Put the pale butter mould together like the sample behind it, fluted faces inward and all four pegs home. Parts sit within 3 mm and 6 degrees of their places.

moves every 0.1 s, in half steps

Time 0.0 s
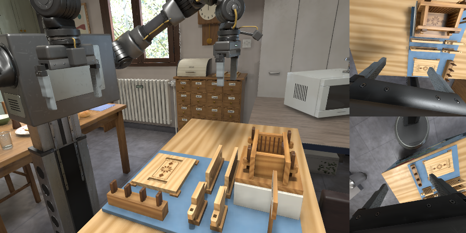C520 R438533373500600500555500583110e400455323 L541536426500600500445500417110e516464481

hold
B502500506
B507500521
B513500536
L507504504 B515501542
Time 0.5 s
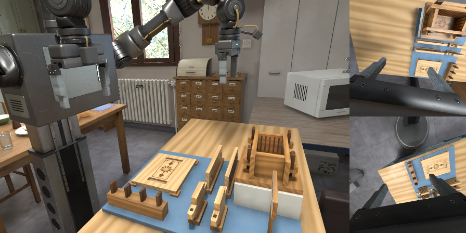C520 R444533374501600500550499586110e410455323 L544535433500600500450500414110e516464487

B512500535
B507500518
L492494497
hold
hold
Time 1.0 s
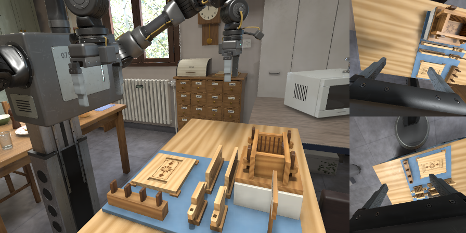C520 R453533377500600500545500590110e422455323 L549536442500600500455500410110e517464494

hold
hold
hold
hold
hold
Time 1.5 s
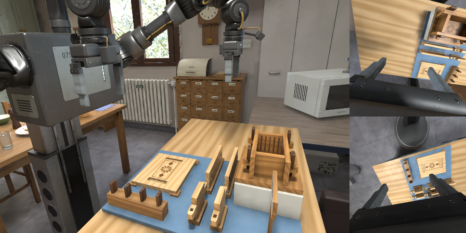C520 R453533377500600500545500589110e422455323 L549536441500600500455500410110e517464494

hold
hold
R506502500500502500500
R508506500500506500495e497492506
R514512497500512500500e497486511
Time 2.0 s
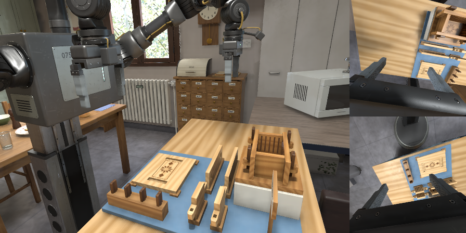C520 R454534376500600500546500589110e421454323 L549536441500600500455500411110e517464494

R521516493500518500489e503488511
R530522487500526500500e513504507
R540526486500530500493
R544530485500534500500
R545532486500536500493
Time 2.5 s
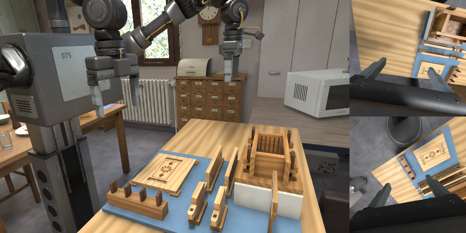C520 R464541373500600500569500573086e426456325 L549536441500600500455500411110e517464494

R544532488500538500500e528518506
R544532485499538499493e523504514
R545532483499538499500e524508513
R547534482499536499493e527520507
R550534482501536499500
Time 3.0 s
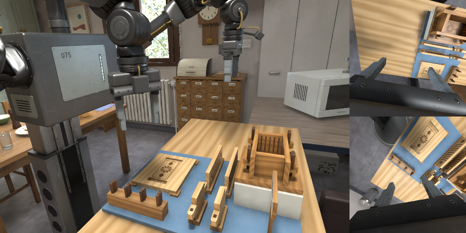C520 R476550369500600500589500545071e433460328 L549536441500600500455500411110e517464494

R550534482501538499493
R548534483499538499500
R545534486499536499493
R544532488500536500500
R545534486500538500493
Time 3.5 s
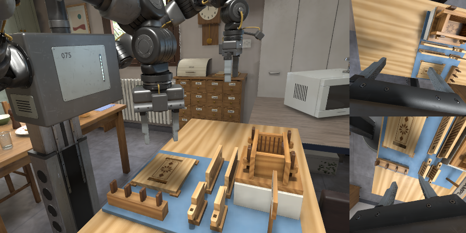C520 R489559365499600500599501511051e441469329 L549536441500600500455500411110e517464493

R545534483499538499500
R545534483499536499493
R544534485499536499500
R544536485499538499494
R545546486500536500500
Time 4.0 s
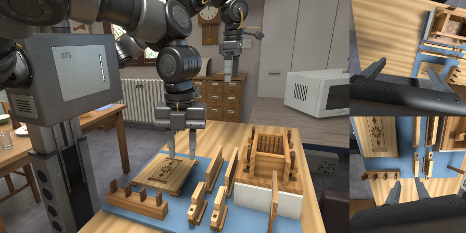C520 R501569361499600500597501477037e449478333 L549536441500600500455500411110e517464493

R544554488501532499497
R534558492500526497500
R521556493499518499500
R511548497
R504538499500504500500
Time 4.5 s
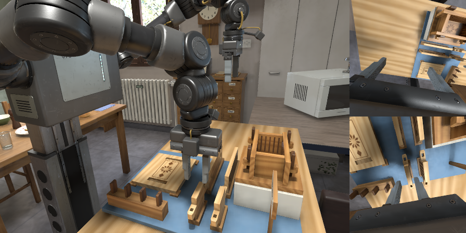C520 R508583359499600500592501460034e456490336 L549536441500600500455500411110e517464494

R501526499
R501516499
hold
hold
hold
hold
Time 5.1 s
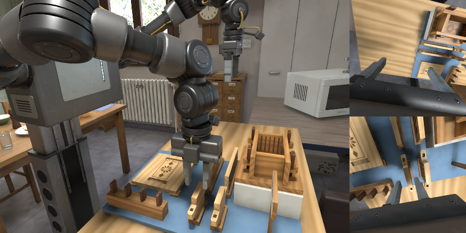C520 R508586359499600500592501460034e456493336 L549536441500600500455500411110e517464493

R500504500
R501510501499500499497
R501518501
R500522503
R501528501
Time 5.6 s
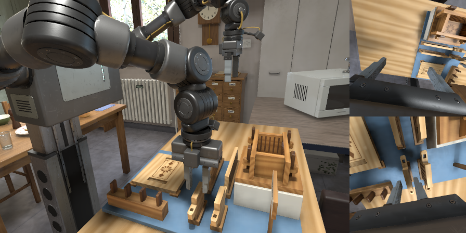C520 R508589359500600500592500460031e457495336 L549536441500600500455500411110e517464493

R501532501501500499500
R501530501
R501526501500498500497
R500520500
R500514500
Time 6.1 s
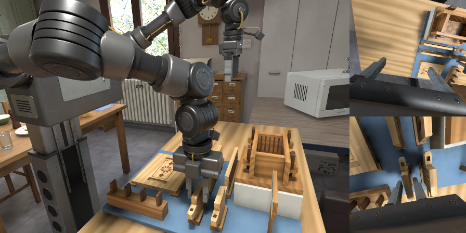C520 R509597359500600500592500461028e458500337 L549536441500600500455500411110e517464494

hold
hold
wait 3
R500500500500500500491
hold
hold
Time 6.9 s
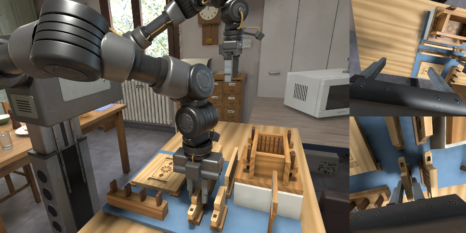C520 R509598359500600500592500461019e458501337 L549536441500600500455500411110e517464494

R499500501500500500491
hold
R500500500500500500494
hold
R500500500500500500494
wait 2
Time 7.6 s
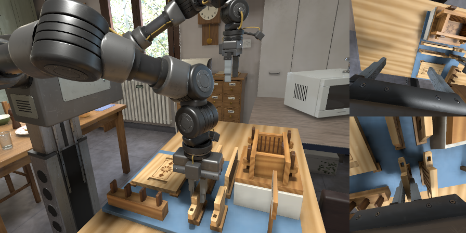C520 R509598359500600500592500461013e459501337 L549536441500600500455500411110e517464493

R500494500
R499488501
R499480501
R499474501
R499466499
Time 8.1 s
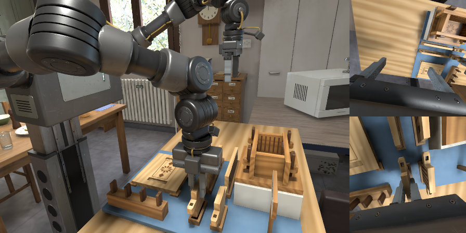C520 R509593360500600500592500460013e458498336 L549536441500600500455500411110e517464493

R499462499500502500500
R494460506500510500500
R487460513500518500500
R481472521500528500500
R479486524500534500500e494490494
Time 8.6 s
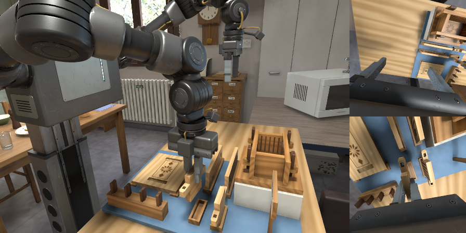C520 R506584363501600500584499446013e456492335 L549536441500600500455500411110e517464493

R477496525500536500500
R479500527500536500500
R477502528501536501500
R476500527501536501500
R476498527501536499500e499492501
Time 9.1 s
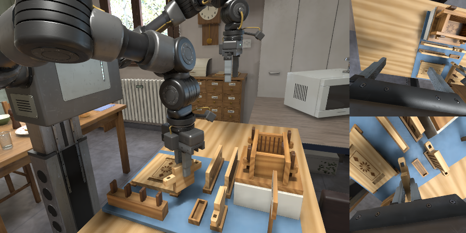C520 R500584370500600500562500421013e455493334 L549536441500600500455500411110e517464494

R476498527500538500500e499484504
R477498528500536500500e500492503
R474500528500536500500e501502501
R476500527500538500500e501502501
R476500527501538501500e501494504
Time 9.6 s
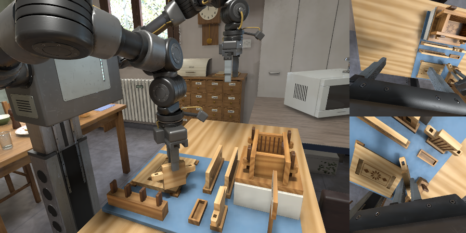C520 R494584376501600500535499406013e455492334 L549536441500600500455500411110e517464494

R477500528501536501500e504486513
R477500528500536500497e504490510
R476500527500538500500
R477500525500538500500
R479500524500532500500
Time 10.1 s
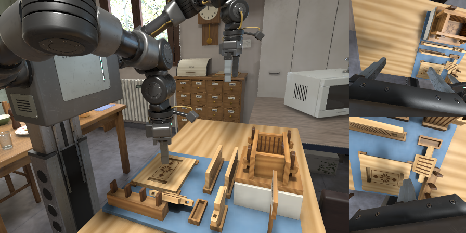C520 R488584383501600500501500400000e456491337 L549536441500600500455500411110e517464494

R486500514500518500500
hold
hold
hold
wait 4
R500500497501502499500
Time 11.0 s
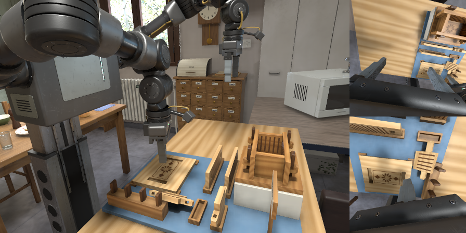C520 R486584385501600500493500400000e457491337 L549536441500600500455500411110e517464494

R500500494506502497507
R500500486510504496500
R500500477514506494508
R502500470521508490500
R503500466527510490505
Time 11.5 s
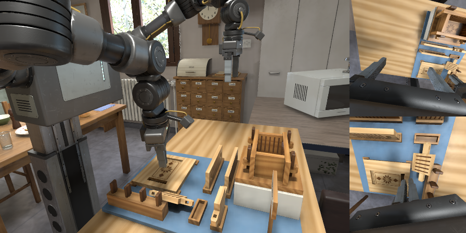C520 R487584380507599513488514402011e450494326 L549536441500600500455500411110e517464494

R505500462530512490500
R505498459533512490505
R503498458534514489500
R505498459533514490505
R505498459534512492500
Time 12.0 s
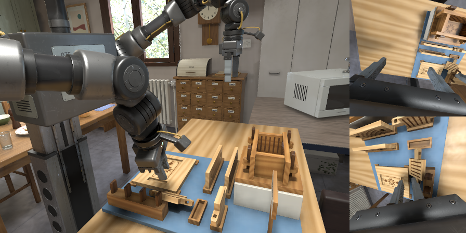C520 R488584369518590540479543412021e430504306 L549536441500600500455500411110e517464494

R506496458534510492504
R505496456534510492500
R505496456535512493505
R503498458535510493500
R502504459534508492500
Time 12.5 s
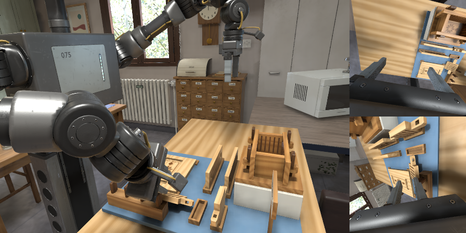C520 R489583357528572564475570433030e412515296 L549536441500600500455500411110e517464494

R500518466530508493500
R500530475527506493500
R500538489520502494500
R501540501513500496500
R504534513e508520506
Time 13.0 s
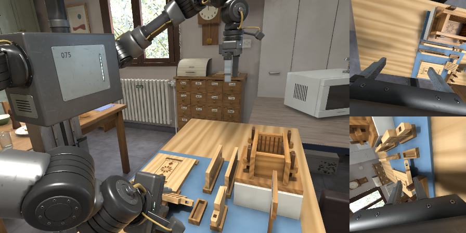C520 R489591353533558575477582447030e406526295 L549536441500600500455500411110e517464494

R506524517503502497500
R507512516
R506508511500500500500
hold
R500502503
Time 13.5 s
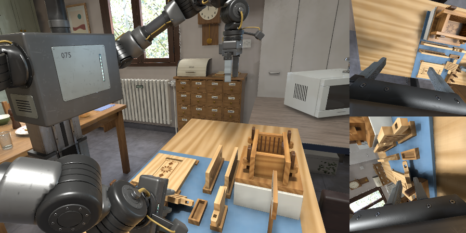C520 R491594356534556575478583448030e408528296 L549536441500600500455500411110e517464494

hold
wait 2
R501502504
R504506510
R507512516
R508516520500500500497
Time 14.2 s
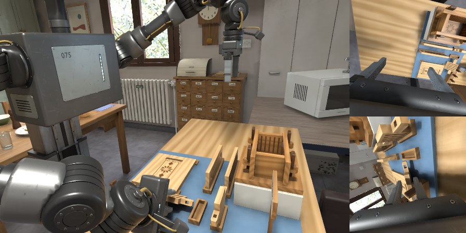C520 R491595358534556575477583448030e409529297 L549536441500600500455500411110e517464494

R510518521
R511518523
R511518523
R511516523
R510510518
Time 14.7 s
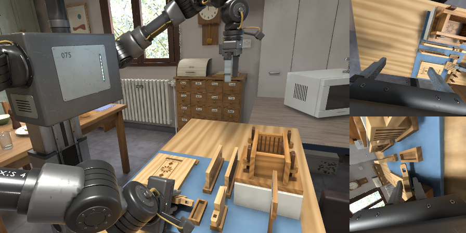C520 R494601364533556575477583448027e413533299 L549536441500600500455500411110e517464494

R504506513
R500504506
hold
R500500500
hold
R500500500500500500473
hold
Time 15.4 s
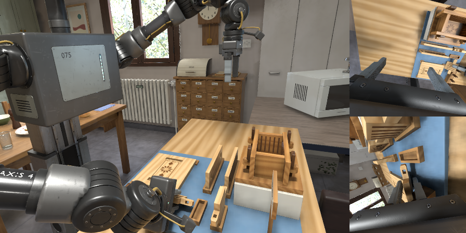C520 R495602366534556575477583448027e414534300 L549536441500600500455500411110e517464494

hold
hold
hold
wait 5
R501496501
R503492503
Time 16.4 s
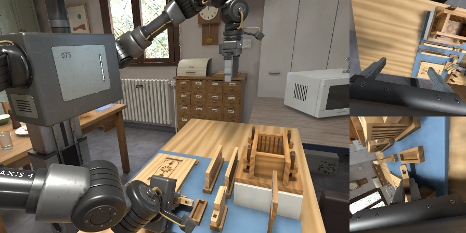C520 R495601366534557575477582448013e414534300 L549536441500600500455500411110e517464494

R504486504
R504482507
R504478507
R506476509
R506472511
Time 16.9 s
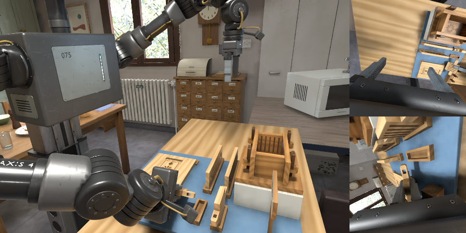C520 R496597368534557575477582448013e415532300 L549536441500600500455500411110e517464494

R506468514
R503468517494500503500
R498472521489500506500
R493480527482500510500
R487488530473500513500
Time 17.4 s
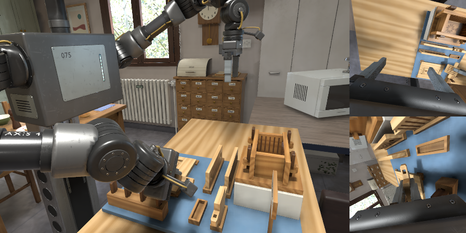C520 R496590373531566569473575440013e418526300 L549536441500600500455500411110e517464493

R486494528469500514500e544450516
R483500525469498514500e549450522
R481504524467498515500
R483502525467500515500
R483502525467500515500
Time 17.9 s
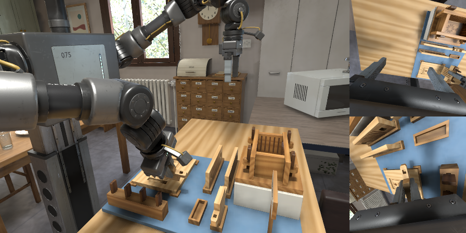C520 R491590380521586546465551421013e431514307 L549536441500600500455500411110e517464494

R481500524467500515500
R480500525467500515500
R480500525467500515500
R481498524467500515500
R481498524467498515500
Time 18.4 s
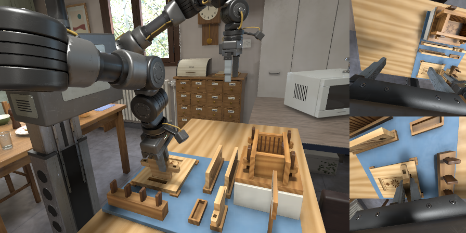C520 R486590387508598519461520410013e449503322 L549536441500600500455500411110e517464494

R480500522469498514500
R481504521472500511500
R489512514480500508500
R494520508489500506500
R497518503
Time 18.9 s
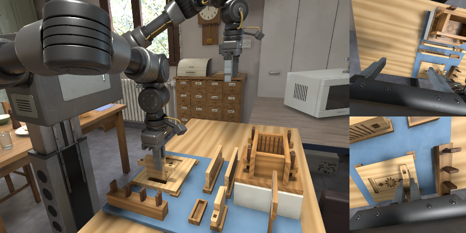C520 R483593391500600500460500408013e460500339 L549536442500600500455500411110e517464494

R500510500
R500504500
hold
hold
hold
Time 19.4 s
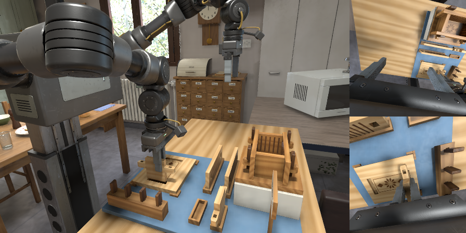C520 R483594391500600500460500408013e460501340 L549536441500600500455500411110e517464494

hold
hold
R500502500
R500506500
R500508500
R499508499
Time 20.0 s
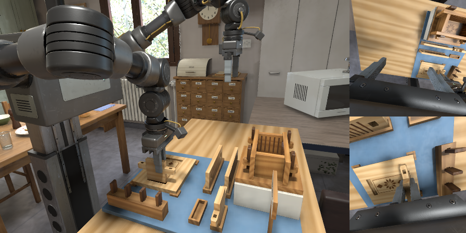C520 R483595391500600500460500408013e460502340 L549536441500600500455500411110e517464494

R499508499
R497510500
R499508501e503500506
R500506503
R501502501
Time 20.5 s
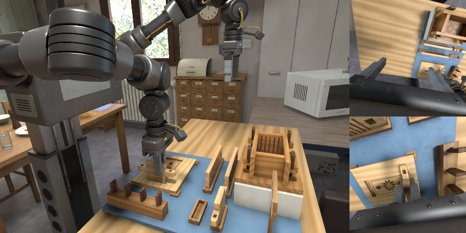C520 R483597391500600500460500408013e461503340 L549536441500600500455500411110e517463494

hold
hold
R500504500
R500506500
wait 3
R499506501500500500517
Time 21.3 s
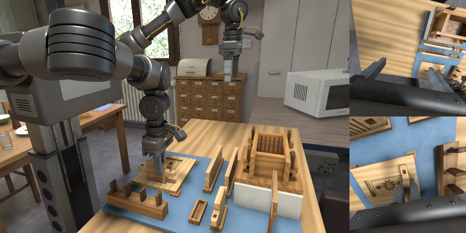C520 R483597391500600500460500408013e461503340 L549536441500600500455500411110e517463494

hold
hold
hold
hold
hold
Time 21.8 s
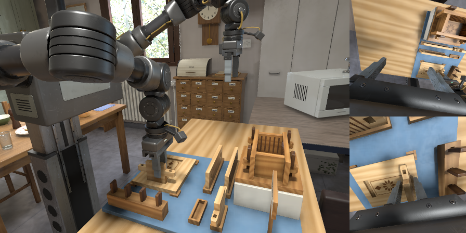C520 R483598391500600500460500408030e461503340 L549536441500600500455500411110e517463494

R501494499
R501488499
R501478499
R500468500e497464506
R500462500e496448510
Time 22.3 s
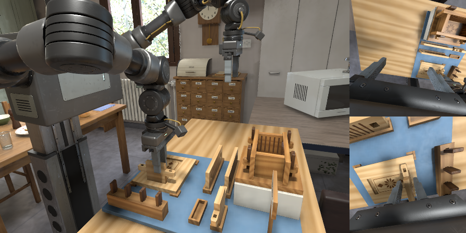C520 R483592391500600500460500408030e460499340 L549536441500600500455500411110e517463494

R500456497e491446506
R504454493500506500500
R510456487501514501500
R520470480501526501500
R526486475500534500500
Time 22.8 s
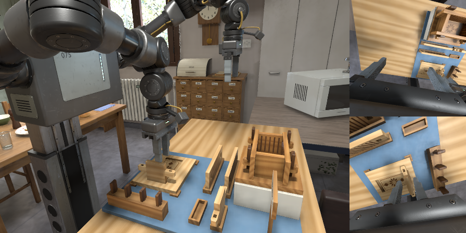C520 R486583388500600500451500413030e458489339 L549536441500600500455500411110e517464494

R528494472499536501500
R530498471499536501500
R530498471500536500500
R531498469499536499500
R531500469499536499500
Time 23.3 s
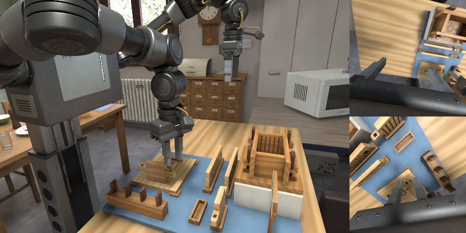C520 R495582379500600500423499437030e457490337 L549536441500600500455500411110e517464494

R531502472500536500500e500494503
R531500472500536500500e500486506
R531498472499536499500e500488506
R530498471499536499500e501502501
R530498471500536500500
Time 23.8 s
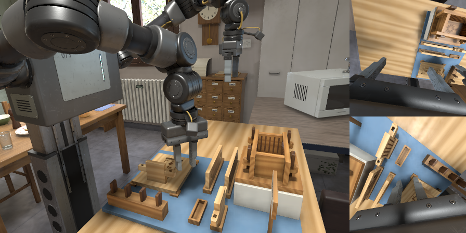C520 R503582372500600500406500466030e457489338 L549536441500600500455500411110e517464494

R530500471500536500500
R529500469500536500500
R530500471499536499500
R530498471499536499500
R530498471500536500500
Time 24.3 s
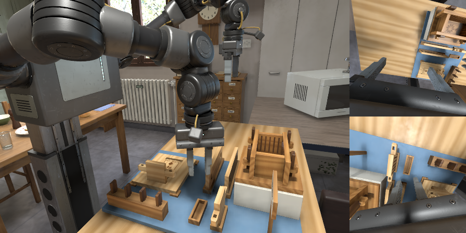C520 R511581364500600500400500499030e458493339 L549536441500600500455500411110e517464494

R530500471500536500500
R530500471499536499500
R529500469499536499500e507502513
R527502473500534500500e508494520
R526506478500530500500
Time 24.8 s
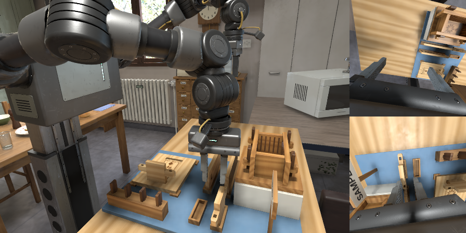C520 R519582356499600500405499531030e461494343 L549536441500600500455500411110e517464494

R519516482499522499500
R513524487499514499500
R507522493500508500500
R503514497
R500506500
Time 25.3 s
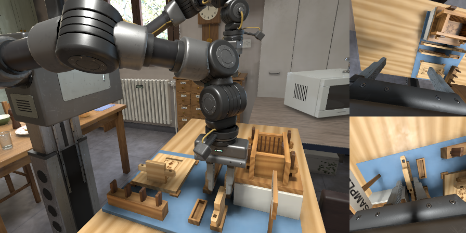C520 R521586354499600500408499540030e463498346 L549536441500600500455500411110e517464494

hold
hold
hold
R500504500
R500508500
R500516500
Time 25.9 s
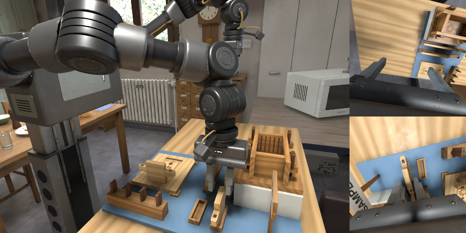C520 R521588354500600500408500540030e463499346 L549536441500600500455500411110e517464494

R500524500
R500530500
R500530500
R500528500500500497500
R500524500
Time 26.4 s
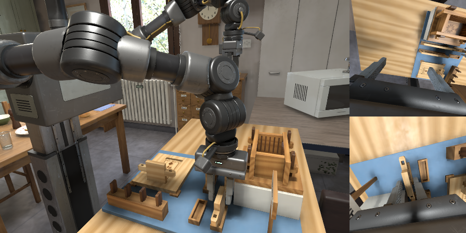C520 R522594354500600500408500540030e464504346 L549536441500600500455500411110e517464494

R499518499
R500510500
R500506500
hold
hold
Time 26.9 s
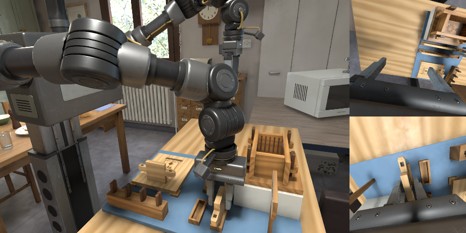C520 R521598354501600500408501540030e464506345 L549536441500600500455500411110e517464494

hold
R499498501500500500470
hold
R500500500
hold
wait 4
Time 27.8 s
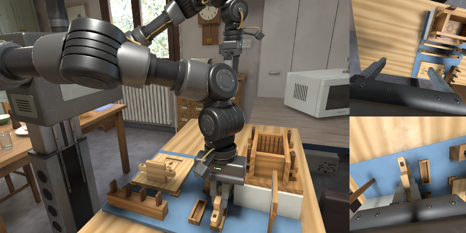C520 R521597354501600500408501540013e464506345 L549536441500600500455500411110e517464494

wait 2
R500498500
R500494500
R500486500
R500480500
R500476500
R500474500
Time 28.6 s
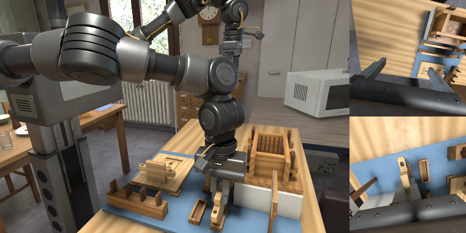C520 R522594354501600500408501540013e463504345 L549536441500600500455500411110e517464494

R497470503
R493466507501498501500
R483472517500494500500
R470482529500490500500
R463492539500488500500
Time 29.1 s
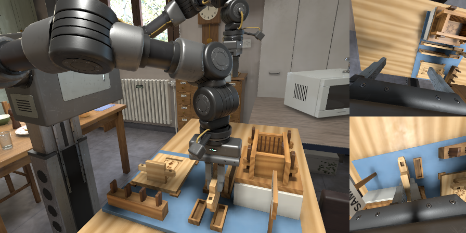C520 R518587358501600500407501536013e461498342 L549536441500600500455500411110e517464494

R460496545501488501500
R457500548501486501500e492486489
R459498549500484500500
R464498552500480500500
R471498556500476500500
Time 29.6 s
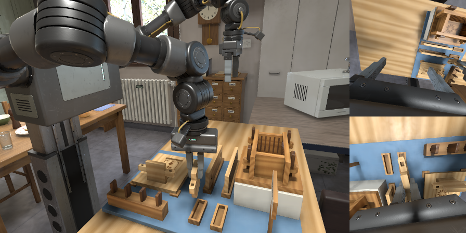C520 R508587370501600500403501522013e459495339 L549536441500600500455500411110e517463494

R478498561501470501500
R484498561500466500500
R491498559499466501500
R497500559500464500500
R502500559500464500500
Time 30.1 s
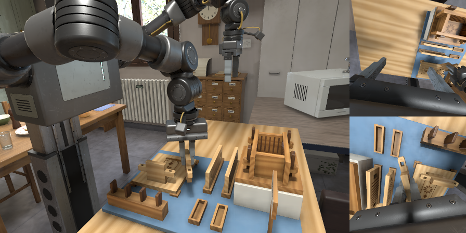C520 R504586386500600500400500492013e463494347 L549536441500600500455500411110e517463494

R505500559500464500500
R504500555500464500500
R500502554500464500500
R495500549500464500500e510490538
R493500549500464500500e508486540
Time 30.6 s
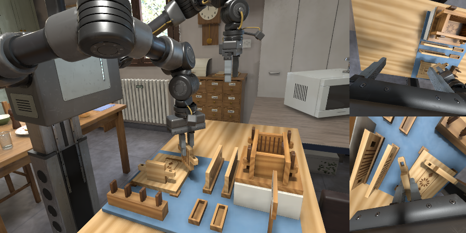C520 R504587400500600500407500463013e467493359 L549536441500600500455500411110e517464494

R488500545500462500500
R486500542500464500500
R483502539500464500500
R483502537501464501500
R479504535501464501500
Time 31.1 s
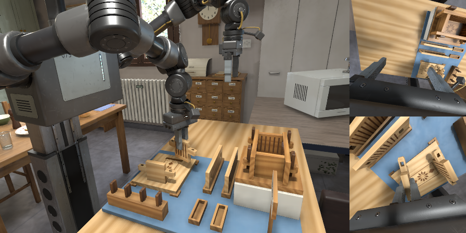C520 R500587412500600500427500431013e468491367 L549536441500600500455500411110e517464494

R474504534500464500500
R474502534500464500500
R477502534500464500500
R480510531500468500500
R483518525500474500500
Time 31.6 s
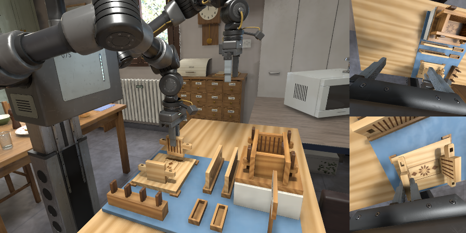C520 R494589421500600500453500412013e469490373 L549536441500600500455500411110e517464494

R487522515501484501500
R494522506
R500516500
R500510500
R500504500
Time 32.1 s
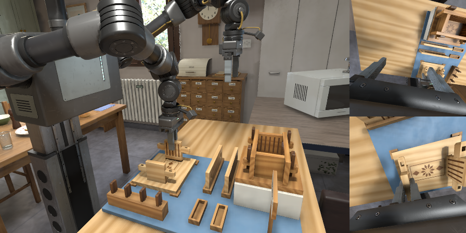C520 R493593423499600500460500409013e470493374 L549536441500600500455500411110e517464494

hold
R500500500499498499500
hold
R500498500500500500500
R500498500
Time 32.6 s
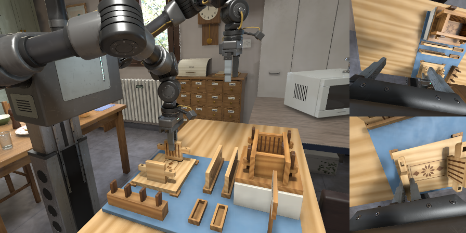C520 R493594423500600500460500408013e470493375 L549536441500600500455500411110e517464494

hold
R499502499
R499506499
R500508500
R500508500
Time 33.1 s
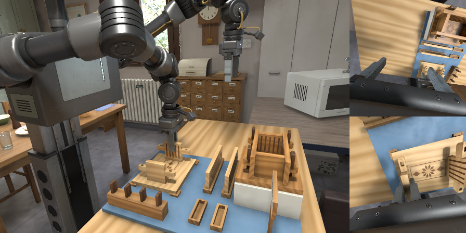C520 R493595423500600500460500408013e470494375 L549536441500600500455500411110e517464494

R500508500
R500508500
R500506500
R499504501
hold
R499502501
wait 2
R499502499500500500517
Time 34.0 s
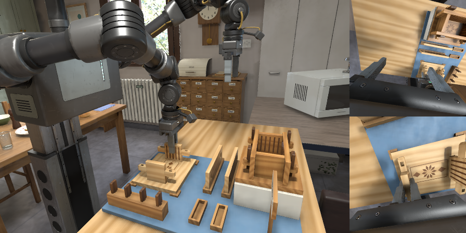C520 R493596423500600500460500408013e470495375 L549536441500600500455500411110e517464494

hold
hold
hold
hold
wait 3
R500494500
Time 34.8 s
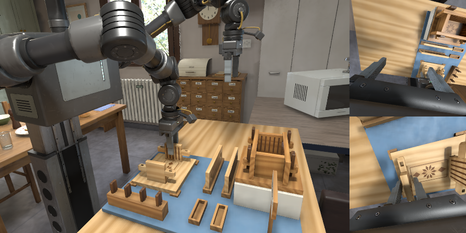C520 R493597423500600500460500408030e470496375 L549536441500600500455500411110e517464494

R500488500
R500478500
R500468500
R501458501e492462500
R499452501
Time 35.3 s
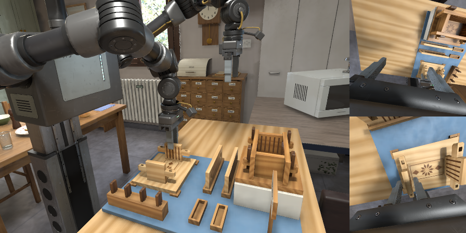C520 R493591423500600500460500408030e469490375 L549536441500600500455500411110e517464494

R492448491500508500500 L497502497500502500500
R482450479500518500500 L496506493500506500495e496494496
R472468466500528500500 L493510487500512500500e492488491
R464486457500534500500 L489514480500518500488e490486487
R459498453500538500500 L486520474500526500500e492488483
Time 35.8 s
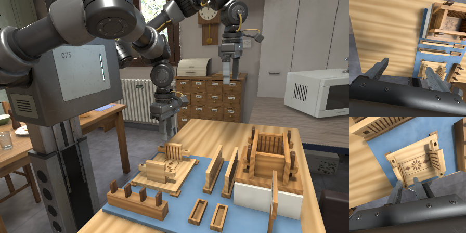C520 R487580417500600500444500417030e466483366 L547538439500600500448500414098e515462492

R459498453500538500497 L485524470500530500493e493492479
R462500453501538501500 L482530470500534500500e495500477
R462500453501538501500 L480534469500536500492e500508477
R461500454499538501500 L479534464500536500500e503512475
R461502452499538501500 L480532463500538500493e503514472
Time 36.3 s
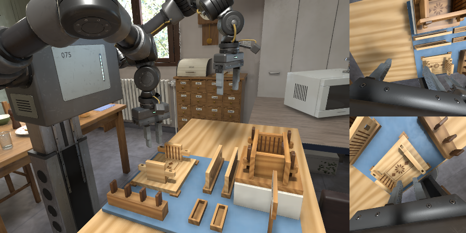C520 R477580404500600500418500442027e462483351 L543546431500600501424500435083e515462485

R461502452500538500500 L482532465499538499500e500512472
R462500450500538500500 L482532465497536500492
R464498452499536501500 L480532466499536501500
R461500452499536501500 L479534467500538500493
R461500452500538500500 L479536467500538500500
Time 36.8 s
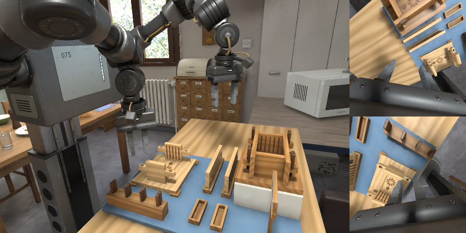C520 R467580391500600500404500474027e455484338 L538555421500600500406500465061e515466477

R461500452500538500500 L480534466500536500492
R462498453500538500500 L480532466500536500500
R464498454500538500497e465494459 L480534466500536500493
R464500454500538503500e464494460 L479532464499538499500
R462502456500536503500 L479532464499538499492
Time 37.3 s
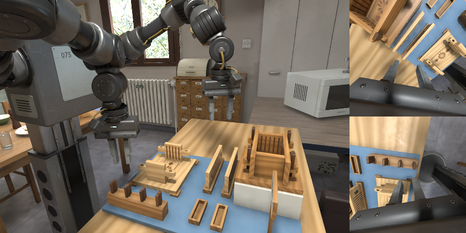C520 R457580378500600500400500509024e446483325 L533564412500600500400500498046e514470468

R462500456500536500500 L479534464500538500500
R466500460500534500500 L480538466500536500494e499530467
R472500466500528500500 L480546469500536500500
R479500473499520501500 L483554472500534500496
R486500483499514501500 L487556476500526500500
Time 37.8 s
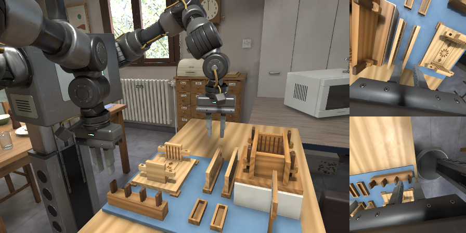C520 R449580369500600500406500535024e436484316 L528574404500600500404500529028e513478458

R493500490500510500500 L492556483499518499500e509550480
R497498494 L496546490499510499500
L499538496
L500526497
L500516500
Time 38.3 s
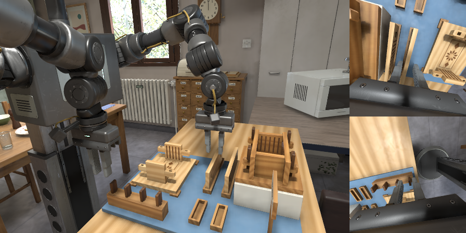C520 R448580367500600500408500540024e434484314 L526587400500600500408500540028e514488454

L500506500
hold
hold
hold
L499504501
L500508500
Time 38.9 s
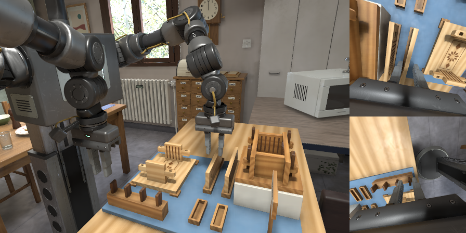C520 R448580367500600500408500540024e434484314 L526588400500600500408500540028e515489454

L501518501
L501524501
L501530501499500501500
L501530501
L500530503
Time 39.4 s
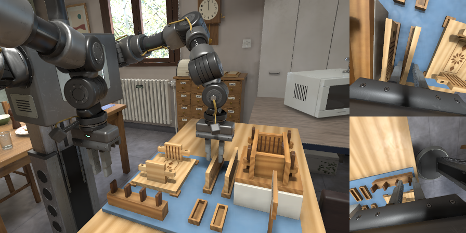C520 R448580367500600500408500540024e434484314 L527595400500600500408500540028e516494454

L501526501
L501520501e504524499
L500512500e506522503
L501504501
hold
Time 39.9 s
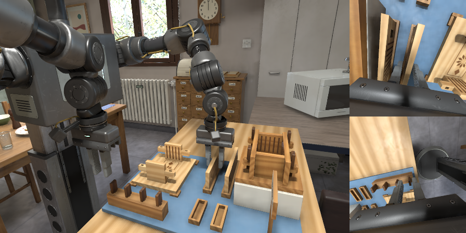C520 R448580367500600500408500540024e434484314 L527600401500600499408500540028e517499454

hold
hold
L500500500500500500472
hold
hold
hold
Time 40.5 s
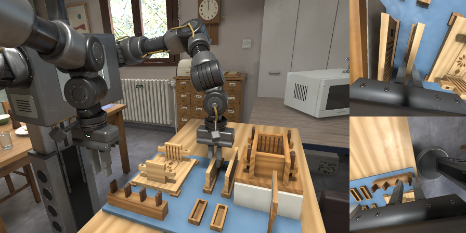C520 R448580367500600500408500540024e434484314 L527600401500600499408500540011e517499454

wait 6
L499496501
L499492499
L500486500
L500482500
L499476501
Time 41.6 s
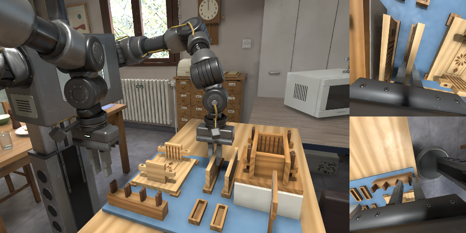C520 R448580367500600500408500540024e434484314 L527597401500600500408500540011e517497455

L497474500
L489476500
L477480500
L466486500
L456494498
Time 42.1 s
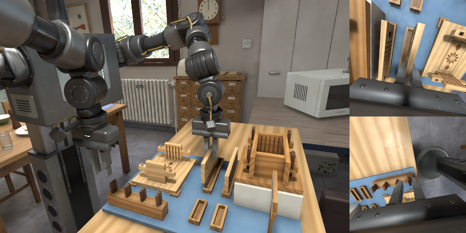C520 R448580367500600500408500540024e434484314 L524592401500600499408500540011e517493456

L452500497
L451500495
L451500495
L452502497
L456506498
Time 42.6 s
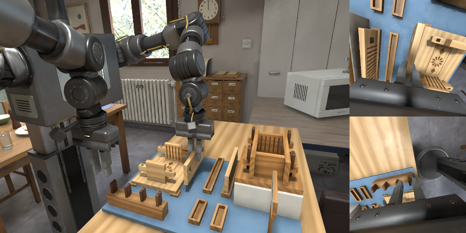C520 R448580367500600500408500540024e434484314 L510592399500600499408500540011e516493454

L463510500
L475514503
L484518504e499504496
L491514503e497504494
L494508503
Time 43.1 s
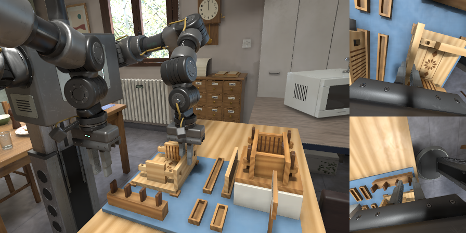C520 R448580367500600500408500540024e434484314 L504596400500600499408500540011e515495452

L496504501
hold
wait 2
L499500501
L497502503
L497502506
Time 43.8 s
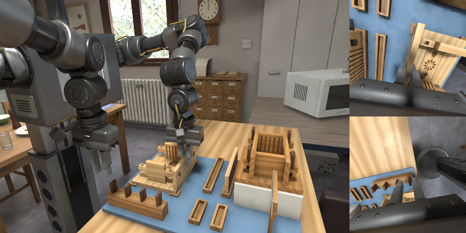C520 R448580367500600500408500540024e434484314 L503597400500600500408500540011e515495452

L497502506
L497502503
L496502501
L496502501
hold
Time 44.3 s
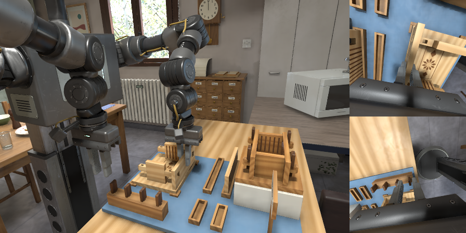C520 R448580367500600500408500540024e434484314 L502597401500600499408500540011e515495452

hold
L496502501
L494502503
L493500504
L493500504
L493500504
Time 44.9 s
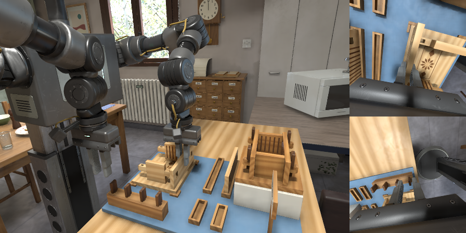C520 R448580367500600500408500540024e434484314 L501597401500600499408500540011e515495453

L491500503
L491500503
L490500504
L493500504
L494500503
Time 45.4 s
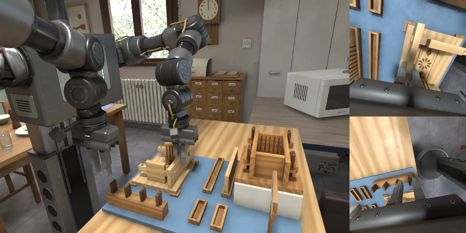C520 R448580367500600500408500540024e434484314 L499597402500600499408500540011e515495453

hold
hold
hold
L499500501
L496500501
L491500503
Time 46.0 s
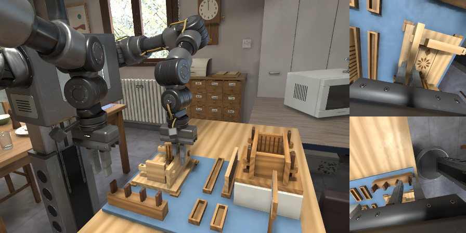C520 R448580367500600500408500540024e434484314 L498597403500600499408500540011e515495453

L490502504
L490502504
L489502506
L490500507
L490500507
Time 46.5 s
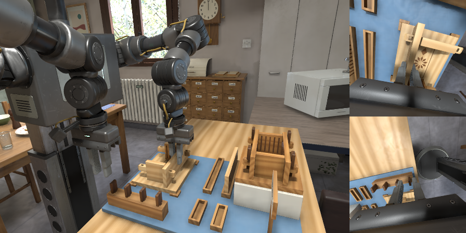C520 R448580367500600500408500540024e434484314 L495597404500600499408500540011e515495453

L493500504
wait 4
L499502501500500500515
L499502501500500500513
hold
L499500501
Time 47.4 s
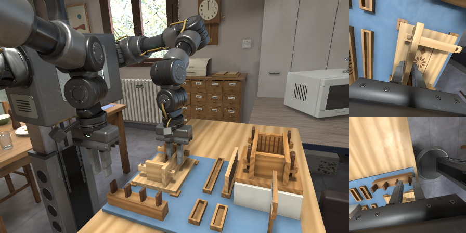C520 R448580367500600500408500540024e434484314 L495597404500600499408500540024e516496453

hold
hold
L500500500
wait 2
L500494500
L500488500
L500478500
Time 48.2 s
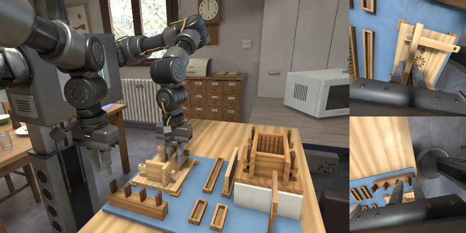C520 R448580367500600500408500540024e434484314 L495596404500600499408500540024e515495453

L499468501
L500460500
L504456499e494460508
L524460496
L545468492500500500493
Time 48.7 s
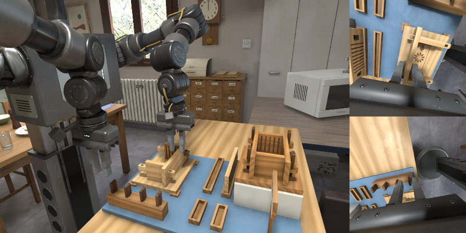C520 R448580367500600500408500540024e434484314 L497586404500600499408500540024e515487455

L564482488501500501500
L575494485
L576500484
L576500484
L576502484
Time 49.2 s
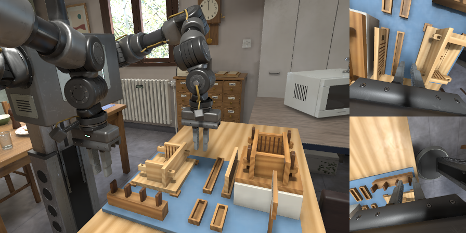C520 R448580367500600500408500540024e434484314 L516584400499600500408499540017e515487456

L576502484
L578500485e490508479
L575502485
L565506486
L551514489
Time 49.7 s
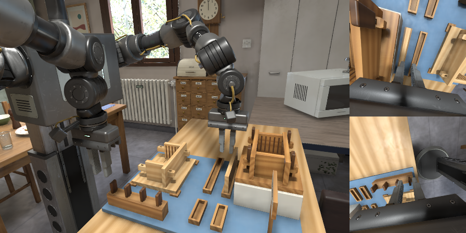C520 R448580367500600500408500540024e434484314 L537585396499600500408499540017e513491450

L530522493500500497500
L511526497e501530493
L503520500e504526499
L501514501
hold
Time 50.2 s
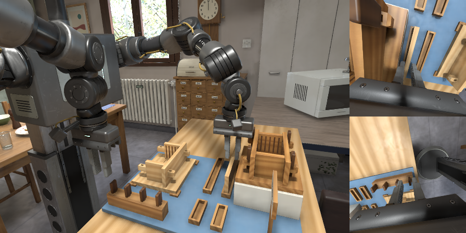C520 R448580367500600500408500540024e434484314 L539590395500600500408500540017e513498448

L500502500
hold
hold
L499504499
L499508499
L500512500
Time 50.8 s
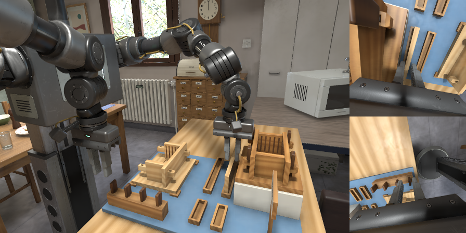C520 R448580367500600500408500540024e434484314 L539591395500600500408500540017e513498448

L500516500
L499518501
L499516501
L499516501
L497516500
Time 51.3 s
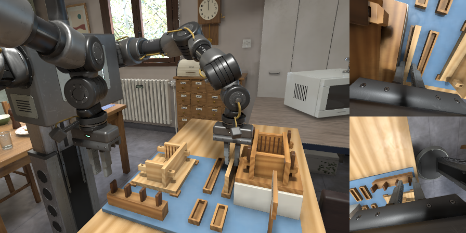C520 R448580367500600500408500540024e434484314 L539595395500600500408500540017e513502447

L499512499
L499508499
L500504500
hold
hold
hold
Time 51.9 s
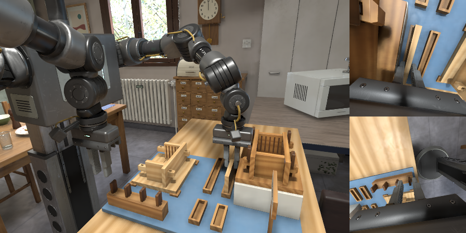C520 R448580367500600500408500540024e434484314 L539597395500600500408500540017e513503447

L500500500500500500483
hold
hold
hold
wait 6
L500494500
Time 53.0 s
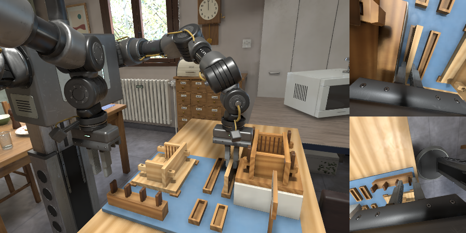C520 R448580367500600500408500540024e434484314 L539597395500600500408500540011e513503447

L500490500
L500484500
L500478500
L497474500
L494472503
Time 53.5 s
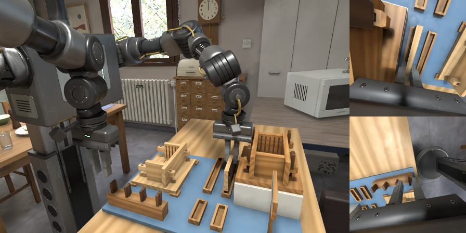C520 R448580367500600500408500540024e434484314 L539592395500600500408500540011e513500447

L489468506500504500500
L480464508500510500500
L467464512500518500500
L459462518500524500500
L452462519501528501500e504454527
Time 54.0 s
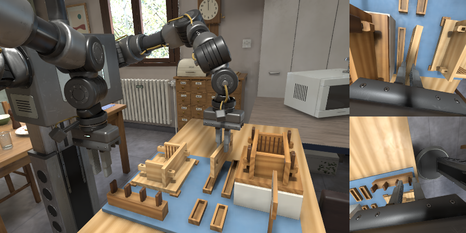C520 R448580367500600500408500540024e434484314 L532584397501600500414501551011e515491453

L452462519501528501500e500452523
L452464517501532501500e498458521
L453470515499536501500e498462521
L457478514499536501500
L462486512501536501500
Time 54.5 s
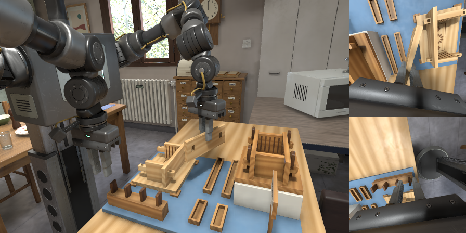C520 R448580367500600500408500540024e434484314 L519575402500600500436500577011e514480459

L466490511501538501500
L469492508500538500500
L473494507500536500500
L474496508500536500500
L473498510500538500500
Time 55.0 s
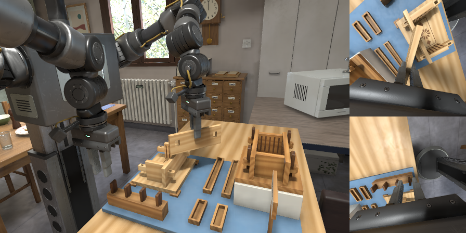C520 R448580367500600500408500540024e434484314 L511574404500600500466500594011e513476460

L473498507500538500500
L473498507500538500500
L476498507500536500500e492484500
L476498507501536501500
L476500507501538501500
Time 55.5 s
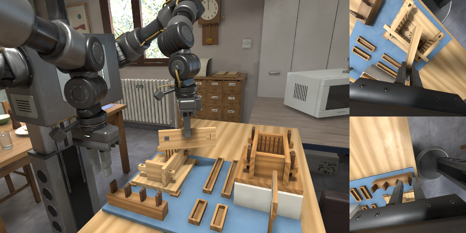C520 R448580367500600500408500540024e434484314 L505574406500600500496500600011e511473460

L476500507500536500500
L476500507499536501500
L474500508499538501500
L474500508500538500500
L473498507500536500500
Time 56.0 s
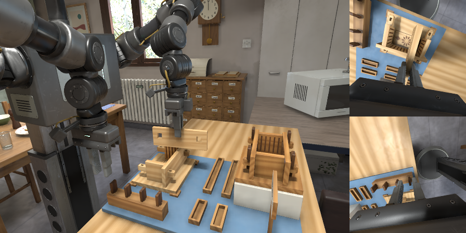C520 R448580367500600500408500540024e434484314 L498574408500600500534500594011e510471460

L477498505500534500500
L486498503500522500500e490488496
hold
hold
hold
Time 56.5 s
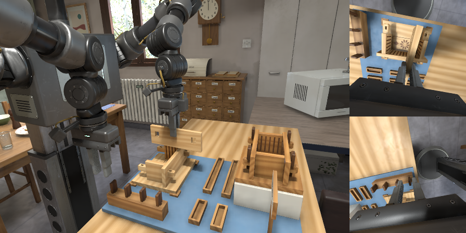C520 R448580367500600500408500540024e434484314 L495574408500600500546500589011e509469459

L490498504500516500500
L480498506500532500500
L474498508500538500500
L473498507500536500500
L474500508500536500500
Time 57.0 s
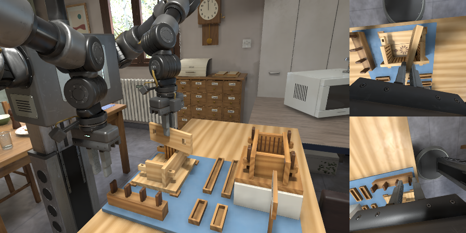C520 R448580367500600500408500540024e434484314 L490573410500600500569500572011e507467458

L476500507500536500500
L476500507500538500500
L476500507500538500500
L474500508500538500500e489488491
L475500505500536500500e489488491
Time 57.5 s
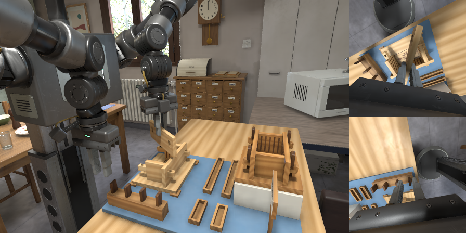C520 R448580367500600500408500540024e434484314 L483574412500600500590500544011e505465456

L476500507500536500500e489492491
L476500507500536500500e489492494
L474498508500538500500
L473498507500538500500
L473498507500538500500
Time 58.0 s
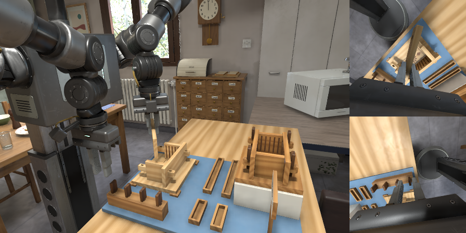C520 R448580367500600500408500540024e434484314 L477574414500600500599500511011e502463454

L475500505500536500500
L476500507501536501500
L476498507501538501500
L476498507499538501500
L475502505499536501500e486494489
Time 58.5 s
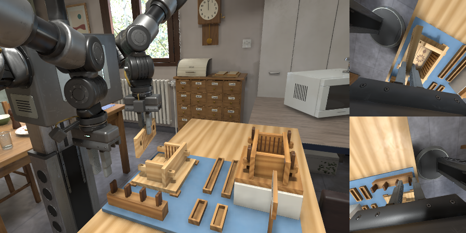C520 R448580367500600500408500540024e434484314 L470574415500600500597500476011e500462452

L477512505500532500500
L483522506500528500500
L487536504500518500500
L494544503
L501548501
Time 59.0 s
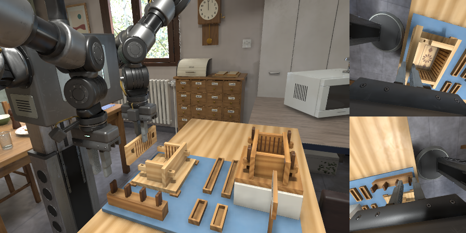C520 R448580367500600500408500540024e434484314 L467582416500600500592500460011e499467446

L504546501500500500500
L503540500
L504532499e513536490
L504526499e514538494
L504520499e516534499
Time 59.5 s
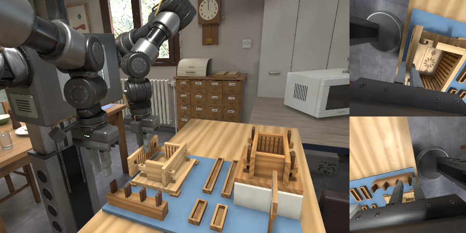C520 R448580367500600500408500540024e434484314 L468591416500600500592500460011e502478443

L501514499
L501510499
hold
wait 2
L500500500
L503502500
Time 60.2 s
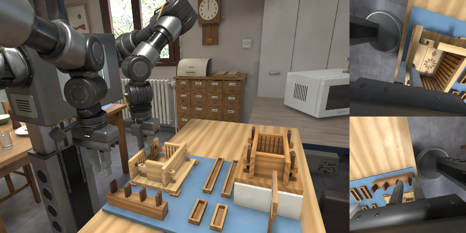C520 R448580367500600500408500540024e434484314 L468594415500600500592500460011e503481442

L504504499
L506502497
L506502497
L506502497
L504500499
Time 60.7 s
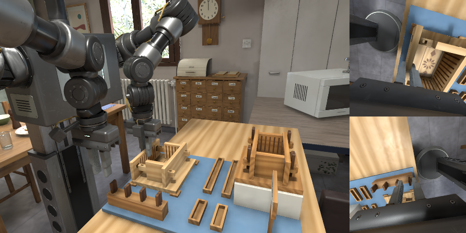C520 R448580367500600500408500540024e434484314 L470595415500600500592500460011e504482443

L504500499
L507500499
L507500499
L504500499
hold
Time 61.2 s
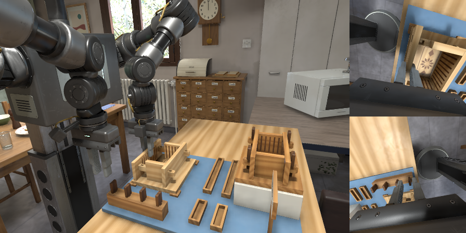C520 R448580367500600500408500540024e434484314 L471595414500600500592500460011e505482443

hold
L501500499
hold
L504500499
L507500499
L509498497
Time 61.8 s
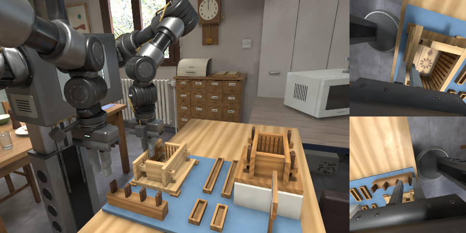C520 R448580367500600500408500540024e434484314 L472595414500600500592500460011e505482444

L510498496
L510500496
L510500496
L510498496
L510498496
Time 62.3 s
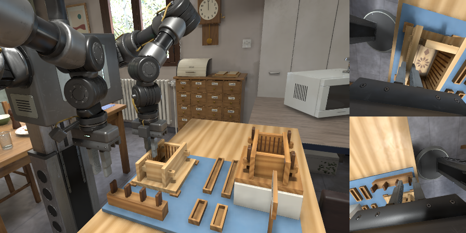C520 R448580367500600500408500540024e434484314 L475594413500600500592500460011e506482445

L510500496
L510500496
L510498496
L509498497
L506500497
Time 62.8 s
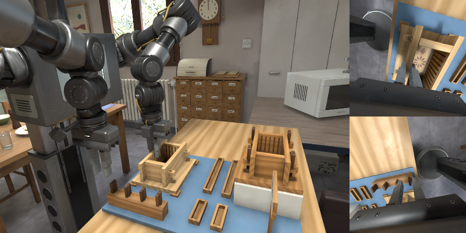C520 R448580367500600500408500540024e434484314 L477594412500600500592500460011e507482446

L504500499
hold
hold
hold
L500500500499500499517
hold
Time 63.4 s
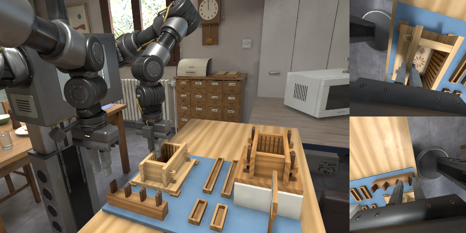C520 R448580367500600500408500540024e434484314 L478594412500600500592500460011e507482446

hold
hold
hold
hold
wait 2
L500494500
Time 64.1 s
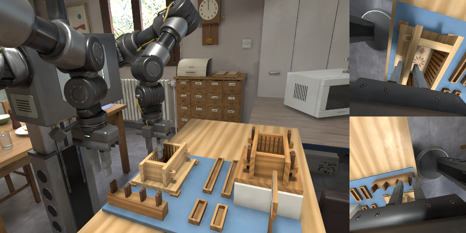C520 R448580367500600500408500540024e434484314 L478594412500600500592500460028e507482446

L500488500
L500478500
L499468501
L499456499
L501452501
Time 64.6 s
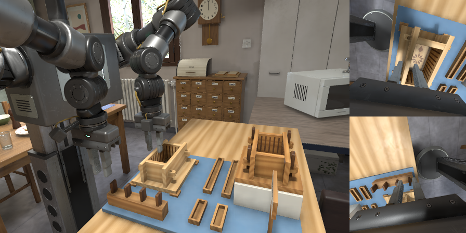C520 R448580367500600500408500540024e434484314 L478587411500600500592500460028e506476448

L508450517e498454533
L520454537e508454548
L534466560e524466567
L543480578e533478579
L550488585e535486587
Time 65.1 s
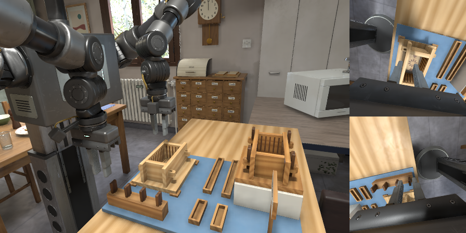C520 R448580367500600500408500540024e434484314 L484577423500600499592499460028e510467463

R501500501 L549490584e533488591
R500502503 L549488584e528488594
R501502504 L549484584e525492602
R503504509 L547482582e529510612
R504508513 L549484584
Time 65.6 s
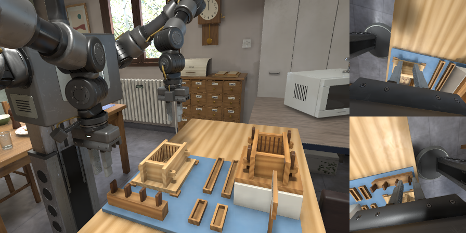C520 R448580367500600500408500540024e436484315 L496574443500600499592499460028e517466490

R507510518 L552486581e516518616
R510512521 L553486580e510524616
R508514520 L548486577e502522610
R508516517 L543486575e498528603
R504520513 L539488565e494528588
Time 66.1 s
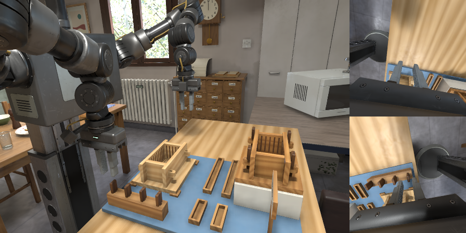C520 R451584373500600500408500540024e442487319 L510570467500600499592500460028e519472521

R501520507 L534490554
R500518503 L525492543
R500516500 L520492531
R500514500 L514496520
R500508500 L508498514
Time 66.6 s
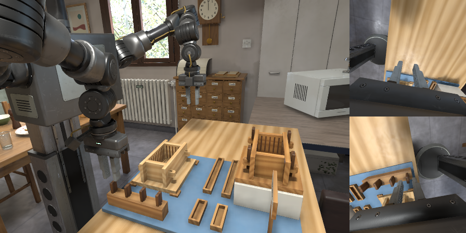C520 R451588374500600500408500540024e444492320 L516568477500600499592500460028e516475534

hold
hold
hold
R499504499
R499508499
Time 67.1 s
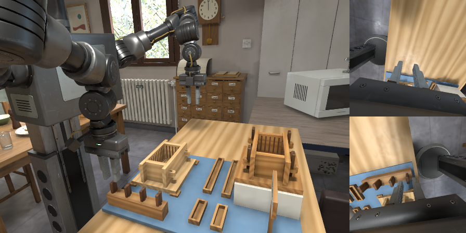C520 R451589374500600500408500540024e444492320 L517568478500600500592500460028e516475535

R500512500
R500512500
R500514500
R500514500 L500500500
R500512500
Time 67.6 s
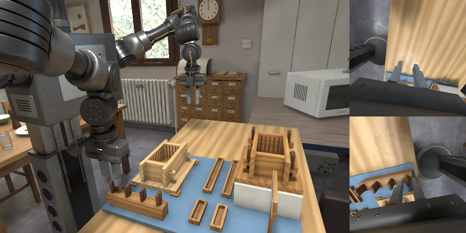C520 R451593374500600500408500540024e445496320 L517568478500600500592500460028e516475535

R501510499
hold
hold
hold
R500500500500500500476
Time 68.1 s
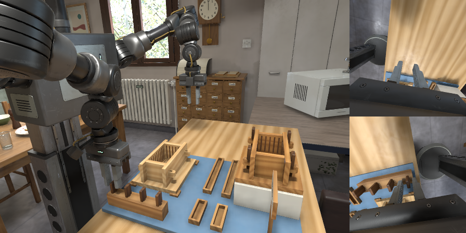C520 R451594374500600500408500540024e445497320 L517568478500600500592500460028e516475535

hold
hold
hold
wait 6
R499496501
R499490501
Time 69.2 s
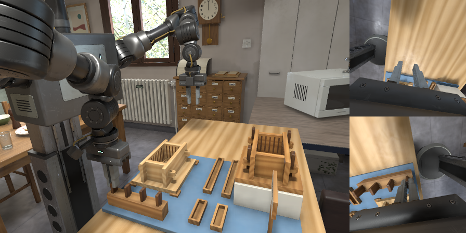C520 R451594374500600500408500540007e446497320 L517568478500600500592500460028e516475535

R500484500
R500478500
R500476500e494470503
R497474500
R497474500
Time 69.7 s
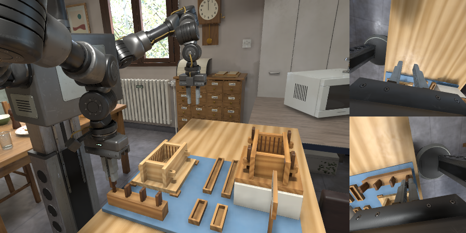C520 R451589374500600500408500540007e444491321 L517568478500600500592500460028e516475535

R500476500
R503472500
R507470501
R520468509
R534468517
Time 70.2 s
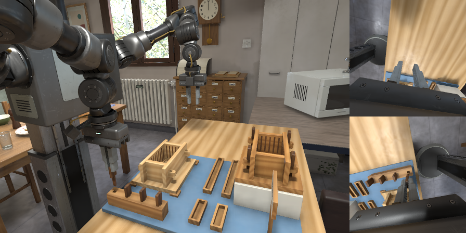C520 R453581374500600500408500540007e442484321 L517568478500600500592500460028e516475535

R547470522
R554472523
R558474522
R559480520
R564488519
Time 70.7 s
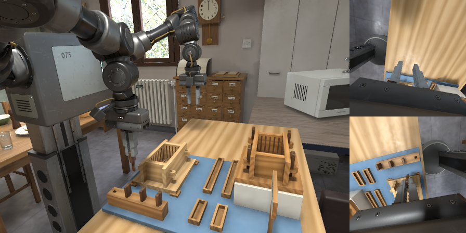C520 R467574380500600500408500540007e446479328 L517568478500600500592500460028e516475535

R565494517
R566498519e527498538
R564500519
R561500516
R555500513
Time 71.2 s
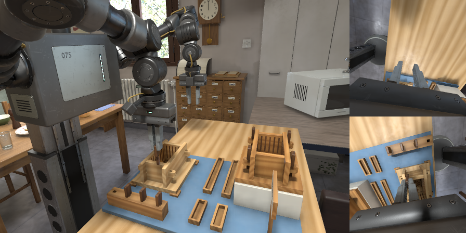C520 R484573385500600500408500540007e453479338 L517568478500600500592500460028e516475535

R544504510
R532508507
R518514504
R507520501
R499522501
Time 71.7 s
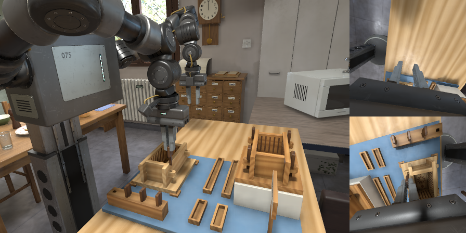C520 R491575387500600500408500540007e457482342 L517568478500600500592500460028e516475535

R497520503
R499514501
R499510501
hold
hold
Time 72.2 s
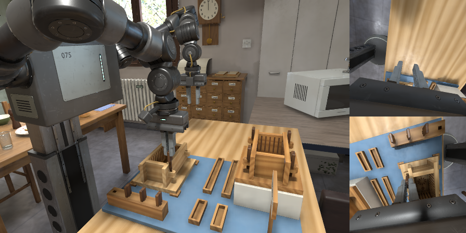C520 R491580387500600500408500540007e458485342 L517568478500600500592500460028e516475535

hold
R499502499
R500506500
R500510500
R500510500
R500510500
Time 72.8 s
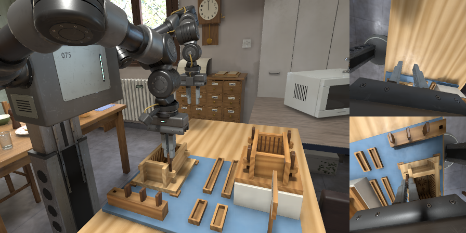C520 R491581387500600500408500540007e458486342 L517568478500600500592500460028e516475535

R500508500
hold
hold
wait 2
R499502499
R499506499
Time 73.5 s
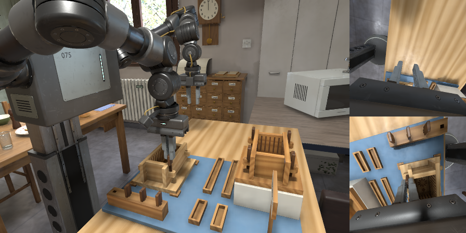C520 R491583387500600500408500540007e459487342 L517568478500600500592500460028e516475535

R499510499
R500514500
R500516500
R500516500
R500514500
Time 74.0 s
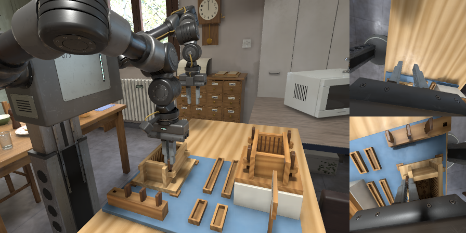C520 R491586387500600500408500540007e459490342 L517568478500600500592500460028e516475535

R500512500
R500510500e503500506
R499508499
hold
R497504500
hold
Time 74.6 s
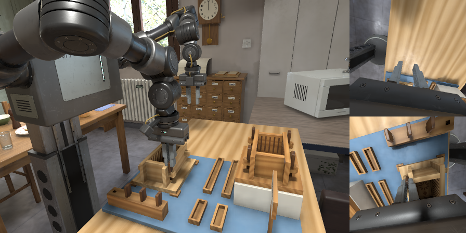C520 R491588387501600500408500540007e460491342 L517568478500600500592500460028e516475535

hold
R499502499499500501517
hold
hold
R499500501
hold
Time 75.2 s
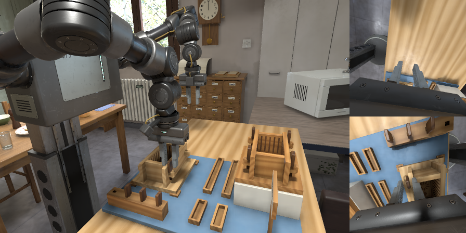C520 R491589387500600499408500540024e460491343 L517568478500600500592500460028e516475535

hold
R500496500
R500490500
R500480500
R500472500
R499470493
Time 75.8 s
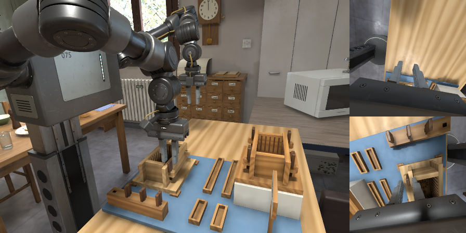C520 R491585387500600499408500540024e459488343 L517568478500600500592500460028e516475535

R493472482
R488484462
R483496440
R481504429
R482506428
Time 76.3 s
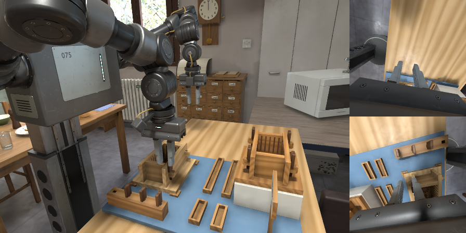C520 R488581376500600500408500540024e453486333 L517568478500600500592500460028e516475535

R482508431e464500452
R481510435e464500454
R485516448e472506463
R490522462
R496526479500500500500
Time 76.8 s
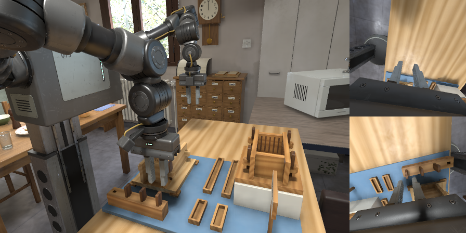C520 R484584361500600500408500540024e445487323 L517568478500600500592500460028e516475535

R499524490
R501518499
R501512501
hold
hold
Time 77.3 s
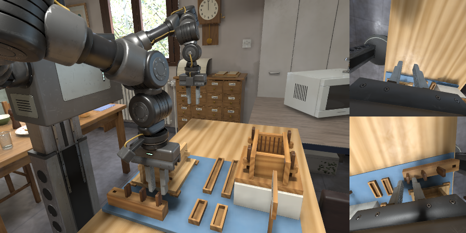C520 R484590359500600500408500540024e446491322 L517568478500600500592500460028e516475535

hold
R499502501
R499506501
R499510501
R499512501
R497514500
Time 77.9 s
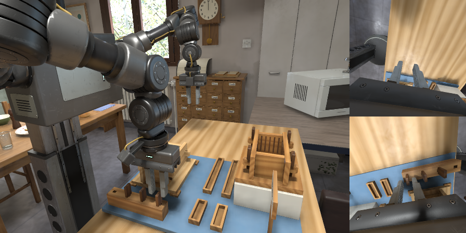C520 R484592360500600500408500540024e446492322 L517568478500600500592500460028e516475535

R497516500
R500512500
R501508501
hold
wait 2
R499500499500500500476
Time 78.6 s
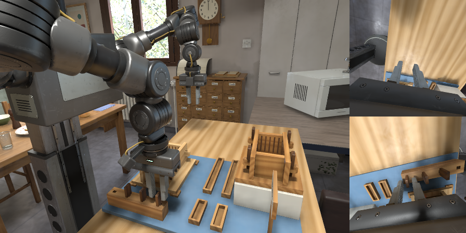C520 R484594360500600500408500540024e447494322 L517568478500600500592500460028e516475535

hold
hold
hold
hold
hold
hold
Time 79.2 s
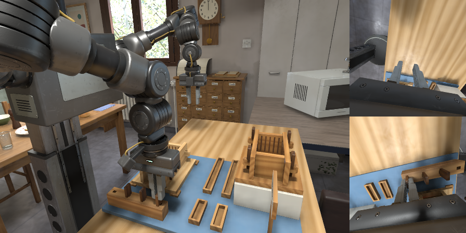C520 R484594359500600500408500540007e446494322 L517568478500600500592500460028e516475535

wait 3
R499496501
R500490500
R499482501
R499478501
R499476499
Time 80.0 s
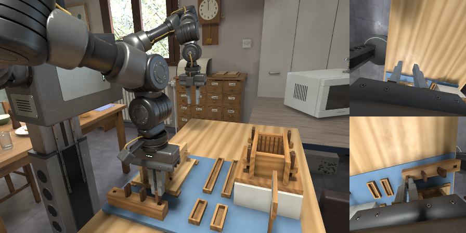C520 R484591360500600500408500540007e446492322 L517568478500600500592500460028e516475535

R499476499
R500474500
R501472501
R503470503501500501500e494476503
R504470507e499472510
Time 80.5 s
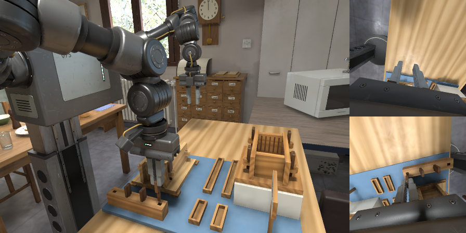C520 R484583360500600500408500540007e444487322 L517568478500600500592500460028e516475535

R511472520
R518476535
R527478550
R531480557
R531482557
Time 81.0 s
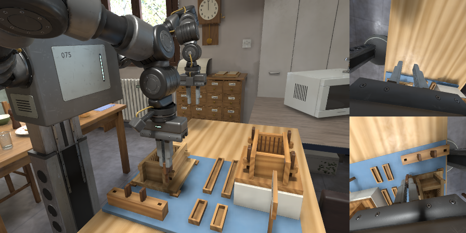C520 R489578370499600500408499540007e450483330 L517568478500600500592500460028e516475535

R529482558
R526484558
R524488561
R522492565e528494554
R521496567e528496557
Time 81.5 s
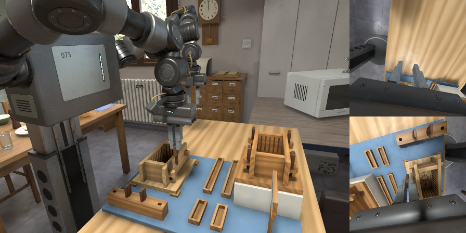C520 R497574388499600500408499540007e458481344 L517568478500600500592500460028e516475535

R521498567e526500558
R521500567
R521500567
R519500565
R517500562
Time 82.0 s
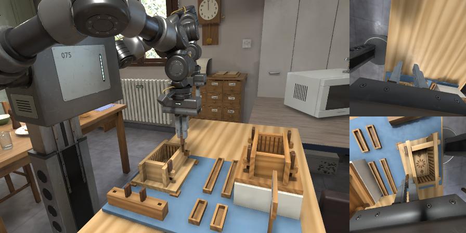C520 R502574405499600500408499540007e464482360 L517568478500600500592500460028e516475535

R515500561
R514500557
R512504547
R508510531
R504518518
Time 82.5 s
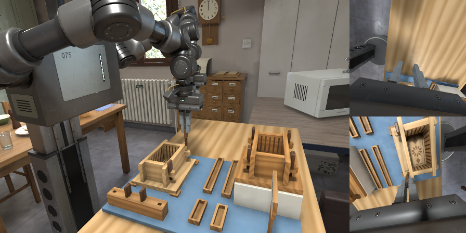C520 R505575417499600500408499540007e467485372 L517568478500600500592500460028e516475535

R501520510
R499520504
R496516501
R497510500
hold
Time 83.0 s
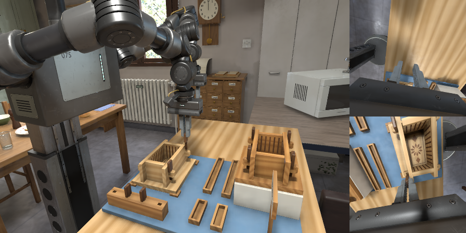C520 R505579418500600500408499540007e469488373 L517568478500600500592500460028e516475535

R500502500
hold
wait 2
R499500499
R497502497
R499504496
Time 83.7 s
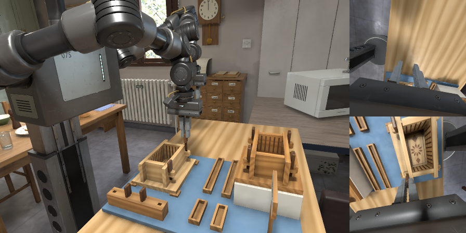C520 R505580418500600500408499540007e469488373 L517568478500600500592500460028e516475535

R500504497
R499506499e500496503
R499508499
R499508499
R500506500
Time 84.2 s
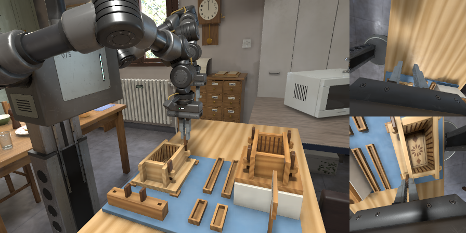C520 R504582418499600500408499540007e469489373 L517568478500600500592500460028e516475535

hold
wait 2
R500502500
hold
R500506500
R500510500
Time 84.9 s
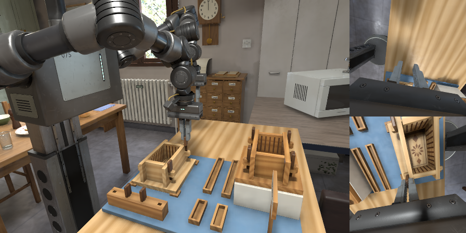C520 R505583418499600500408499540007e469489373 L517568478500600500592500460028e516475535

R499512501
R499514501
R500514500
R499514499
R499512499
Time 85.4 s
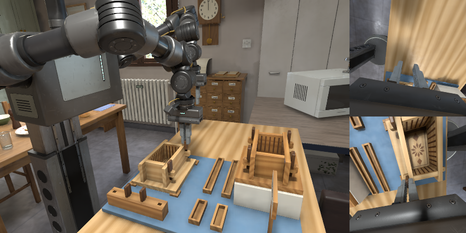C520 R505586418500600500408499540007e470492374 L517568478500600500592500460028e516475535

R499512499
R500508500
R500504500
hold
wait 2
R500500500500500500517
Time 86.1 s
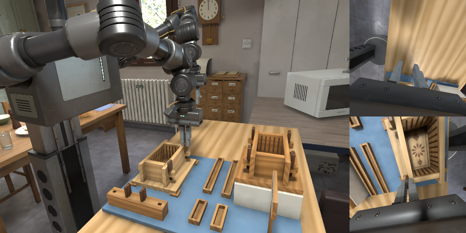C520 R504588418499600500408499540007e470493373 L517568478500600500592500460028e516475535

hold
hold
hold
hold
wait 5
R500494500
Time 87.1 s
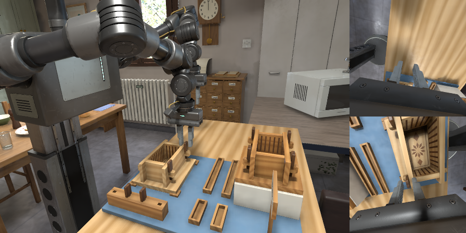C520 R504588418499600500408499540024e470493374 L517568478500600500592500460028e516475535

R500488500
R499480499
R497474497
R494472489
R490474479
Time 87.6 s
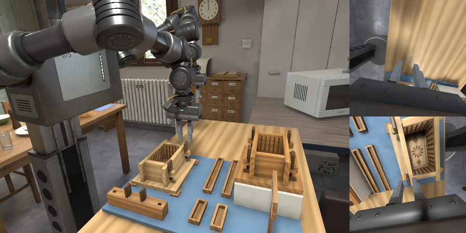C520 R504582416500600500408500540024e469490372 L517568478500600500592500460028e516475535

R480482463
R469494449
R464502438
R462504433e478492432
R459504436500500500500e475492432
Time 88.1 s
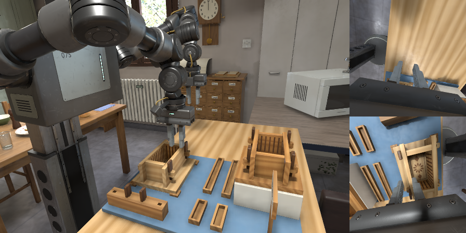C520 R497581403500600500408500540024e465487357 L517568478500600500592500460028e516475535

R458502437e474492436
R459500436
R462502436
R464502435
R462502433
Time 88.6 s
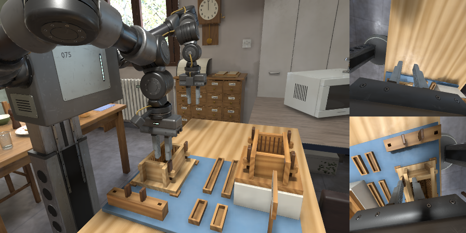C520 R485582385500600500408500540024e457486339 L517568478500600500592500460028e516475535

R459502433
R459504433e458496443
R461504437e457494447
R462504442
R471512453
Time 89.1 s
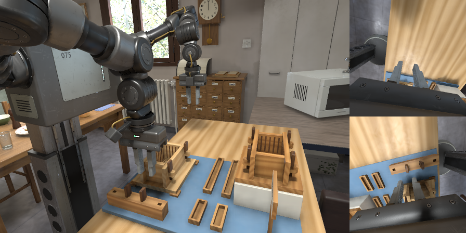C520 R475583368500600500408500540024e445486324 L517568478500600500592500460028e516475535

R478522466
R487528482
R494526491
R499520499
R501512501
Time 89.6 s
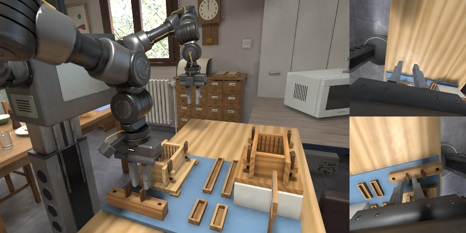C520 R473589364500600500408500540024e443490320 L517568478500600500592500460028e516475535

R501506501
hold
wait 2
R500502500
R499506499
R497512500
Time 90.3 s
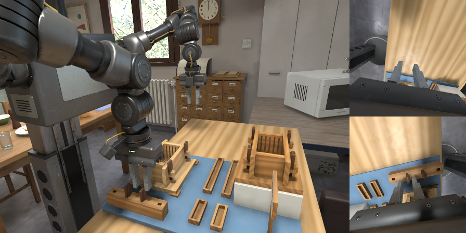C520 R473590364500600500408500540024e444491320 L517568478500600500592500460028e516475535

R499514501
R500514500
R500512500
R500510500
R500508500
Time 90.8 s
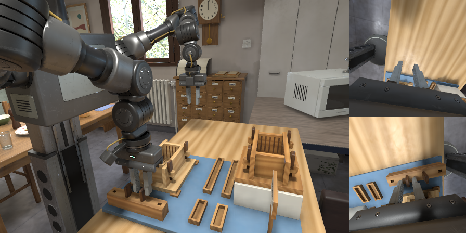C520 R473594364500600500408500540024e444494320 L517568478500600500592500460028e516475535

R500504500499500499500
hold
hold
R500500500500500500476
hold
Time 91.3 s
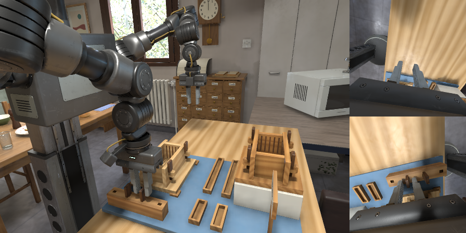C520 R473594364500600500408500540024e445495320 L517568478500600500592500460028e516475535

hold
hold
hold
hold
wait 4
R499494499
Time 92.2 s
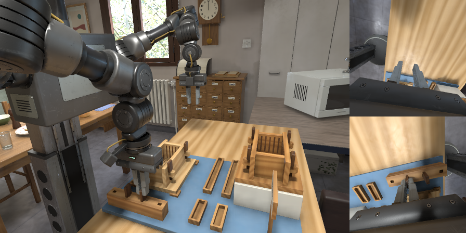C520 R473594364500600500408500540007e445495320 L517568478500600500592500460028e516475535

R499490499
R500484500
R501478501
R500474500
R499474501e494474503
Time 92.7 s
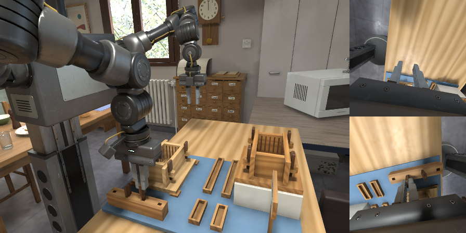C520 R473589364500600500408500540007e444491320 L517568478500600500592500460028e516475535

R499474501
R499474501
R500470503
R500468506
R497466520
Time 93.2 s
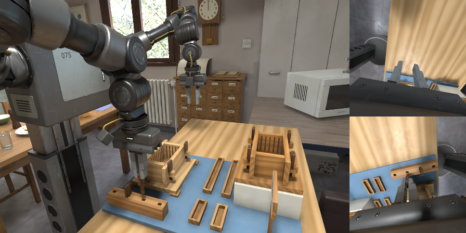C520 R473581365500600500408501540007e442485320 L517568478500600500592500460028e516475535

R494466537
R494466551
R494468559
R494474565
R497482565e529478550
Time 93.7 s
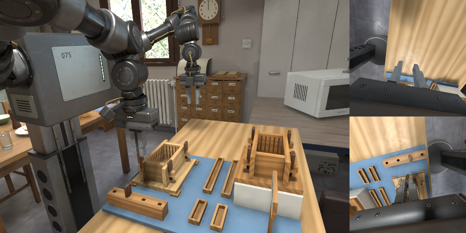C520 R471573380500600499408501540007e447479329 L517568478500600500592500460028e516475535

R498488566
R498494569
R498498569
R500500568
R502500568
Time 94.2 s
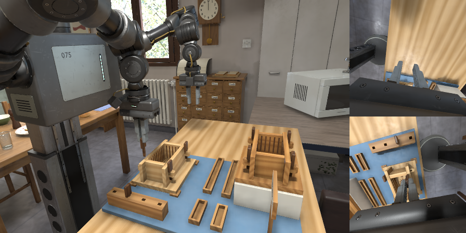C520 R471572398500600499408500540007e455476344 L517568478500600500592500460028e516475535

R505502568
R509500569
R514500568
R521500567e521498564
R526502564
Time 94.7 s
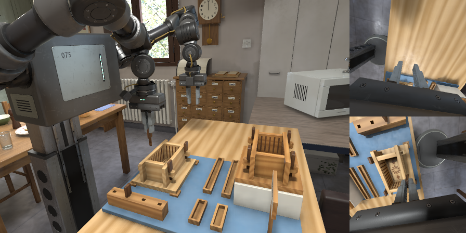C520 R475572416500600499408500540007e462477361 L517568478500600500592500460028e516475535

R528502557
R525502551
R522506543
R518510533
R513516518
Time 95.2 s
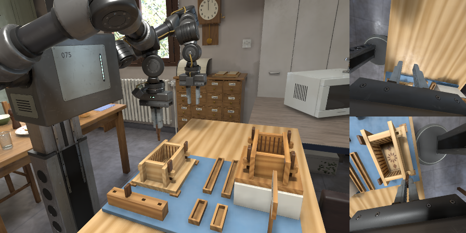C520 R481574428500600499408500540007e466479373 L517568478500600500592500460028e516475535

R507520507
R503520500
R501518499
R501516499
R501512499
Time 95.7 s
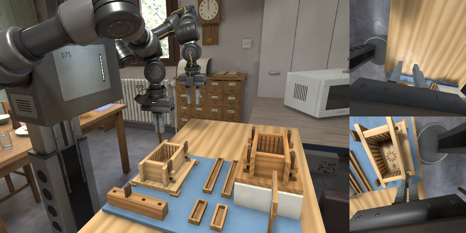C520 R482579428500600500408500540007e467483375 L517568478500600500592500460028e516475535

hold
hold
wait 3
R499502499
R499504499
R499506499
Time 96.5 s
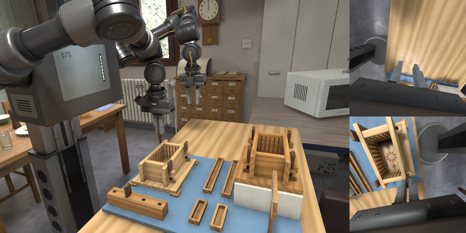C520 R482580428500600500408500540007e468484375 L517568478500600500592500460028e516475535

R500506500
R500508500
R500508500
R500508500
hold
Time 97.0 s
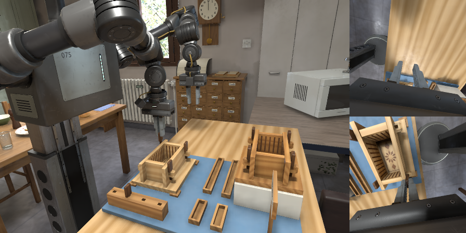C520 R482582428500600500408500540007e468486375 L517568478500600500592500460028e516475535

hold
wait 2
R499502499
R499504499
R500508500
R499510501
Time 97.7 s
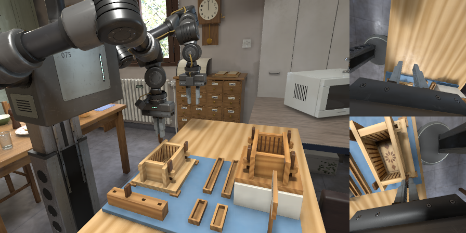C520 R482583428500600500408500540007e468486375 L517568478500600500592500460028e516475535

R499514501
R500516500e501504504
R500516500
R500514500
R500512500
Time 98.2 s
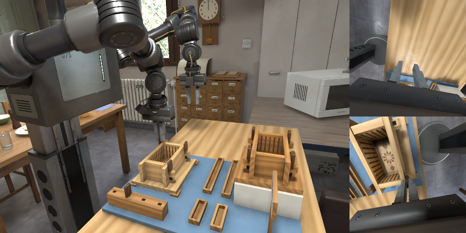C520 R482587428500600500408500540007e469488376 L517568478500600500592500460028e516475535

R500510500
R500508500
hold
hold
R501504499
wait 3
R500502500
R500500500500500500517
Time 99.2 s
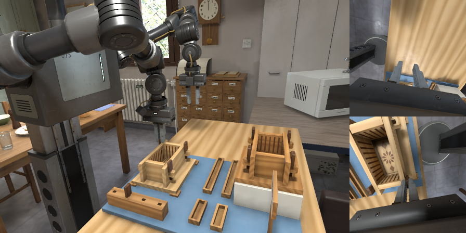C520 R482588428500600500408500540007e469490376 L517568478500600500592500460028e516475535

hold
hold
hold
hold
hold
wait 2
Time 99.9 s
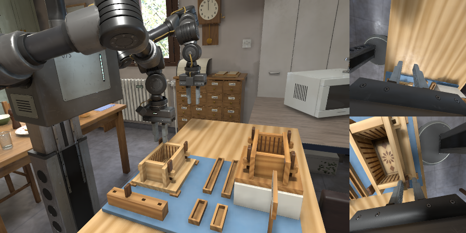C520 R482588428500600500408500540024e469490376 L517568478500600500592500460028e516475535

R499494499
R499488499
R500480500
R500474497
R497470489
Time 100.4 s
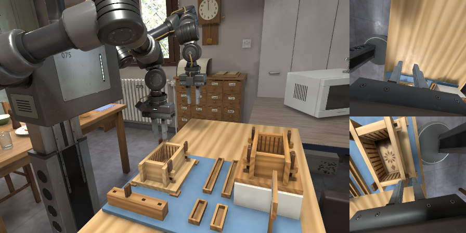C520 R482585428500600500408500540024e468487375 L517568478500600500592500460028e516475535

R493472479
R486482460
R481496443
R476504431
R475504426e481494432
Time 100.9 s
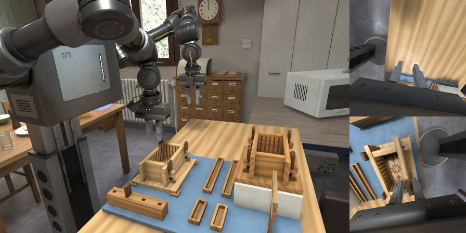C520 R478581416500600500408500540024e465484363 L517568478500600500592500460028e516475535

R476502428e478492435
R478502429e476496436
R475502429e474498433
R475502426e469498432
R474502428e465498433
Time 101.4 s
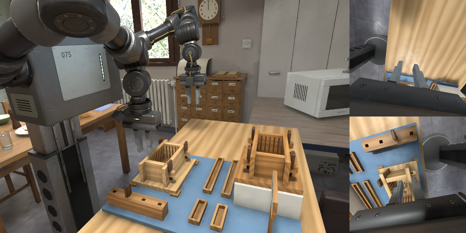C520 R471582395500600500408500540024e459483345 L517568478500600500592500460028e516475535

R472502429e464500438
R474502431e461498437
R476500431
R476502431
R478504435
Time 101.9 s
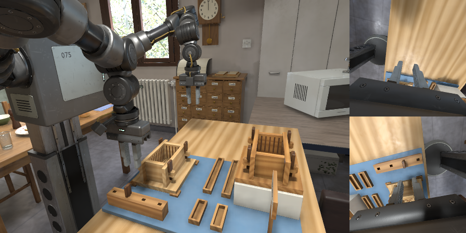C520 R465582376500600500408500540024e448483328 L517568478500600499592500460028e516475535

R481512446
R486520463
R492526480
R499526493
R500520500
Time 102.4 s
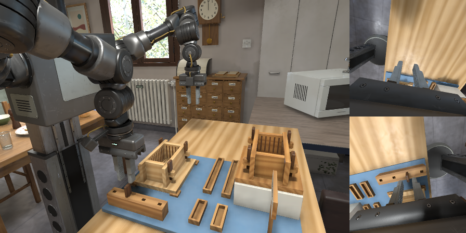C520 R462588369500600500408500540024e443488320 L517568478500600500592500460028e516475535

R500514500
R499508499
hold
R500500500
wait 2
R500502500
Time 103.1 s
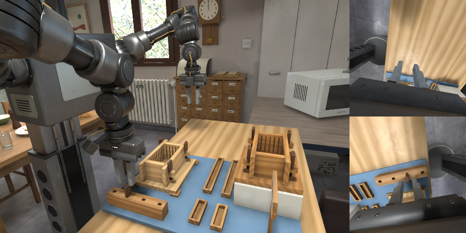C520 R462589369500600500408500540024e444489320 L517568478500600500592500460028e516475535

R499506499
R499512499
R500514497
R500514497
R499512499e501504499
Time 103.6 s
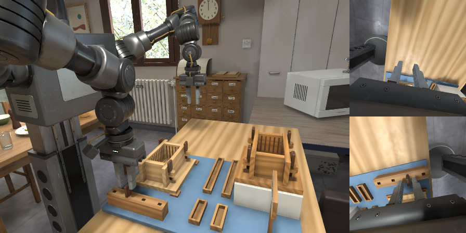C520 R462592369500600500408500540024e444492320 L517568478500600500592500460028e516475535

R500510500e501502499
R500508500e501504499
R500504500501500501500e500504500
hold
hold
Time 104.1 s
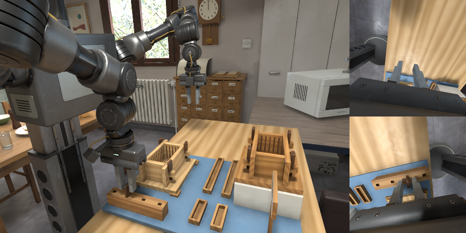C520 R462594369499600500408499540024e444493320 L517568478500600500592500460028e516475535

hold
R500500500500500500476
hold
hold
hold
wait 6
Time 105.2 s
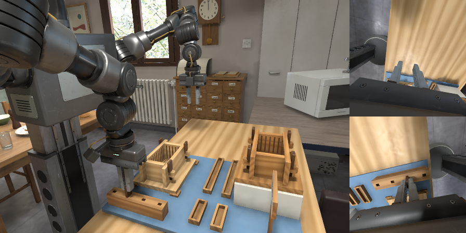C520 R462594369499600500408499540007e444493320 L517568478500600500592500460028e516475535

R500496500
R500492500
R499484499
R497478500
R497476500
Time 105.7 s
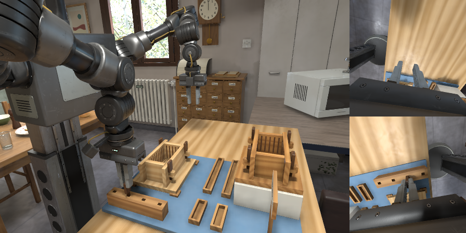C520 R462590369500600500408499540007e443490320 L517568478500600500592500460028e516475535

R499478501
R500476500
R500474500
R500472500
R499472504
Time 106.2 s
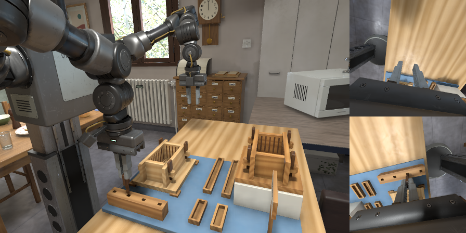C520 R462584369499600500408499540007e441485320 L517568478500600500592500460028e516475535

R498470516
R498470530
R501470544
R500472554e525468543
R501476561
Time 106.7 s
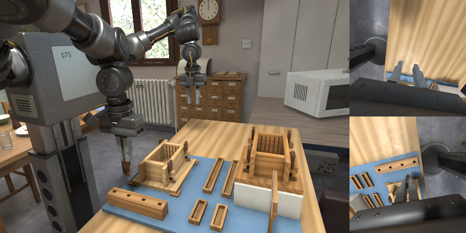C520 R462576379500600500408500540007e444478327 L517568478500600500592500460028e516475535

R505480565
R512486564
R519492557
R521498550
R519504543
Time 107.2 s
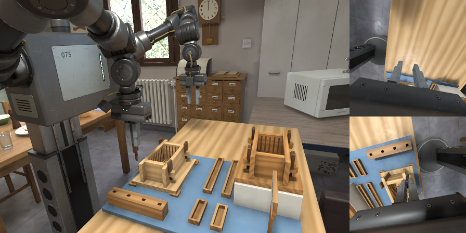C520 R466574394499600500408499540007e453475340 L517568478500600500592500460028e516475535

R514512528
R510518516
R507520504
R504520499
R500516497
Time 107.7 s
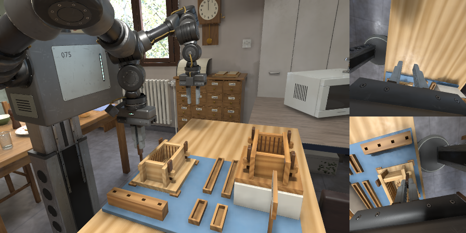C520 R468578397499600500408499540007e457479344 L517568478500600500592500460028e516475535

R499512499
R500506500e500498503
hold
hold
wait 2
R500502500
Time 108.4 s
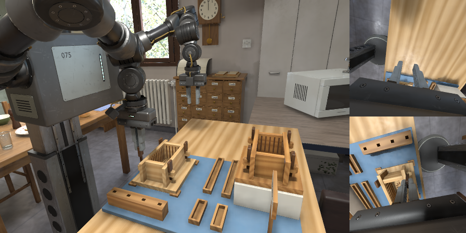C520 R468579397499600500408499540007e457480345 L517568478500600500592500460028e516475535

R500504500
R500506500
R500506500
R500508500
R500508500
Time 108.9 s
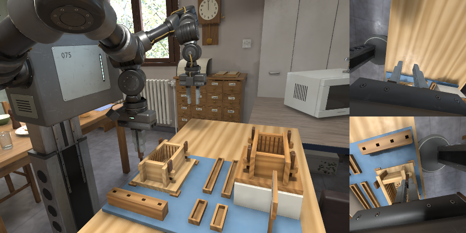C520 R468581397499600500408499540007e458481345 L517568478500600500592500460028e516475535

R500506500
R500504500
hold
hold
hold
R500502500
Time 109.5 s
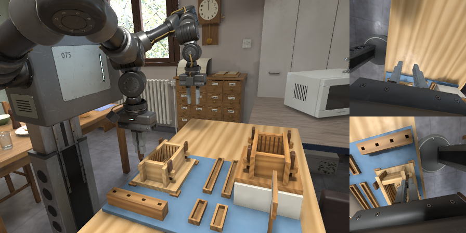C520 R468582397499600500408499540007e458482345 L517568478500600500592500460028e516475535

hold
R500506500
R499510501
R497512500
R499514499
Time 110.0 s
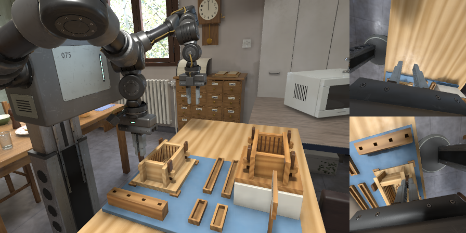C520 R468584397499600500408499540007e459484345 L517568478500600500592500460028e516475535

R500516500
R500514500
R499514501
R499512501
R500508500
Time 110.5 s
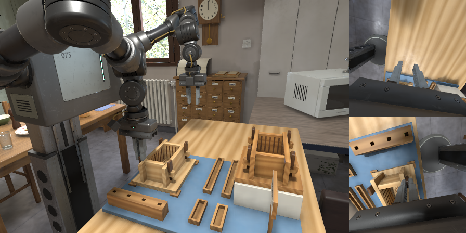C520 R468588397499600500408499540007e460487345 L517568478500600500592500460028e516475535

hold
R499502499
hold
hold
R500500500500500500517
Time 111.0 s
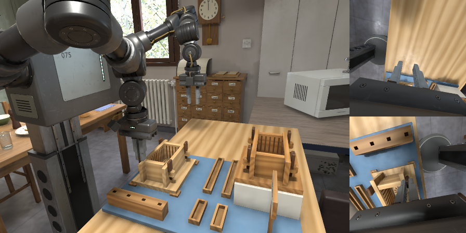C520 R468588397499600500408499540007e460487345 L517568478500600500592500460028e516475535

hold
hold
hold
hold
R500494500
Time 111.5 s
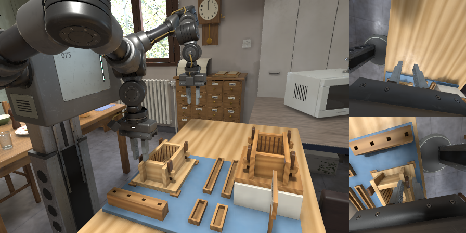C520 R468588397499600500408499540024e460487345 L517568478500600500592500460028e516475535

R500488500
R499478499
R497470500
R497464500
R499456499500500500505
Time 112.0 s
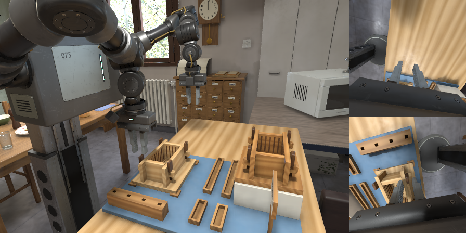C520 R467581397500600500408500540024e458482345 L517568478500600500592500460028e516475535

R494448491
R487444482500500500514e468448481
R482440470
R479438462500500500510
R476442456
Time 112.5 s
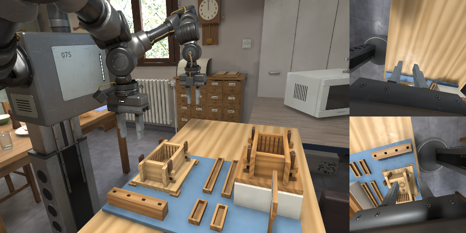C520 R464565390500600500408500540048e449470338 L517568478500600500592500460028e516475535

R475444455500500500509
R475446455
R476446456499500501507
R478450460
R482454467500500500505
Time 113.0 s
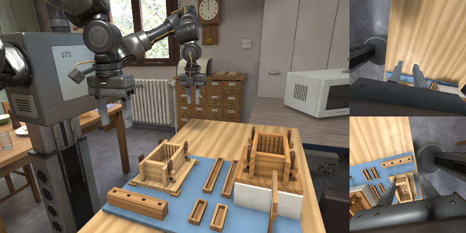C520 R458552380500600500408500540064e433460327 L517568478500600500592500460028e516475535

R485464473e453476481
R487472479
R492480486
R496488493
hold
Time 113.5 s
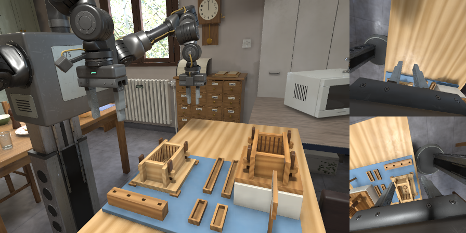C520 R455545375500600500408500540069e424456324 L517568478500600500592500460028e516475535

R501498499
hold
R500500500
hold
hold
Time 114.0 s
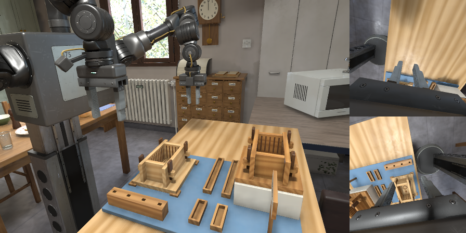C520 R455545375500600500408500540069e424456324 L517568478500600500592500460028e516475535

hold
hold
hold
hold
hold
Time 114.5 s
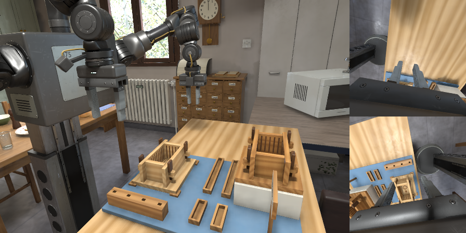C520 R455545375500600500408500540069e424456324 L517568478500600500592500460028e516475535

done
